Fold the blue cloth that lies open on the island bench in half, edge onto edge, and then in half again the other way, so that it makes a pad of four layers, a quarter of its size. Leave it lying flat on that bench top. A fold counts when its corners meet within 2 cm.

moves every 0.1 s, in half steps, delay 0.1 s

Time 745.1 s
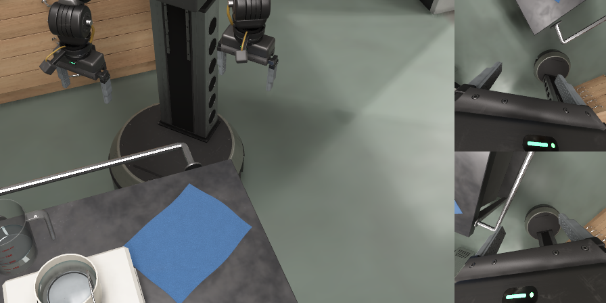C551 R420748497500600500409500542110e394652554 L516732494500600500409500542110e564642529

hold
R500494500 L500494500
R500482500e500482500 L500482500e500482500
R500464500e500464500 L500464500e500464500
R499448502e499450502 L499448502e499450502
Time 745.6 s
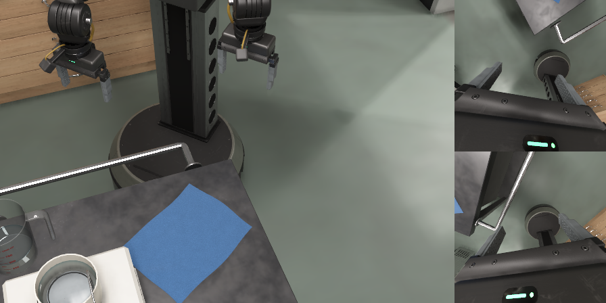C551 R420745497500600500409500542110e394651554 L516729494500600500409500542110e564641530

R499444502e501448503 L499444502e500450504
R499446502e501450503 L499448502e499452502
R500452500e500454500 L499452502e500454500
R500456500e498456499 L500456500e500454500
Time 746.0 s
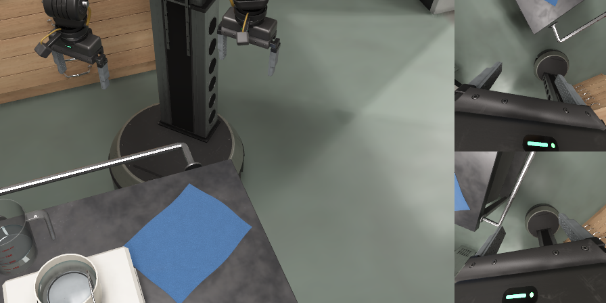C551 R420733497500600500409500542110e394638554 L516717495500600500409500542110e564628530

R500462500e499460497 L500462500e499458497
R500474500e500468496 L500474500e501468494
hold
hold
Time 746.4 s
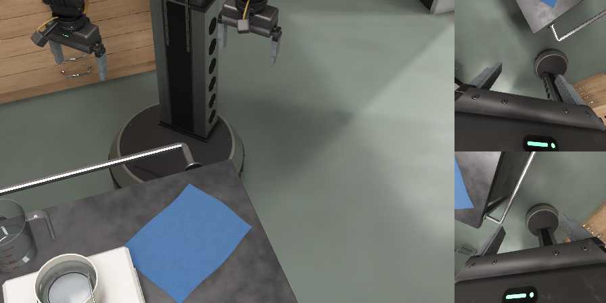C551 R420728497500600500409500542110e394632553 L516712495500600500409500542110e565622529

hold
hold
hold
hold
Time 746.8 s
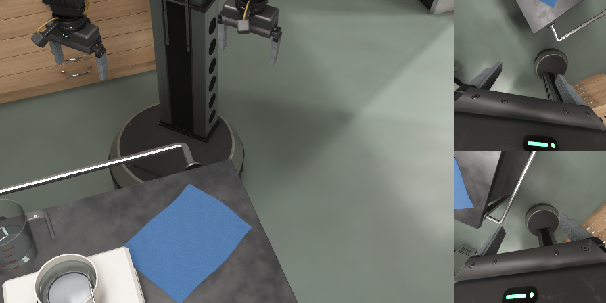C551 R420728497500600500409500542110e394632553 L516712494500600500409500542110e565622529

L501498498
L505500494497498501500
L514500489496496505500
L524502483492492507500e532516517
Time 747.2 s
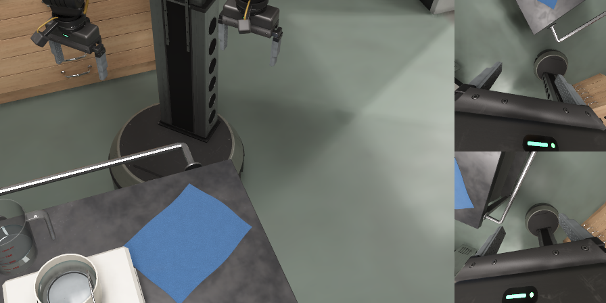C551 R420728497500600500409500542110e394632553 L517712494500600499409500542110e565622530

L532504475490490511500e540522524
L539506470488488512500e547530527
L545512466487486514500e555542529
L549518464484486515500e560552531
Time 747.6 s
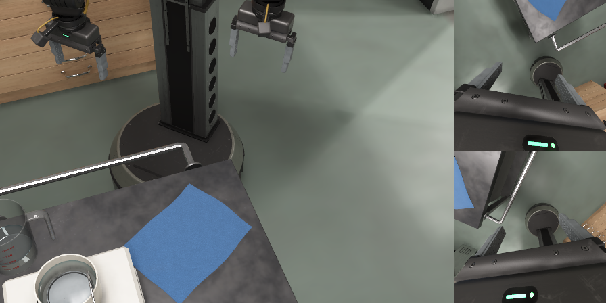C551 R420728497500600500409500542110e394632553 L524713489492599492406496535110e573627534

L550528460483486516500e561564530
L550536460483486516500e562576528
L549548459485486517500e558588522
L540558459486488515500e551598514
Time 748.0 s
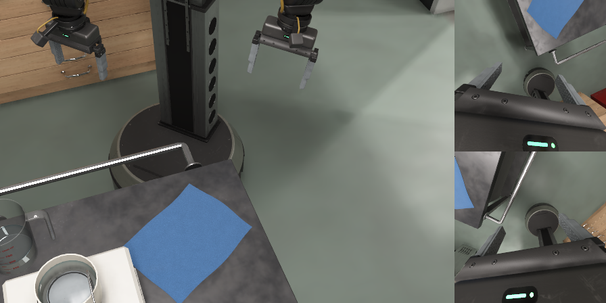C551 R420728497500600500409500542110e394632553 L535720480481596479404486526110e588644541

L527570458486490515500e540608504
L510580456487492514500e529612494
L491586454488496512500e518616482
L473588454488500507500e502614468
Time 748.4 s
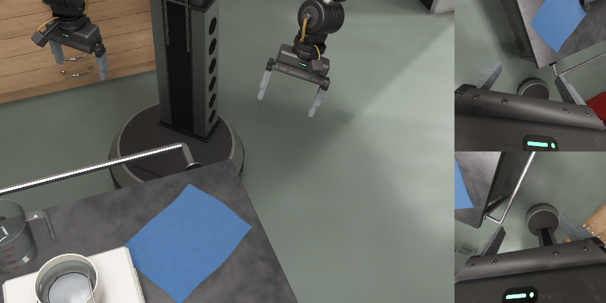C551 R421728497500600500409500542110e394632553 L538733472473592471405479522110e593660541

L454586453489506504500
L437582452488510501500e475600446
L422574451489514499500e462588437
L411562450487516494500e451574432
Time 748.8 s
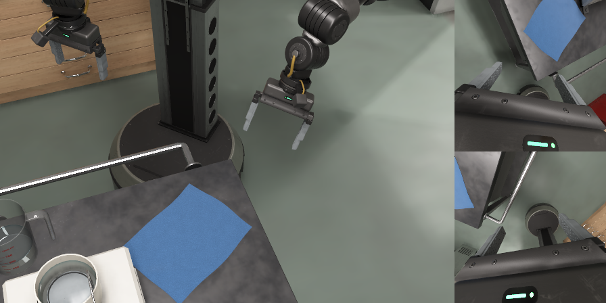C551 R420728497500600500409500542110e394632554 L529750463469589466407478528110e592682533

L404548449486520491500e442556427
L405536454486522489500e434538426
L406524455483522485500e432526429
L410514457482522482500e434516435
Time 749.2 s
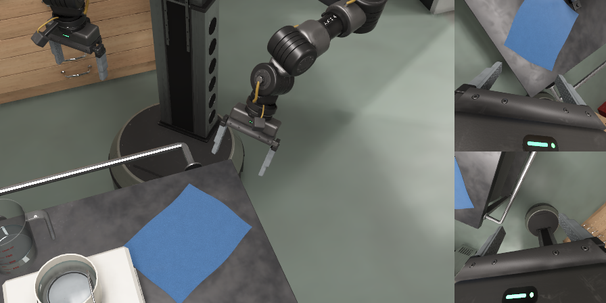C551 R420728497500600500409500542110e394632553 L510760453469587463411487543110e580694519

L418504458482520482500e432504438
L428496461482518482500e439492446
R499500502 L437490465484518483500e443486452
L448488470485516484500e448488461
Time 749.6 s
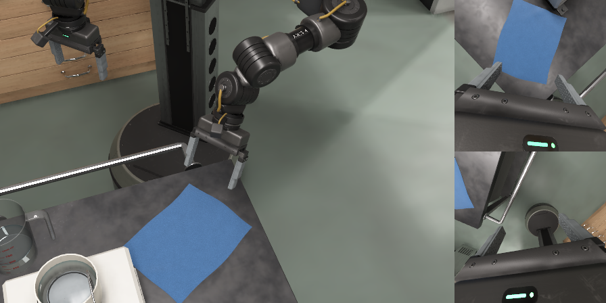C551 R420728497500600500409500542110e394632554 L493760444475586455418505557110e564694504

L459486476486512487500e457490470
L468488480487508489500e467488477
L477490487490506493500e478490485
L488492492495504496500
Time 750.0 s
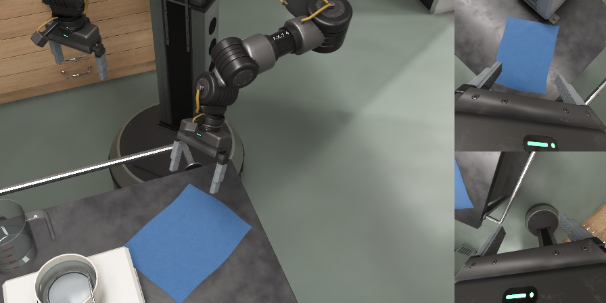C551 R420728497500600500409500542110e394632553 L486758440478584450422516561110e558693500

hold
hold
L500508500502500501488
L500546500507500503500
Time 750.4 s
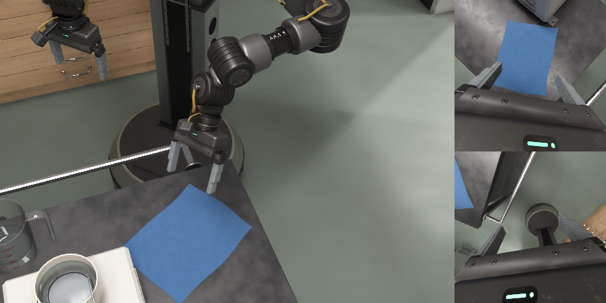C551 R420728497500600500409500542110e394632554 L485758439478584450424517562110e556692499

L502588501512500508476
L504606502515500510500
L504600502515500510483
L499582502515500510500
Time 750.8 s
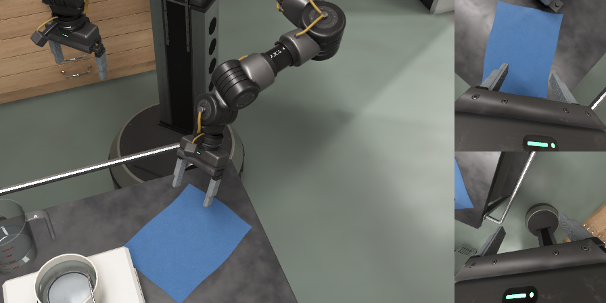C551 R420728497500600500409500542110e394632554 L486774439474586457423508563080e556698499

L499564502514500509500e487522498
L499548502
L500540500
L499530502
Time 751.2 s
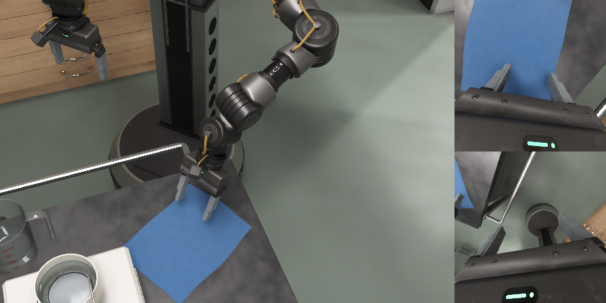C551 R420728497500600500409500542110e394632554 L485786439470588463423500563076e553704499

L502520501
L502510501
hold
hold
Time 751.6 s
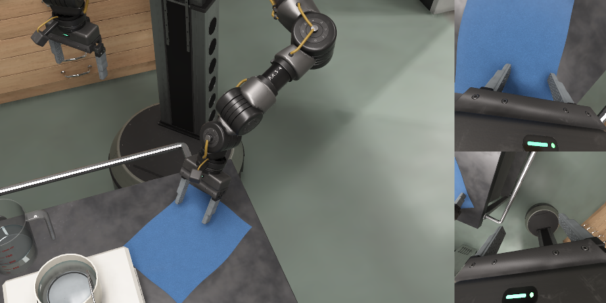C551 R420728498500600500409500542110e394632554 L485789439469588463423500563076e553706500

hold
L509506509501510498500
L518504518501520498500
L524504523501528498500
L526504524501532498500
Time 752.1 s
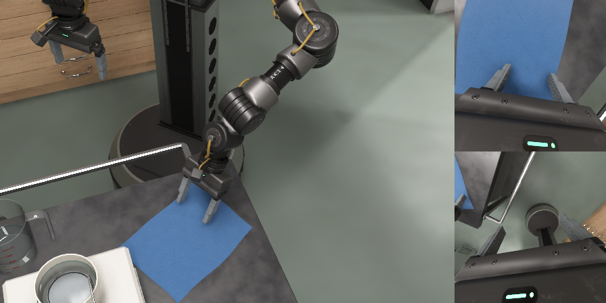C551 R420728497500600500409500542110e394632554 L487789440467588465427500568076e555705501

L529504523501534498500
L529504523501534498500
L527504522501532498500
L526504524501532498500
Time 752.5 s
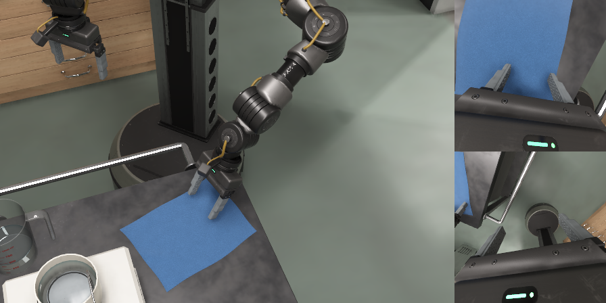C551 R420728497500600500409500542110e394632554 L492789445461588473443500582076e560703503

L527504522501534498500
L525502521501532498500
L518492513501520498500
L512480503500508500494
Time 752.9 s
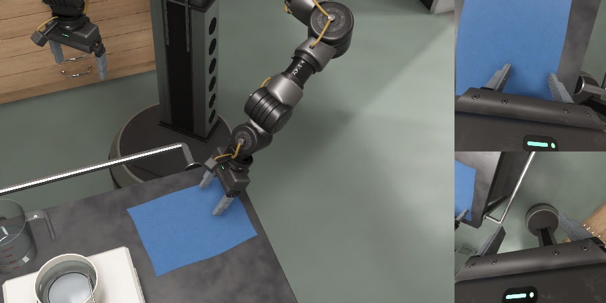C551 R420728497500600500409500542110e394632554 L497789449456588483464500593076e563701505

L514466485498502499500
L525460467499500497488
L537462451500500496500
L545470444500500496492
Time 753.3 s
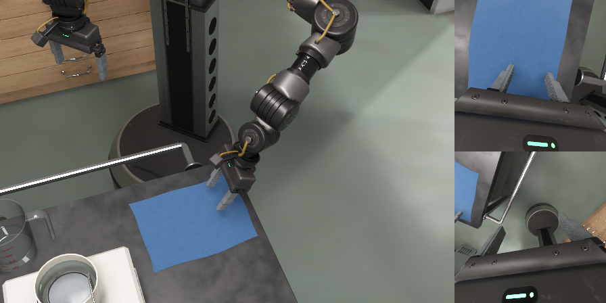C551 R420728497500600500409500542110e394632554 L501783445457589484465500594063e563698504

L552476438498500495500e478478481
L558478430498500495491
L564482422498500495500
L563488424498500495500
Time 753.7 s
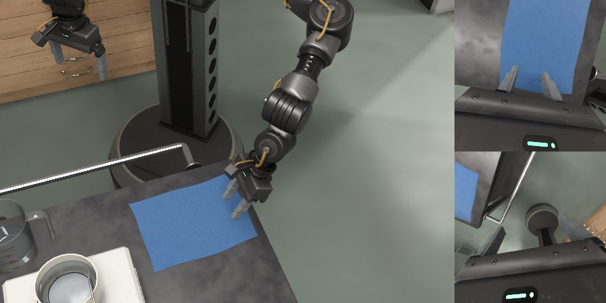C551 R420728497500600500409500542110e394632554 L510779434459590483466502594046e560695501

L543492448
L518496477
hold
hold
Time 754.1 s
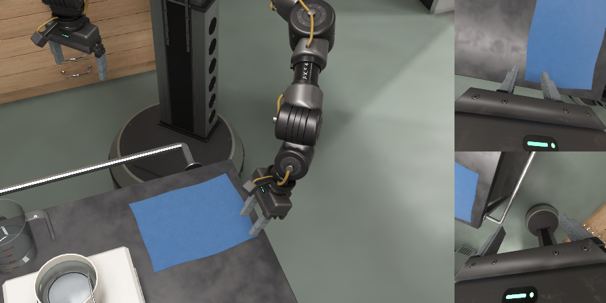C551 R420728497500600500409500542110e394632554 L519777423461590483466503594046e550694496

hold
hold
L505532507508494497500
L510562511514490494500
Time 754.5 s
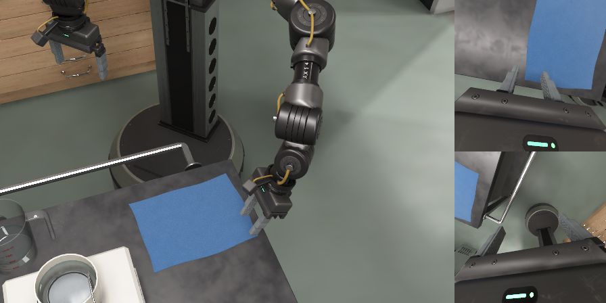C551 R420728497500600500409500542110e394632554 L519777424461590482466503594046e549694495

L508566511513492495500
L503548504
L502530501503500499500
L499518502501500498491
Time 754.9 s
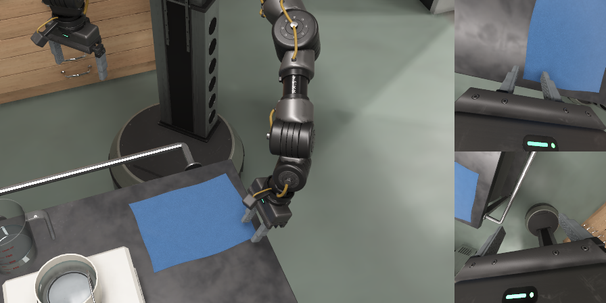C551 R420728497500600500409500542110e394632554 L520788425464592488461497592046e542700493

L499508502
L497504505500500500482
L497504505500500500500
L500506504500500500486
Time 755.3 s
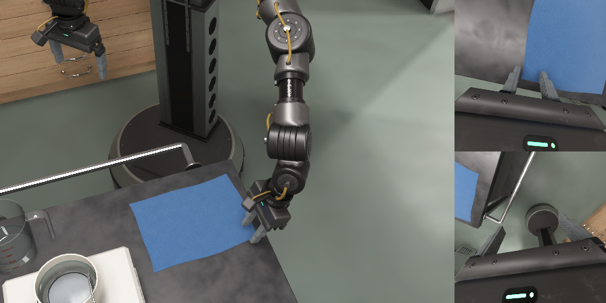C551 R420728498500600500409500542110e394632554 L520790426464593488462497592032e540701493

L500506504
L500506504498500499491
L499506506
L500506504501500498495
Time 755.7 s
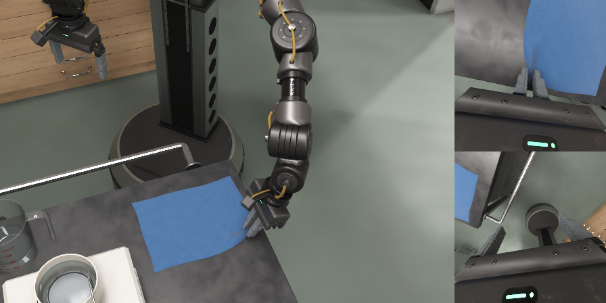C551 R420728498500600500409500542110e394632554 L519789427464592487462498592008e544701494

L499506506
L497506505
L497506505500500500500
L497506505
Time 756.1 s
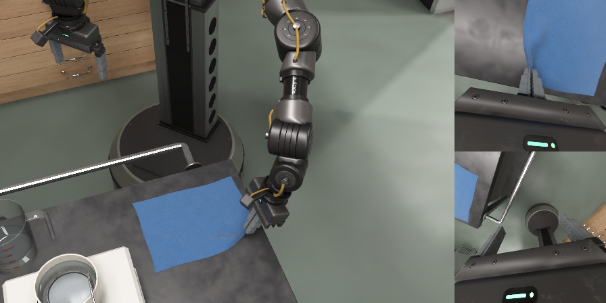C551 R420728497500600500409500542110e394632554 L519789428464593488461497592003e545701494

L499506506500500500490
hold
hold
hold
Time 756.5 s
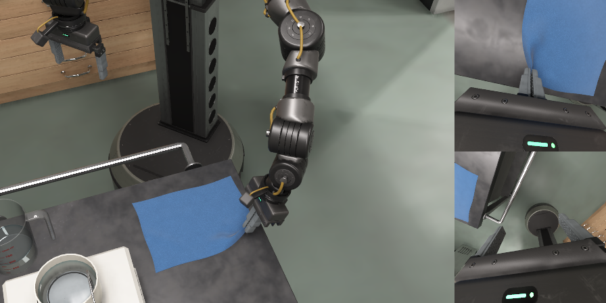C551 R420728498500600500409500542110e394632554 L519789428464593487461498592002e546701495

L496480513495500496500
L493456528486500493500
L492448540474500490500e614464557
L488460552470500488500e597472558
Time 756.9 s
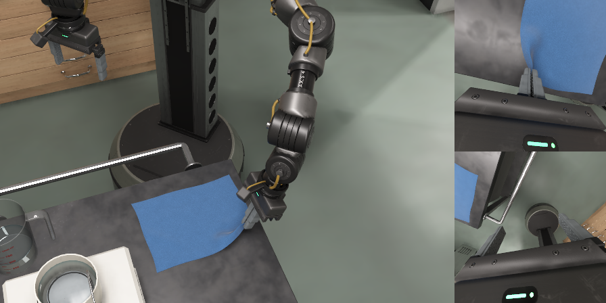C551 R420728497500600500409500542110e394632554 L518786430467593484461502592002e554698498

L483474554466500488500
L483486549466502488500
L485494546467502486500
L485500546467500486500
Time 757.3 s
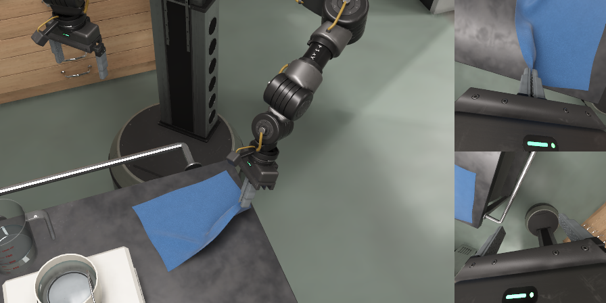C551 R420728498500600500409500542110e394632554 L515780441476589461463529588002e573694511

L487502545465500485500
L487504545465500485500
L485508544465502485500
L488510539469500487500
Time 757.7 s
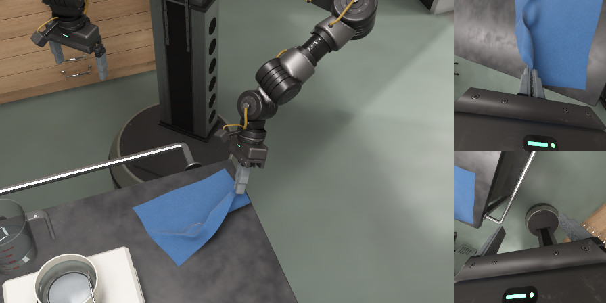C551 R420728497500600500409500542110e394632554 L513780449484581443467550580002e576696515

L494510526478500491500
hold
hold
hold
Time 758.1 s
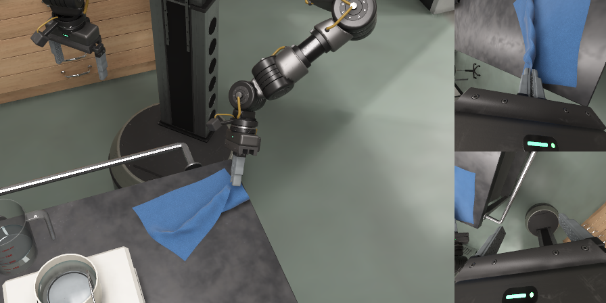C551 R420728497500600500409500542110e394632554 L512782455488572431470563571002e577699517

hold
L495484515495500497500
L490472531487500494500
L481482544483500494500
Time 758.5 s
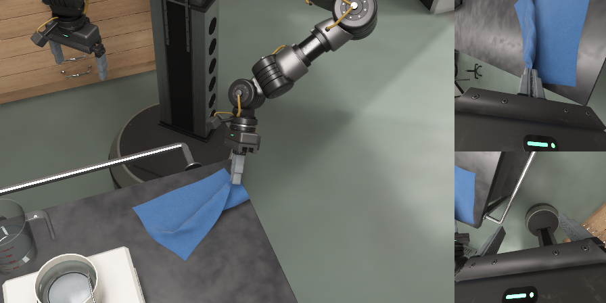C551 R420728497500600500409500542110e394632554 L511780456489570430471565570002e578699517

L477502547483500494500
L481518544
L488524534
L492532521
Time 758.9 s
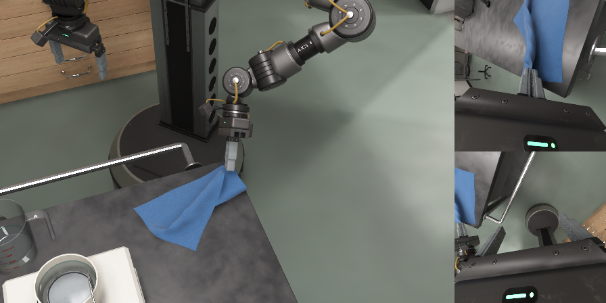C551 R420728497500600500409500542110e394632554 L508780465491565424473572564002e578704519

L493536514
L497524507
hold
hold
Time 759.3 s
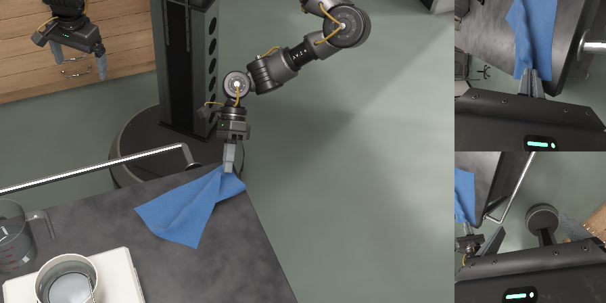C551 R420728497500600500409500542110e394632554 L507786467491564424473572564002e575710519

hold
L497500505
L496500509500500500510
L496498509500500500507
L497496505500500500515
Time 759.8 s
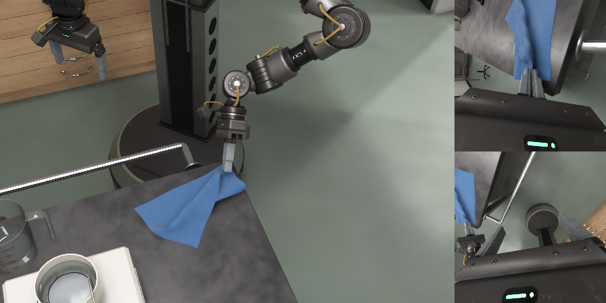C551 R420728497500600500409500542110e394632554 L506786468491564424473572564002e575710519

L498494504
L499492502500500500511
L497488505
L496484509500500500504
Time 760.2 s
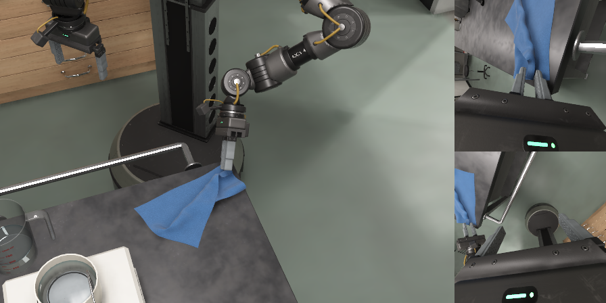C551 R420728497500600500409500542110e394632554 L506785469491565424473572564020e575710519

L491476518
L487468523500500500504e497498496
L487468514502496505500e499474488
L488472497506494510500e506454487
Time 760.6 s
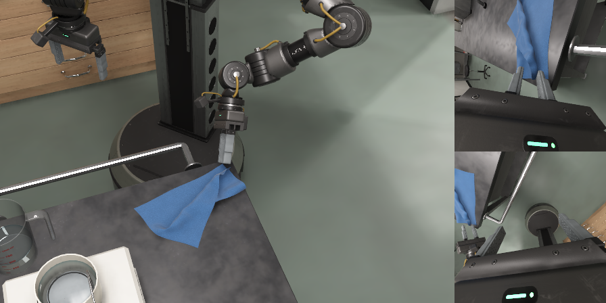C551 R420728497500600500409500542110e394632554 L504780473491565424473571565028e575708518

L494474486509492513504e509448491
L497478479511490514500e498450481
L496478467512488517500e485456471
L492478456512488517504e478464467
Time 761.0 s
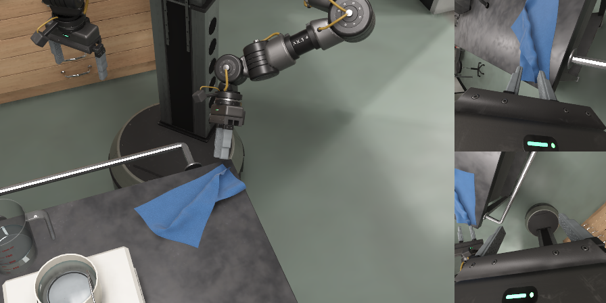C551 R420728497500600500409500542110e394632553 L502775469489568427463565566032e575699514

L487482445515486519500
L482484431517484524503
L478488421520482527500
L476494417520480527500
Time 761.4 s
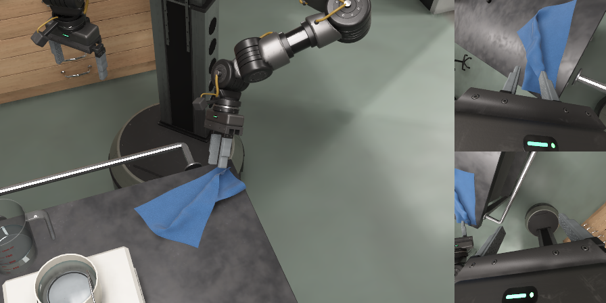C551 R420728497500600500409500542110e394632554 L499771458485573433448552568039e571695509

L472500415520482527500
L471502413519482529505
L472504406519482529500
L468508400519482529500e444508464
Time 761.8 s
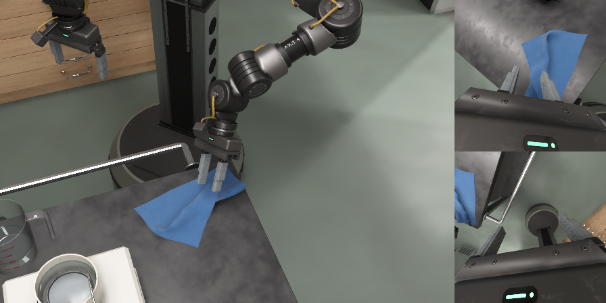C551 R420728497500600500409500542110e394632554 L494771441478578441431530566044e563696504

L471510408516484523500e443510466
L477510424511488519500e448508470
L481512438508490515500
L483510443508492515503
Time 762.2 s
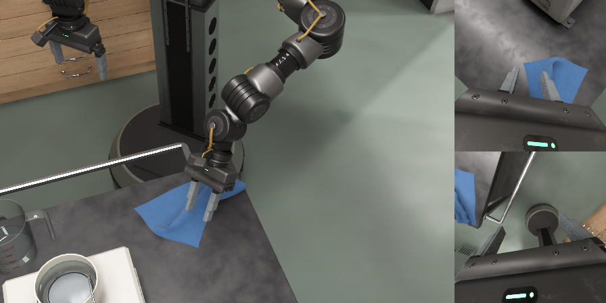C551 R420728497500600500409500542110e394632554 L489774423472580447421512560044e553697498

L487508458506494512500
L494504480502496505500
hold
hold
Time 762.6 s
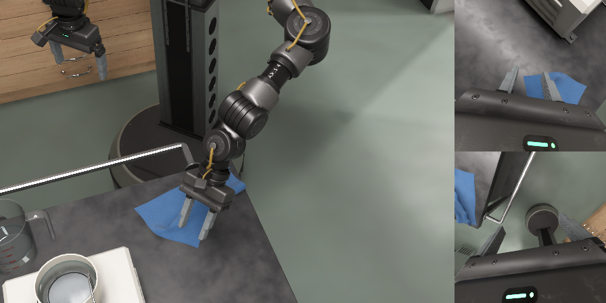C551 R420728497500600500409500542110e394632554 L487775416468580449418504558047e548699496

hold
hold
hold
L504534506510498503500
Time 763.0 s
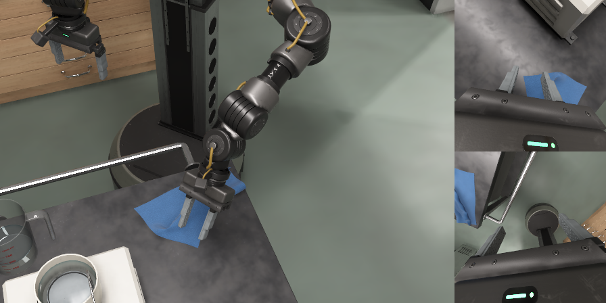C551 R420728497500600500409500542110e394632554 L487775417469580449418505558047e548699496

L506566514518496504500
L505574513516496503500
L502552505508498502500
L500532500
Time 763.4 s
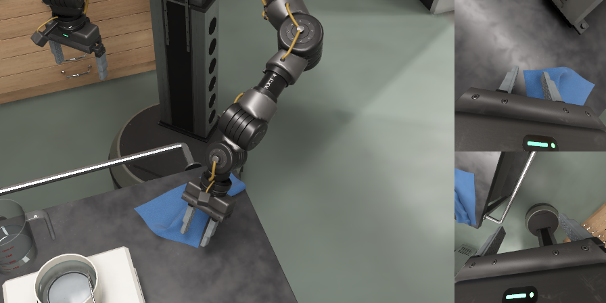C551 R420728497500600500409500542110e394632554 L488786418468584456417498556047e545703495

L500520500500500500490
L498510504
L496506503500500500484
L496506503
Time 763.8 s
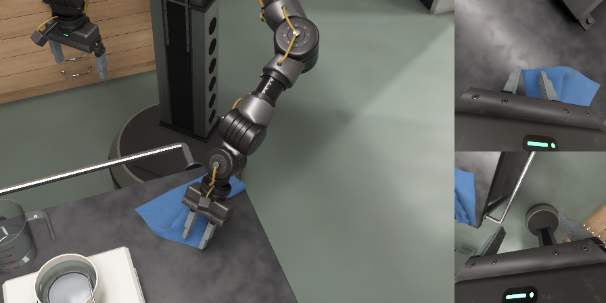C551 R420728498500600500409500542110e394632554 L487789419467584456417497556031e543706495

L497506501500500500490
L496506503
L496506503501500498492
L496506505
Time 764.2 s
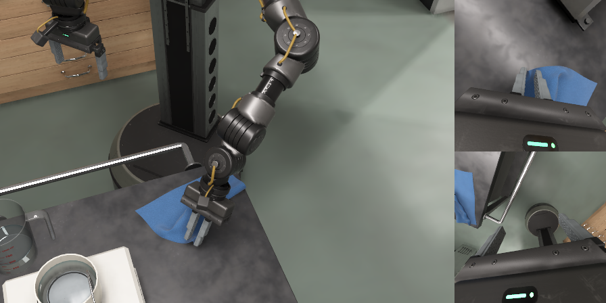C551 R420728498500600500409500542110e394632554 L486789419467583456417497556009e543706495

L496506505501500498495
L494506504501500498495
L496506505
L496506505
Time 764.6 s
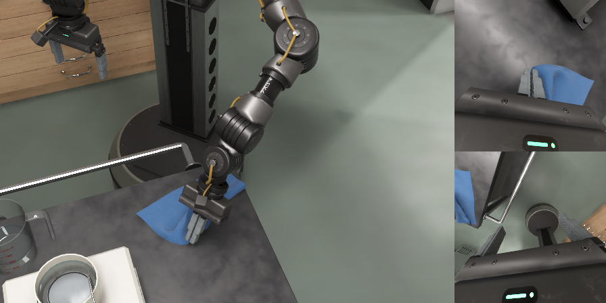C551 R420728497500600500409500542110e394632554 L486789420468584456417498556003e543706495

L496506505
hold
L496506503
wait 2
L493474505497500496500e506478496
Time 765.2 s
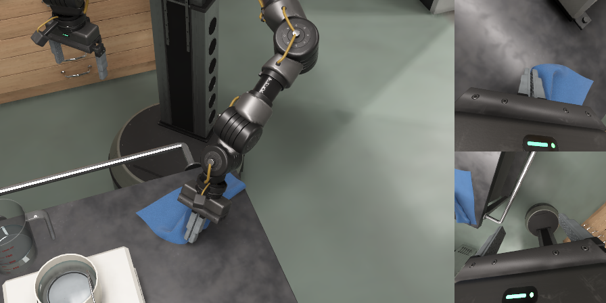C551 R420728498500600500409500542110e394632554 L485789420468584456417498556003e543706495

L484444510495500491500
L476432513490500484500
L471446519486500478500
L465464523482500473500
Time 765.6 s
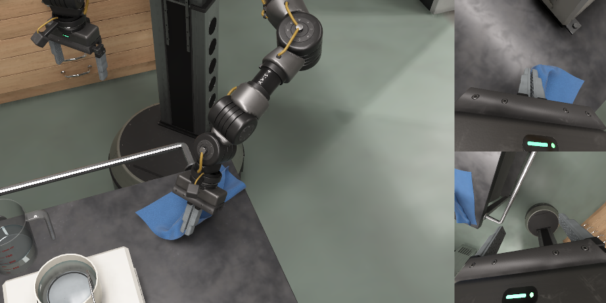C551 R420728497500600500409500542110e394632553 L483781421472584453417504556003e544701494

L463474522481500471500
L466484519481500471500
L469490518481500471500
L468494520480500468500
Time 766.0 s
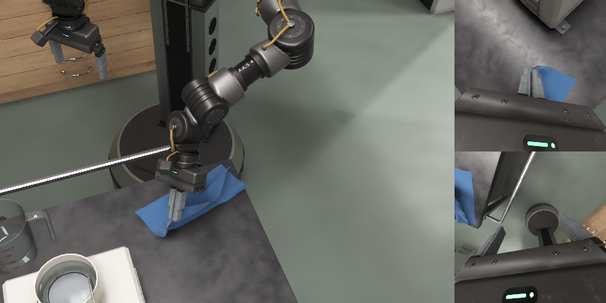C551 R420728497500600500409500542110e394632553 L476775426488581442420526554003e538699492

L468496520480500468500
L466500519479500470500e420508486
L469504518481498471500
L470504517481498471500
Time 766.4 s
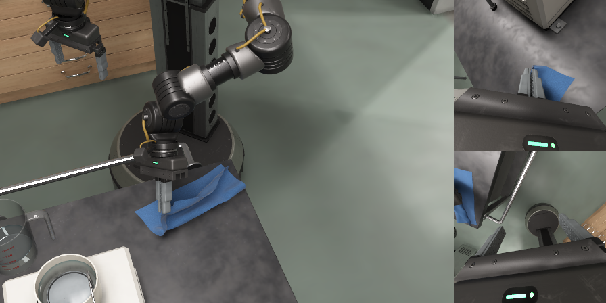C551 R420728497500600500409500542110e394632554 L470775430504573432428549549003e526700489

L472508517482500469500
L473512518480500468500
L474514516481500471500
L481510511486500482500
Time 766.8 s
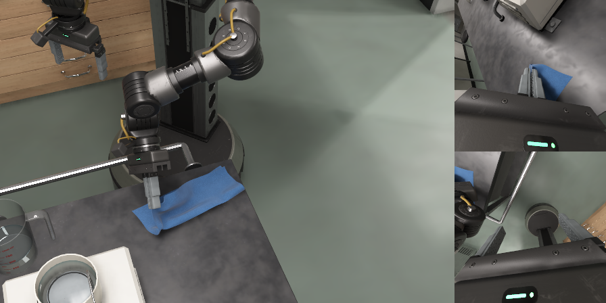C551 R420728497500600500409500542110e394632554 L464776433519559421442571539003e505707489

hold
L502502501499498497500
hold
hold
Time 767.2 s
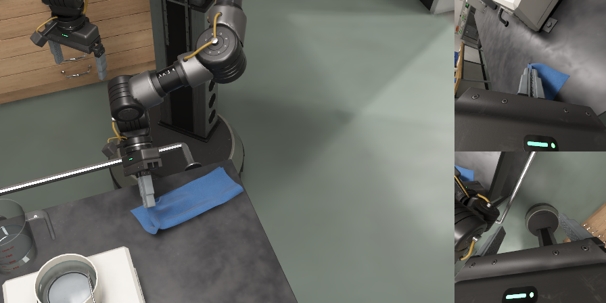C551 R420728497500600500409500542110e394632554 L462777434522555419446576536003e501709490

hold
hold
L490510506497500496500
L481520511493500492500
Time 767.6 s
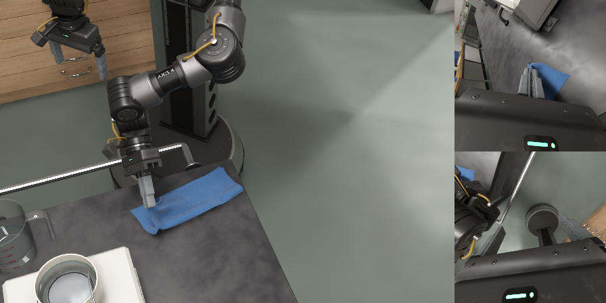C551 R420728497500600500409500542110e394632554 L462777434523555419446576536003e501709490

L473528514493500488500
L472528513491500487500
L473528514491500487500
L476526513492500489500
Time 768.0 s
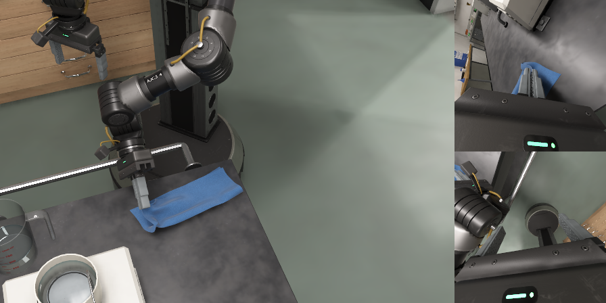C551 R420728497500600500409500542110e394632554 L457783437527548417452582532003e490716494

L487516509495500493500
hold
hold
hold
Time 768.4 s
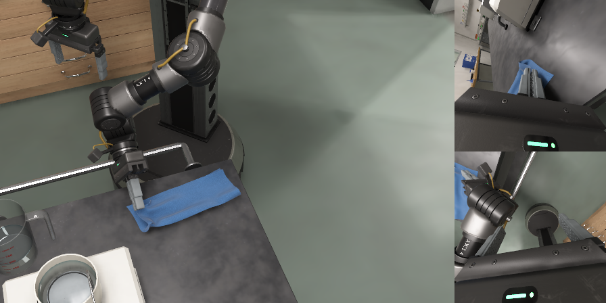C551 R420728497500600500409500542110e394632554 L455786438529544415456585529003e486718496

L497498501500500500507
L496496503500500500514e508508502
L496494503e512508499
L499492502500500500504e513508502
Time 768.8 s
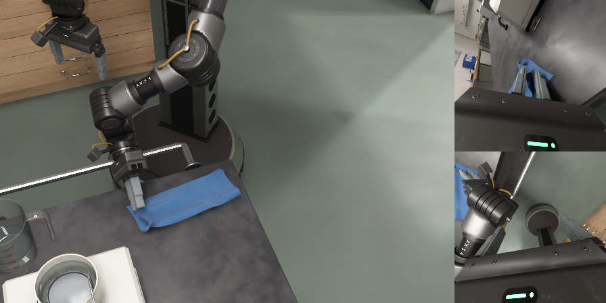C551 R420728497500600500409500542110e394632554 L454785438529544415456585529017e486718496

L495490502e506508501
L490488506500500500503e505512504
L478480514e501526512
L471470519501500503506e512546521
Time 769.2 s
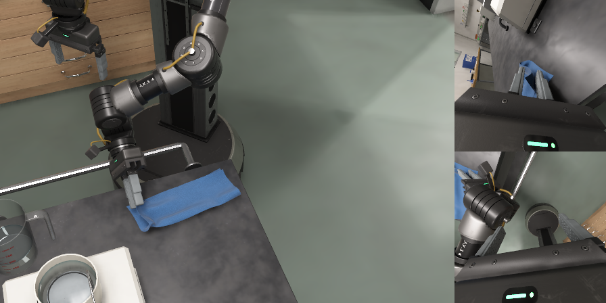C551 R420728497500600500409500542110e394632553 L453783439529544415456585529023e488720497

L480470515501494507500e519554525
L497476507499486515506e522550524
L505482503500480522500e519540520
L505486503500478527506e517534519
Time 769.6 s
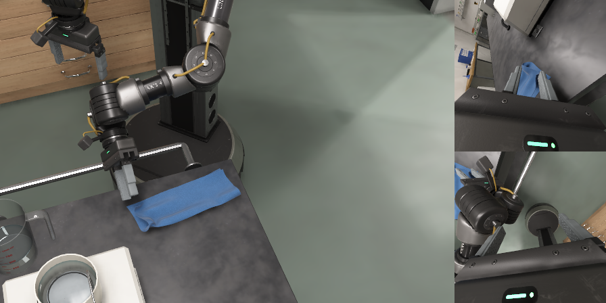C551 R420728497500600500409500542110e394632554 L450778442530547417449581527035e491729501

L508488502502476528500e518530518
L508490502502476528507e517526515
L511492501502474528500e517524515
L511492501500476527507e515522514
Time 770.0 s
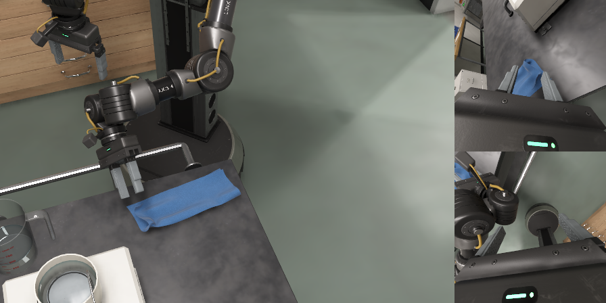C551 R420728497500600500409500542110e394632554 L451775442534556425428567517048e495737505

L511494501500476527500e512520512
L508496502500476527507
L508496502502476528500
L509498504502476528507
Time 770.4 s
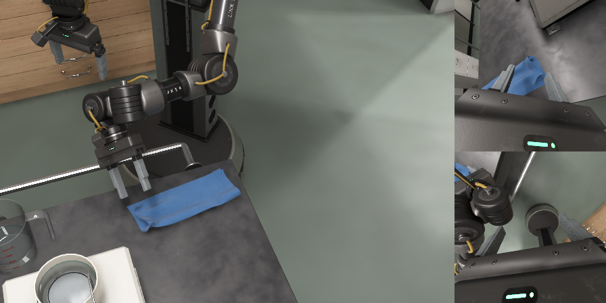C551 R420728497500600500409500542110e394632554 L453775442536562430416555506062e496740507

L512496503502476528500
L513498504502476528507
L514496502500476527500
L514498502500476527507
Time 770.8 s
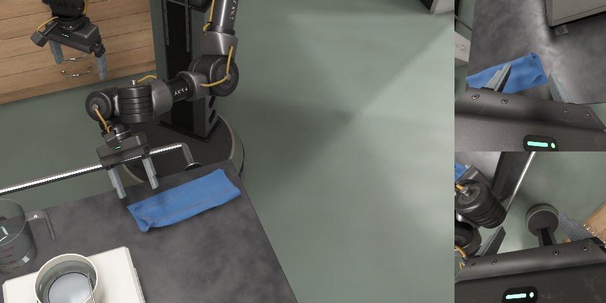C551 R420728497500600500409500542110e394632554 L456774443533571438407535490076e497744511

L514498502502476528500
L516498503502476528507
L516498503502476528500
L516498503502476528507
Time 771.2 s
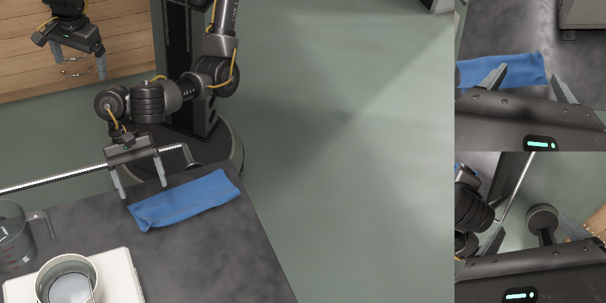C551 R420728497500600500409500542110e394632554 L458774443530577444405520477090e498747514

L518498504502474528500
L518500504501476525507
L519500502500476527500
L519500502501478525500
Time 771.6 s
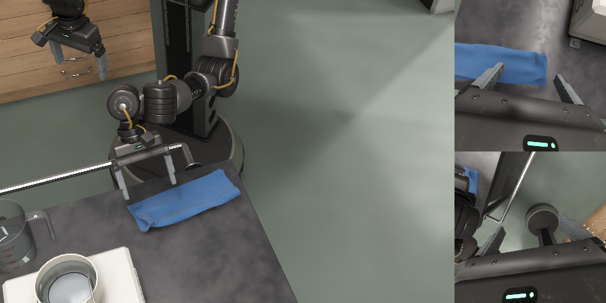C551 R420728497500600500409500542110e394632554 L462774444524583450408503461104e498751518

L514498502500484518500
hold
L499500502
hold
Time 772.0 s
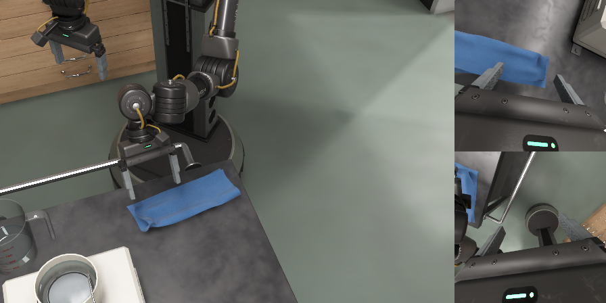C551 R420728497500600500409500542110e394632554 L464773444519585452412493453104e498753521

hold
hold
L527510471501500498500
L553522446504500495500
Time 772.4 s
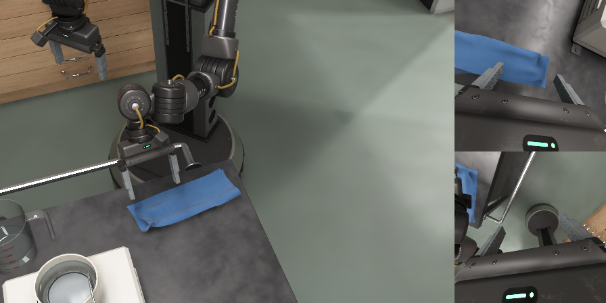C551 R420728497500600500409500542110e394632554 L465774443520585452412494453104e499753520

L561528438504500495500
L546528451502500496500
L526528473502500496500
L509524491502500496500
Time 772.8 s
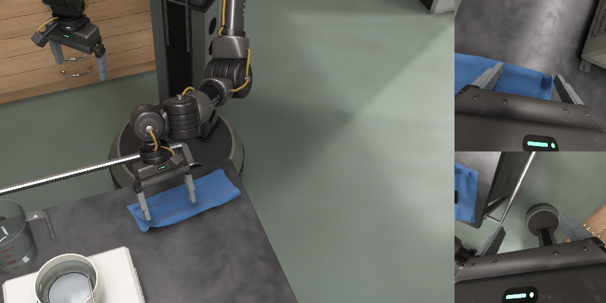C551 R421728497500600500409500542110e394632554 L475780432523586454412498453104e508747513

L496524503502502496500
L493522505
L490522506501500498500
L489518508
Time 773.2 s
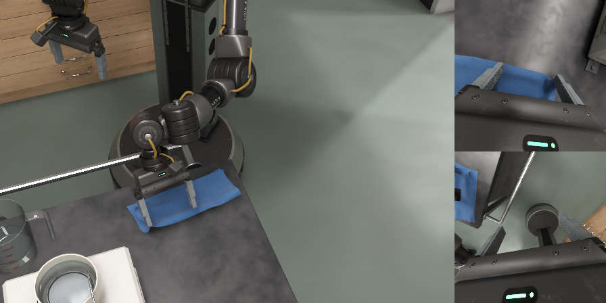C551 R420728497500600500409500542110e394632554 L474785433524586455412500453104e509747512

L489516510
L489514510e498498499
L491516509
L494512504
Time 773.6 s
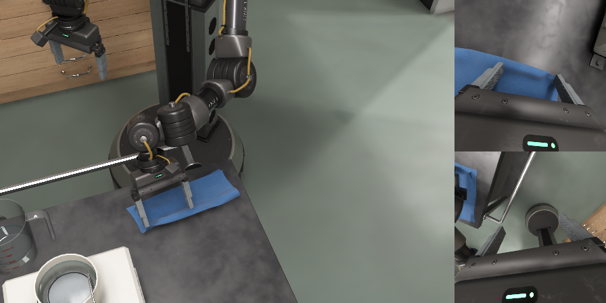C551 R420728497500600500409500542110e394632554 L472787435524586455412500453104e509747513

L496498503
L499478502
L492460512499500502500
L484454523498500504500
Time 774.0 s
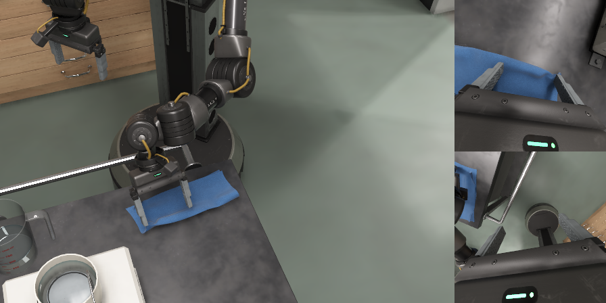C551 R420728497500600500409500542110e394632553 L471786435524586455412500453104e508747513

L474460536498500504500
L471472542498500504500
L479486530
L492496512
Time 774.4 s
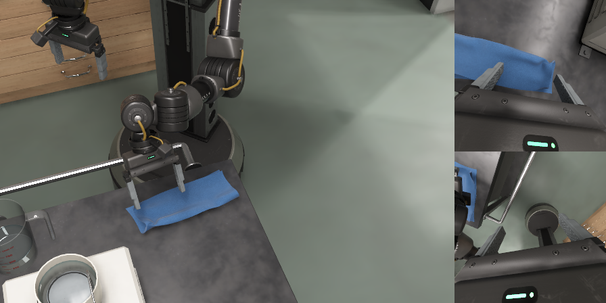C551 R420728497500600500409500542110e394632553 L466778443521586453412497453104e501752519

hold
hold
hold
L497514507501498498500
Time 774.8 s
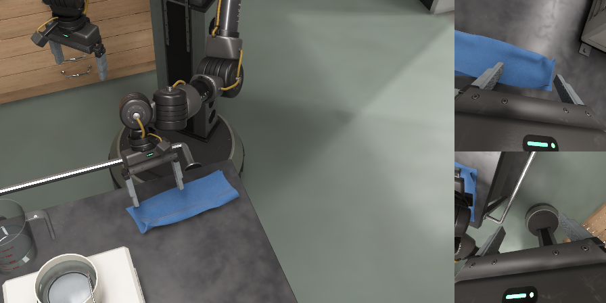C551 R420728497500600500409500542110e394632553 L466779443522586454412497453104e501752519

L493530514502498496500
L493536514503498495500
L496530509
L497524505
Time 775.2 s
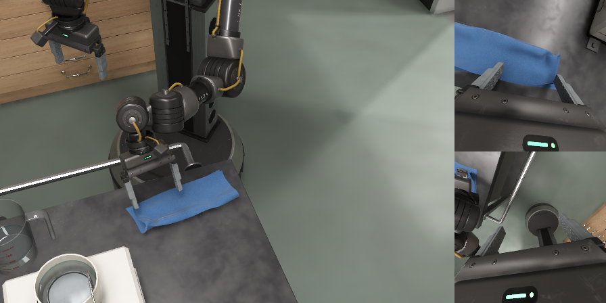C551 R420728497500600500409500542110e394632553 L465784445525586455412500452104e502753519

L497522507500500500500
L496520509
L496518509
hold
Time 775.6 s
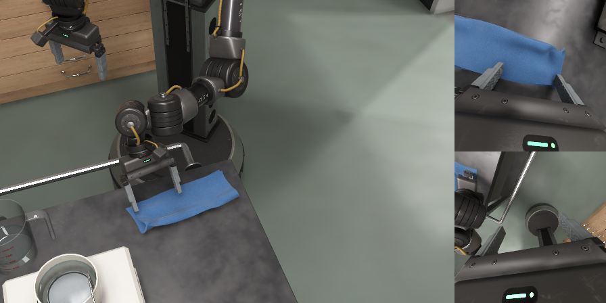C551 R420728497500600500409500542110e394632553 L464789447525586455412500452104e504753520

L496504503
hold
hold
L500504500
L505504503500502500500
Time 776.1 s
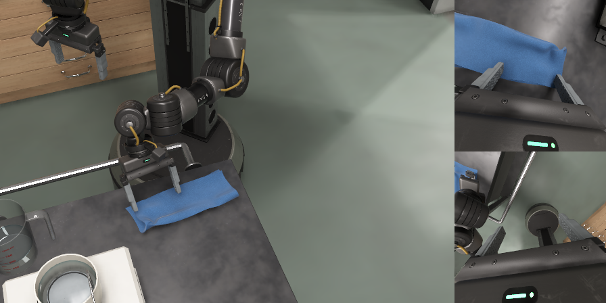C551 R420728497500600500409500542110e394632553 L464789447525586455412500452104e504753520

L517504510500508500500
L534504521502512501500
L550504529502516501500e527536546
L556504531500516500500e527536551
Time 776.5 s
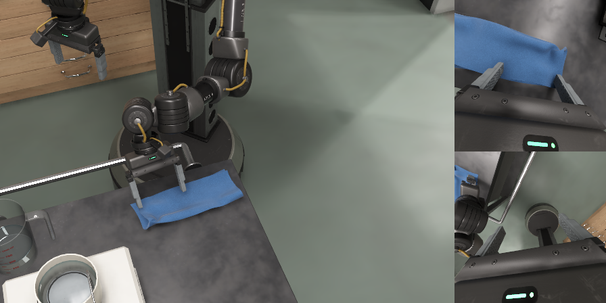C551 R420728497500600500409500542110e394632553 L468789449522586454410500457104e507756523

L549504528500516500500
L532498517500512500500
L516486508
L505482503
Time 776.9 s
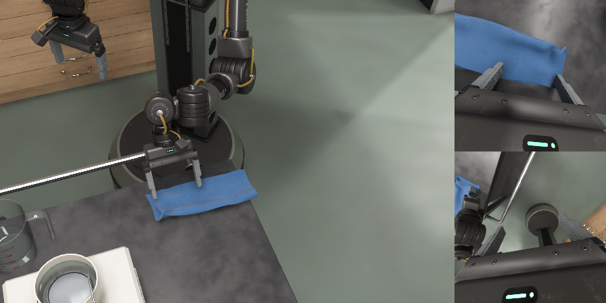C551 R420728497500600500409500542110e394632554 L477788454517586451406500466104e510762532

hold
hold
L500498500
hold
L507496499499500502478
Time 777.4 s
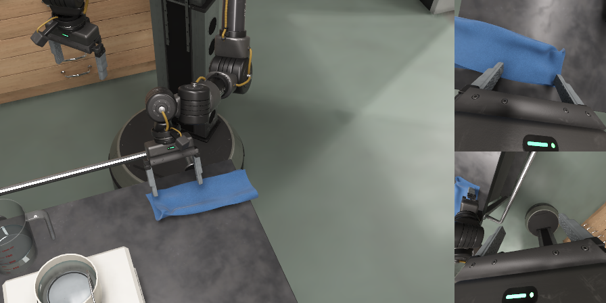C551 R420728497500600500409500542110e394632554 L477786454517586451406500466104e509762533

L539484503491498509500
L573472509480498519460
L596466513473498525468
L598468514472498526467
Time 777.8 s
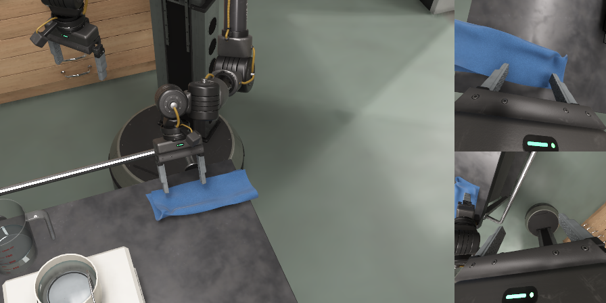C551 R420728497500600500409500542110e394632554 L483784455513584447407492465077e513765538

L586476515474496527500
L579484516475496528500e609500564
L571490519481498531500e593498565
L570494521483500534500
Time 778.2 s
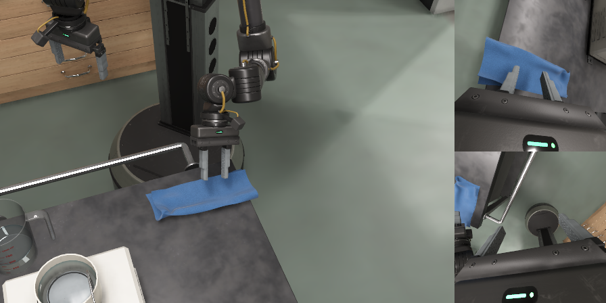C551 R420728497500600500409500542110e394632554 L501779457499574432411469467044e531768551

L565496522487500536500
L564496524488500534500
L559498524487500536500
L552498521485500535500
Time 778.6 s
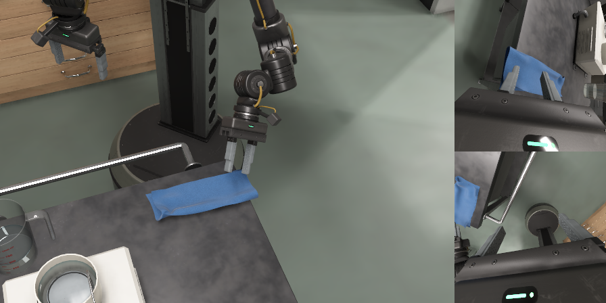C551 R420728497500600500409500542110e394632554 L514778462483565426421445471044e543768565

L544498519485500535500
L537500516485500535500
L531506513487500536500
L526512510487500536500
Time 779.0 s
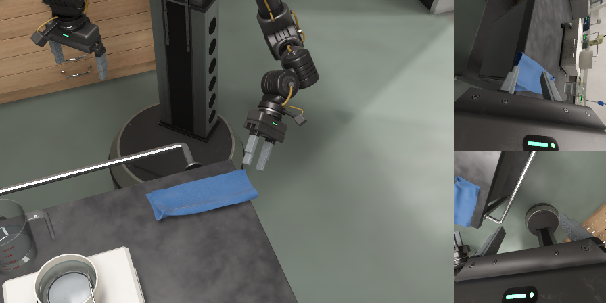C551 R420728497500600500409500542110e394632554 L523777465468551420437426477044e547768578

L522520509487500536500
L518526509485500535500
L513530506485498535500
L505530503487498536500
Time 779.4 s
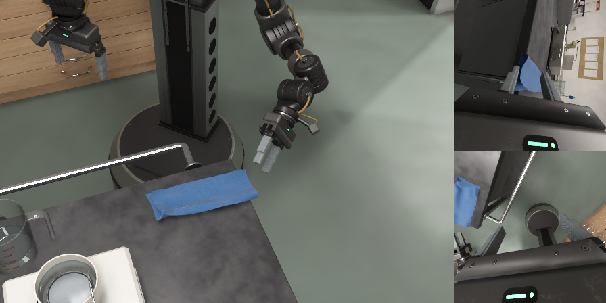C551 R420728497500600500409500542110e394632554 L528781467457535417457411484044e545769584

L496532498488500534500
L491530496487500531500
L492522498492500521500
hold
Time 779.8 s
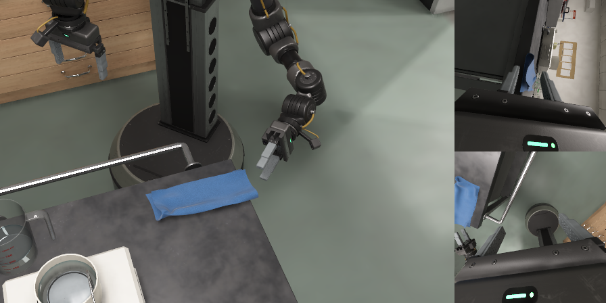C551 R420728497500600500409500542110e394632554 L528787467452516414480402493044e540770584

hold
L500498500500500500500
hold
L491502496498500504500
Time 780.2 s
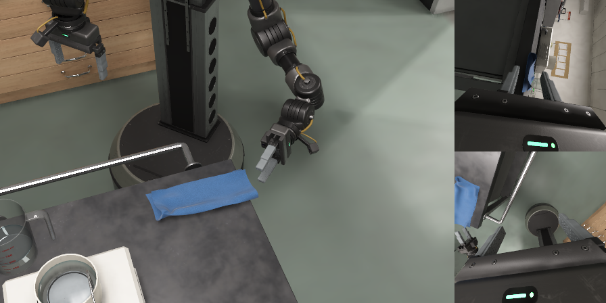C551 R420728497500600500409500542110e394632554 L528788467451513414484402494044e539771584

L478508491498500508500
L466512488497500510500
L466508488497500507500
L468504489497500505500
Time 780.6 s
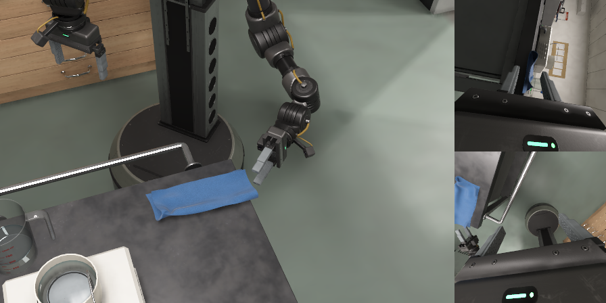C551 R420728497500600500409500542110e394632554 L524790466451510414488401495044e536771583

L473502491
L480502495500500500485
L488498497500500500500
L496496498500500500471
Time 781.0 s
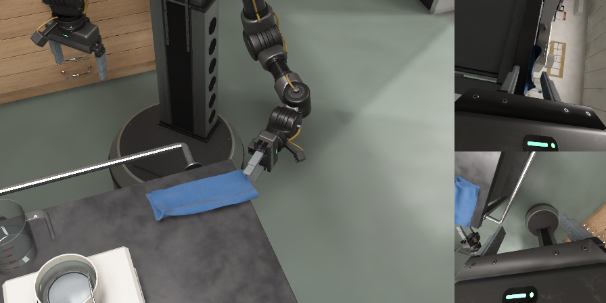C551 R420728497500600500409500542110e394632554 L519790464451508413490401496044e532773581

L500496500
L500496500500500500484
L500496500
L500496500
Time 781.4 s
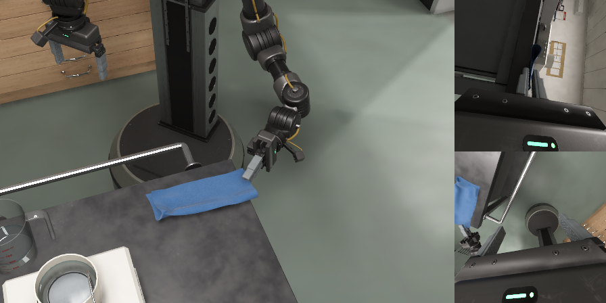C551 R420728497500600500409500542110e394632554 L518790464451508413490401496003e532773581

L499496502
L499496502
hold
hold
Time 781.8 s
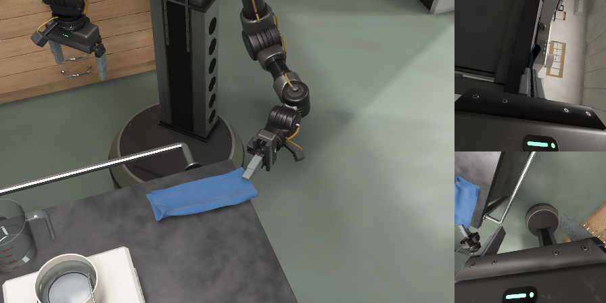C551 R420728497500600500409500542110e394632554 L518789464451508413490401496003e532773581

hold
L491484496504500487500
L483468494510500474500
L478458491513500464500e497500496
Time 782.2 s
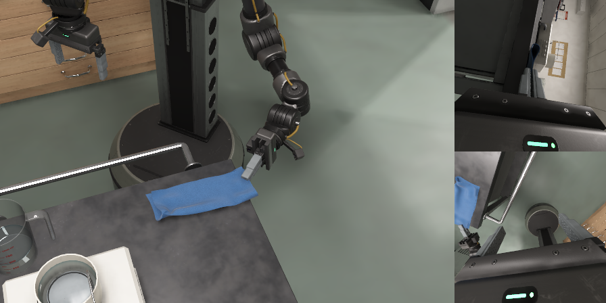C551 R420728497500600500409500542110e394632554 L517786463451515414482402493003e532773582

L473462491513500464500
L471466491513500464500
L468470489512500466500
L467474486512500466500
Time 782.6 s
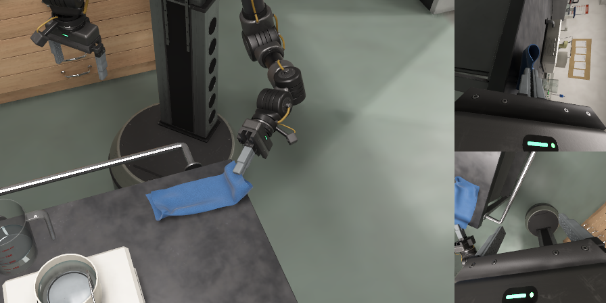C551 R420728497500600500409500542110e394632553 L512780462457531416462409486003e532773580

L464476487513502464500
L460478485515502465500
L458480486515500465500
L454482485513500464500
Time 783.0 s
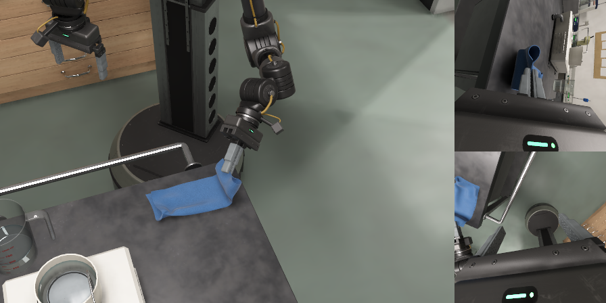C551 R420728497500600500409500542110e394632553 L505775459465548419441422479003e532772572

L451484483513500464500
L445490480513500464500
L438494477512500466500
L431500473512500466500
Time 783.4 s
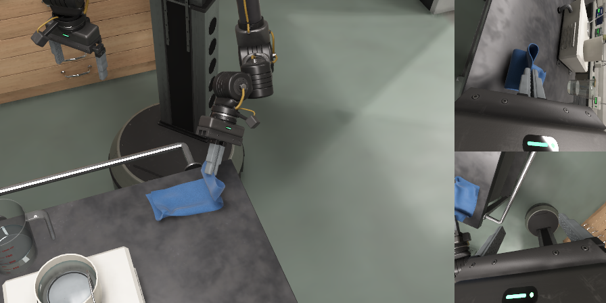C551 R420728497500600500409500542110e394632554 L493773454481563425423443472003e525771557

L424504474513500464500
L426512478514500462500
L435516478513500464500
L438524477514502467500
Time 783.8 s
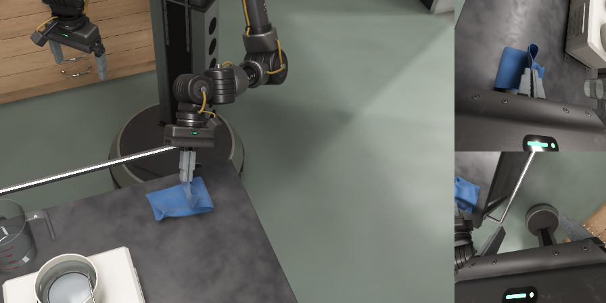C551 R420728497500600500409500542110e394632554 L481774450496571430413464468003e533764543

L440528482513502469500
L461520490509500478500
L484506497
hold
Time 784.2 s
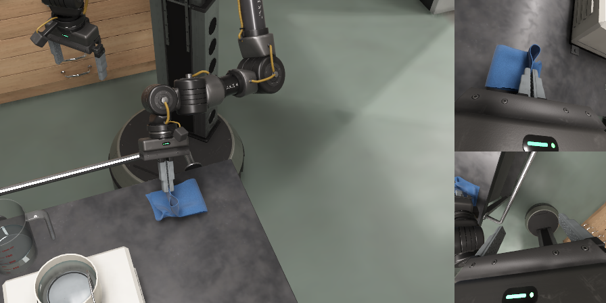C551 R420728497500600500409500542110e394632554 L471778447510575435407483466003e527755525

hold
hold
hold
L492504498505500489500
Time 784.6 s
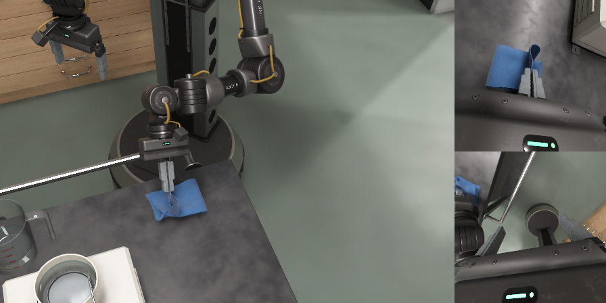C551 R420728497500600500409500542110e394632554 L471778447510575435408483466003e527755525

L487508496510500476500
L483510494511500468500
L485510495511500468500
L485510495513500469500
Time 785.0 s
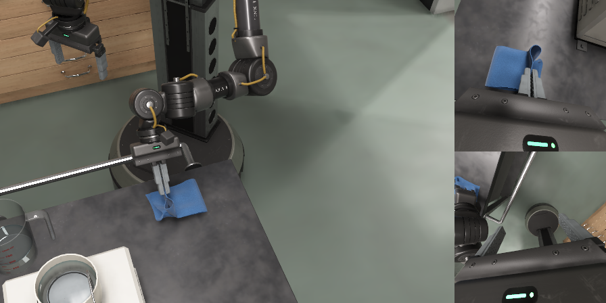C551 R420728497500600500409500542110e394632554 L469780446522576439406499466003e522753521

L487510496513500469500
L486512498513500469500
L488512497511500468500
L488512497511500468500
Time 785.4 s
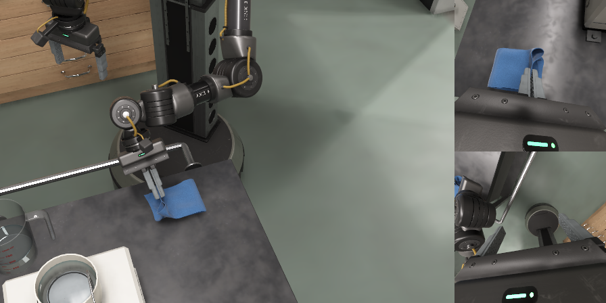C551 R420728497500600500409500542110e394632553 L466783445540574446409525467003e510748513

L490512497511500468500
L489512499513500469500
L492510498512500470500
L494506499507500481500
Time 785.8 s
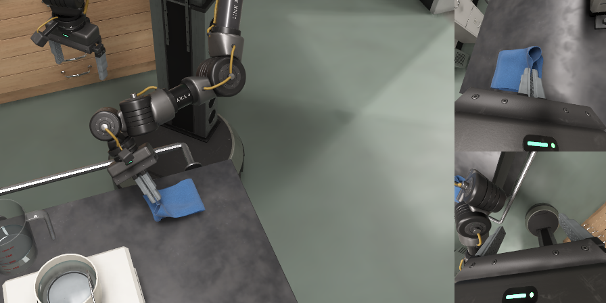C551 R420728497500600500409500542110e394632553 L464785444556568452417547470003e499743510

hold
L500500500
hold
hold
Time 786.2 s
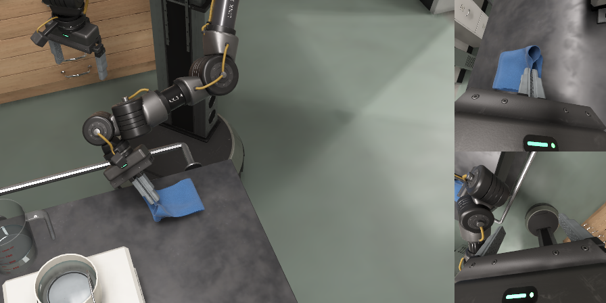C551 R420728497500600500409500542110e394632553 L464785444558566453419550470003e497742509

hold
L504488502496500513500
L507474503491500527500
L513466504488500534500
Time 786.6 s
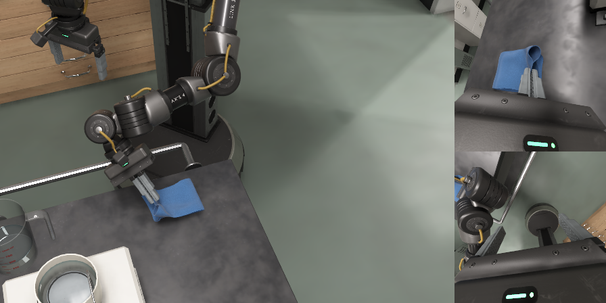C551 R420728497500600500409500542110e394632553 L464783444552570451415542469003e502744511

L513466506486500533500
L513468506486500533500
L510472503487500531500e539526525
L506482501492500521500e522518519
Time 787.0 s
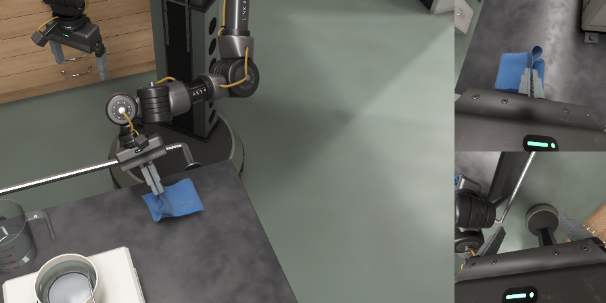C551 R420728497500600500409500542110e394632554 L467777446535575444407518467003e512749515

hold
hold
L500502500500500500500
hold
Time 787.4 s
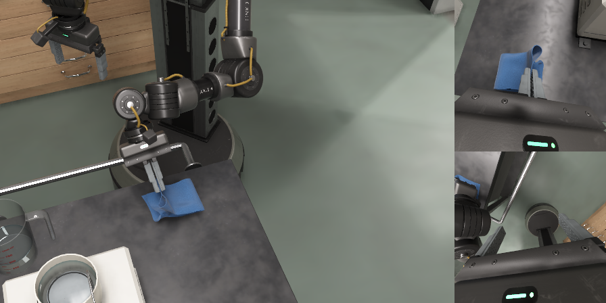C551 R420728497500600500409500542110e394632554 L467776445532576443407514466003e513750516

hold
L490506497505500489500
L482514496508500479500
L476518495509500471500
L479518497509500471500
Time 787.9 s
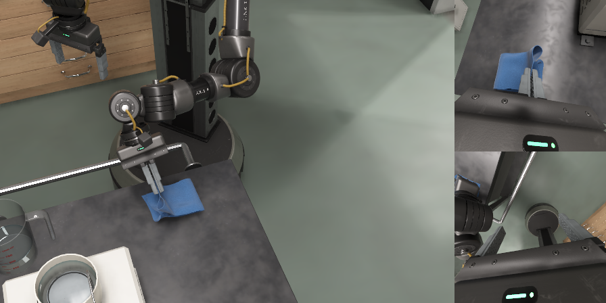C551 R421728497500600500409500542110e394632554 L465778445539575446409524467003e507747513

L484516497510500474500
L488518497510500476500
L490522497509500478500
L490522497509500478500
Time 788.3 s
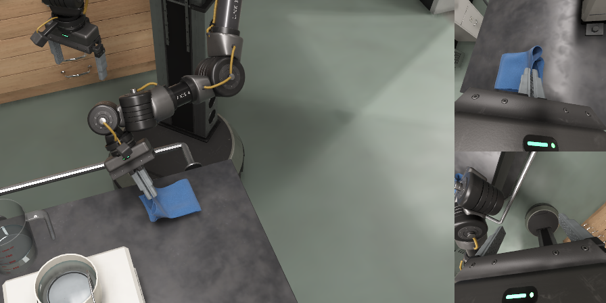C551 R420728497500600500409500542110e394632554 L462781444551570450414540469003e500744510

L494514499
L496506500503500495500
L500500500
hold
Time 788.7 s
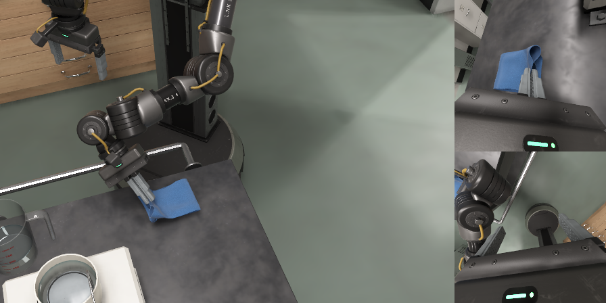C551 R420728497500600500409500542110e394632554 L461784444558566453419550470003e494741509

hold
hold
L499498502500500500510
L501496503500500500514
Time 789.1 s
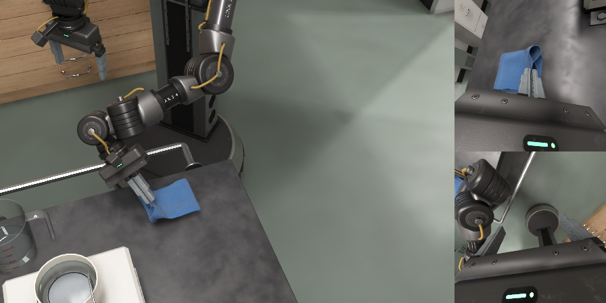C551 R420728497500600500409500542110e394632554 L461784444558567453419550470003e494741509

L500494504
L500494504500500500511
L494488508
L488482512500500500503
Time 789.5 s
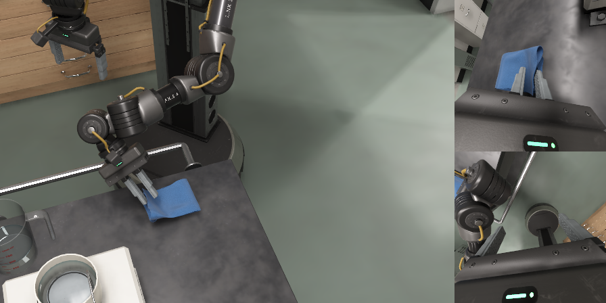C551 R420728497500600500409500542110e394632554 L461783444558567453418550470020e494741509

L481472517
L478464518500500500503
L484468515497500507500
L492476507492500516504
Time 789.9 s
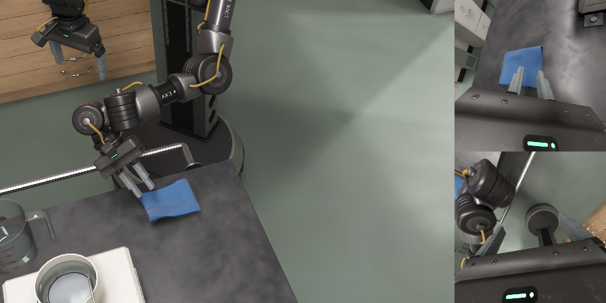C551 R420728497500600500409500542110e394632554 L458778447558567453418550471026e493742510

L501486503490500526500
L502490501489500532504
L504494500487500536500
L503494499487500536503
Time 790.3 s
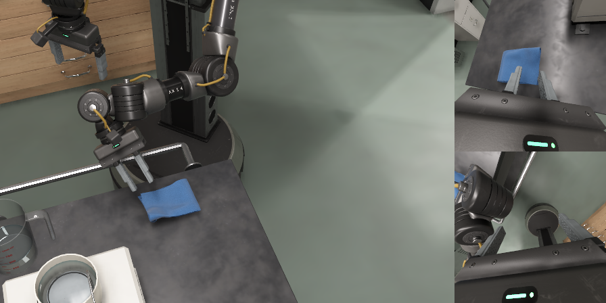C551 R420728497500600500409500542110e394632554 L457775448544573448411531468034e500746513

L503494499487500536500
L503494499488500534504
L505494498486500533500
L507492499486500533508
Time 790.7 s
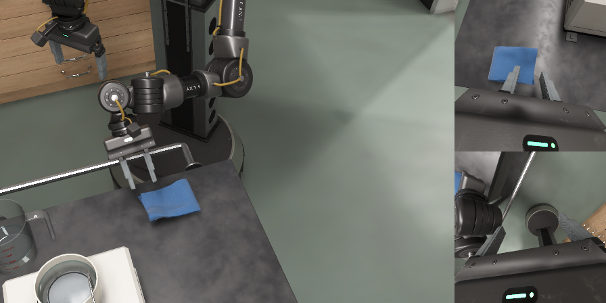C551 R420728497500600500409500542110e394632554 L458773448526577441406506466041e509751517

L510488503487500531500
L514484511491500527521
L534476536494500517500
L548472557
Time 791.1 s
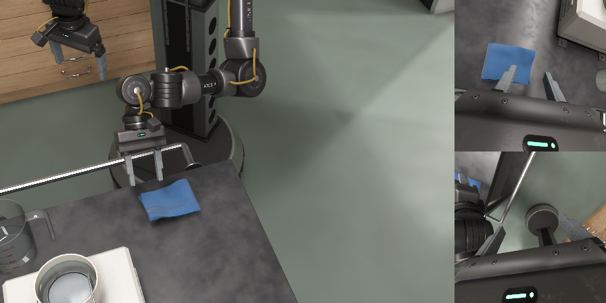C551 R420728497500600500409500542110e394632554 L459771449512576436407486466063e516754521

L542478547e521526539
hold
hold
hold
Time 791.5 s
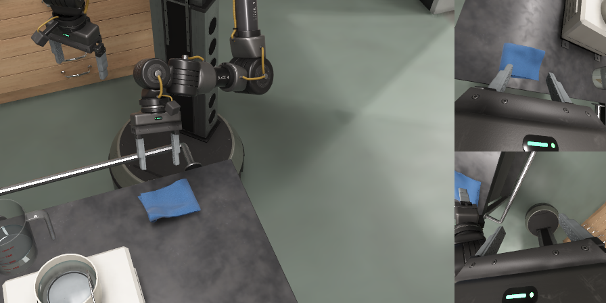C551 R421728498500600500409500542110e394632554 L467767457509575435408482467070e521759528

hold
L501500503
L501500498503500499486
L499502470514500498500
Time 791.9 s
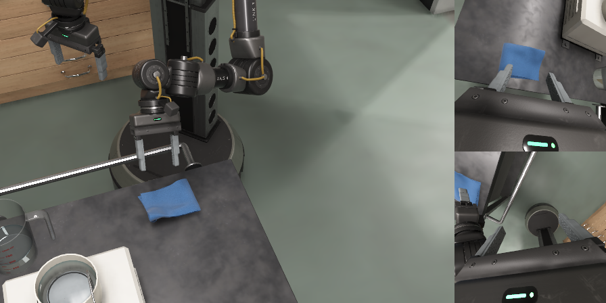C551 R420728497500600500409500542110e394632554 L466767456509575435407483466070e520759528

L497508441528502498472
L495514429535502497500
L495520433537504498483
L497522443537504498500
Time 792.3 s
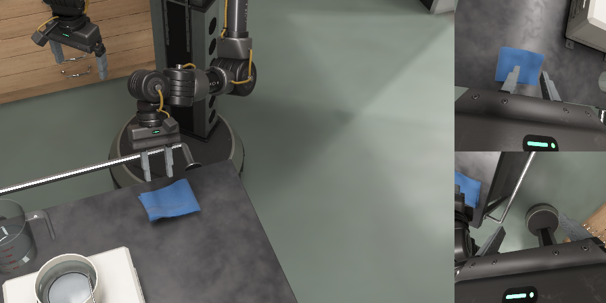C551 R420728497500600500409500542110e394632554 L466770446510586450407491465036e503756524

L498524453537502498492
L498528463533502500500
L497534470531502504497
L497540479526502506500
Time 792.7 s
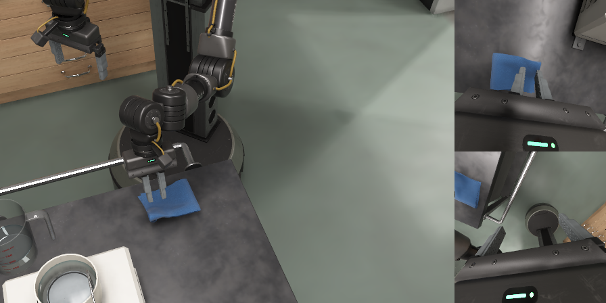C551 R420728497500600500409500542110e394632554 L466775437510596472406499466018e493747515

L497540483521500508500
L498538490513500506500
L498534495
L497530496502500501500
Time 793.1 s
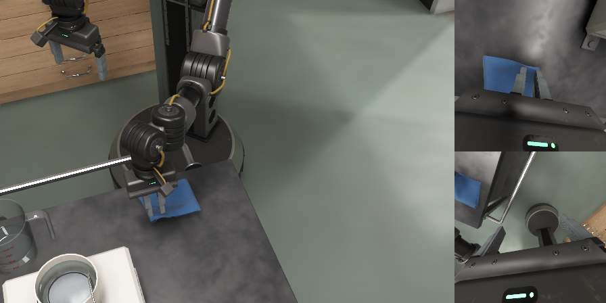C551 R420728497500600500409500542110e394632554 L465783433506599485406500466018e491743512

L496528498502500501500
L497524496502500501500
L498522499502500501500
L500514500502500501500
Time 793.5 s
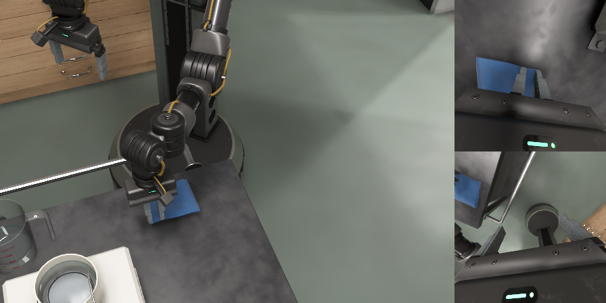C551 R420728497500600500409500542110e394632554 L465788433505599486406500466018e491743511

hold
hold
hold
L500490500
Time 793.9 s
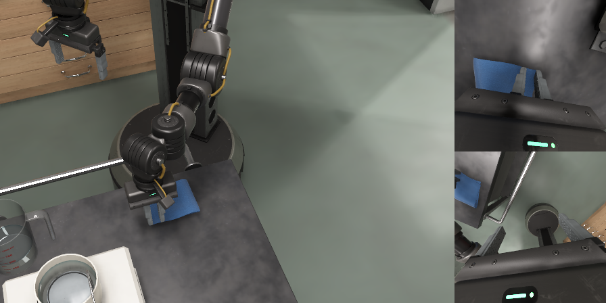C551 R420728497500600500409500542110e394632554 L465789433505599487406500466018e491742511

L499474502496500498506
L499450506488500497500
L500438513481500493516
L504438520474498494500
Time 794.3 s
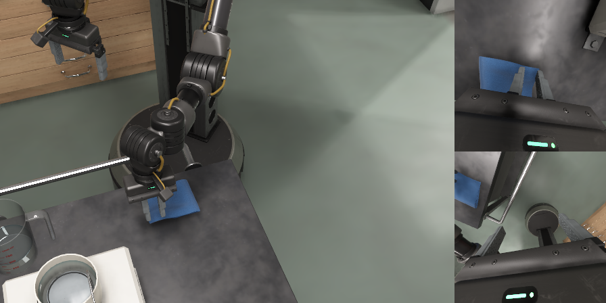C551 R420728497500600500409500542110e394632554 L464781434507598480406500466035e492745513

L505446527469498496512
L505454536465496499500
L506456543464496500511
L508462553464496500500
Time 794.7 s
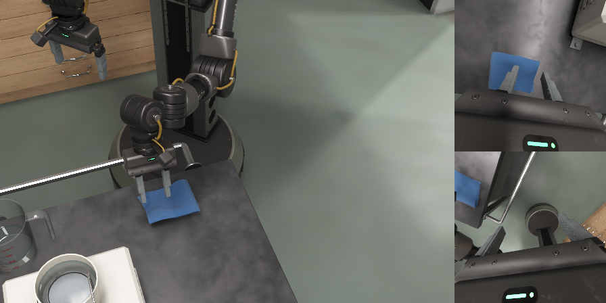C551 R420728497500600500409500542110e394632554 L465772439509592461407494465053e497752519

L509466564464498500512e572538544
L509472573464498500500e588528538
L511478574466498501500e594512526
L508490553478498500500
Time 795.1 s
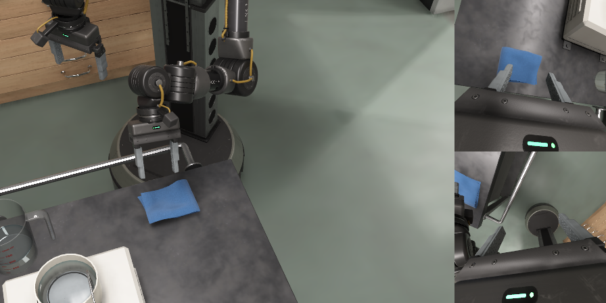C551 R420728497500600500409500542110e394632554 L467766452509580440407485466070e511759527

hold
hold
L498502499
hold
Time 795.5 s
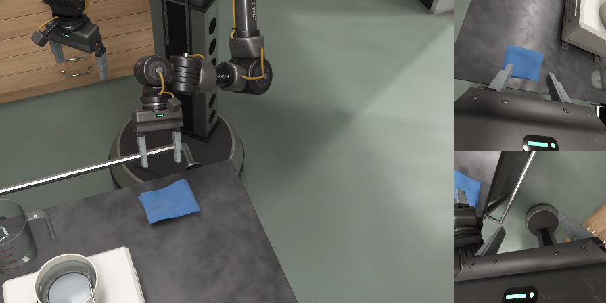C551 R420728497500600500409500542110e394632553 L468765457510575435408483466070e520759528

hold
hold
hold
hold
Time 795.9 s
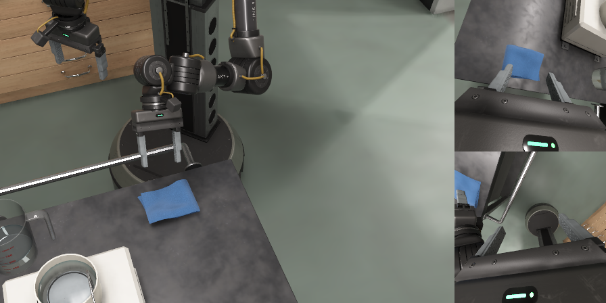C551 R420728497500600500409500542110e394632553 L468765457510576435408483466070e520759529

hold
hold
hold
hold
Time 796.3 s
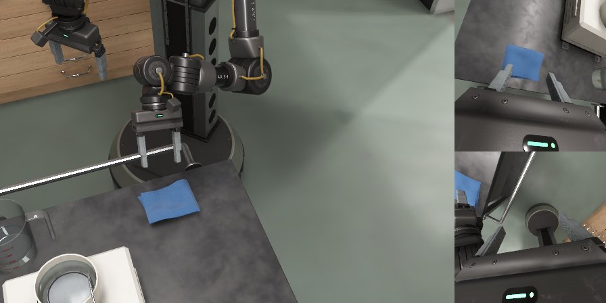C551 R420728497500600500409500542110e394632553 L468765457510576435408483466070e520759529

hold
hold
hold
hold
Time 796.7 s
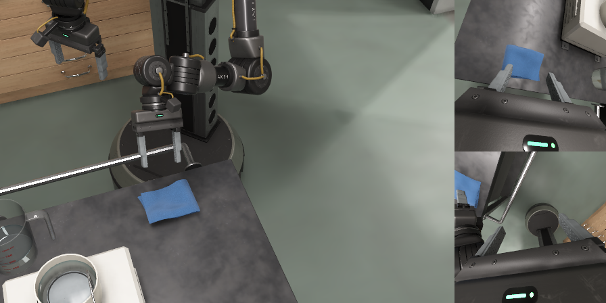C551 R420728497500600500409500542110e394632553 L467765457510576435408483466070e520759529

done
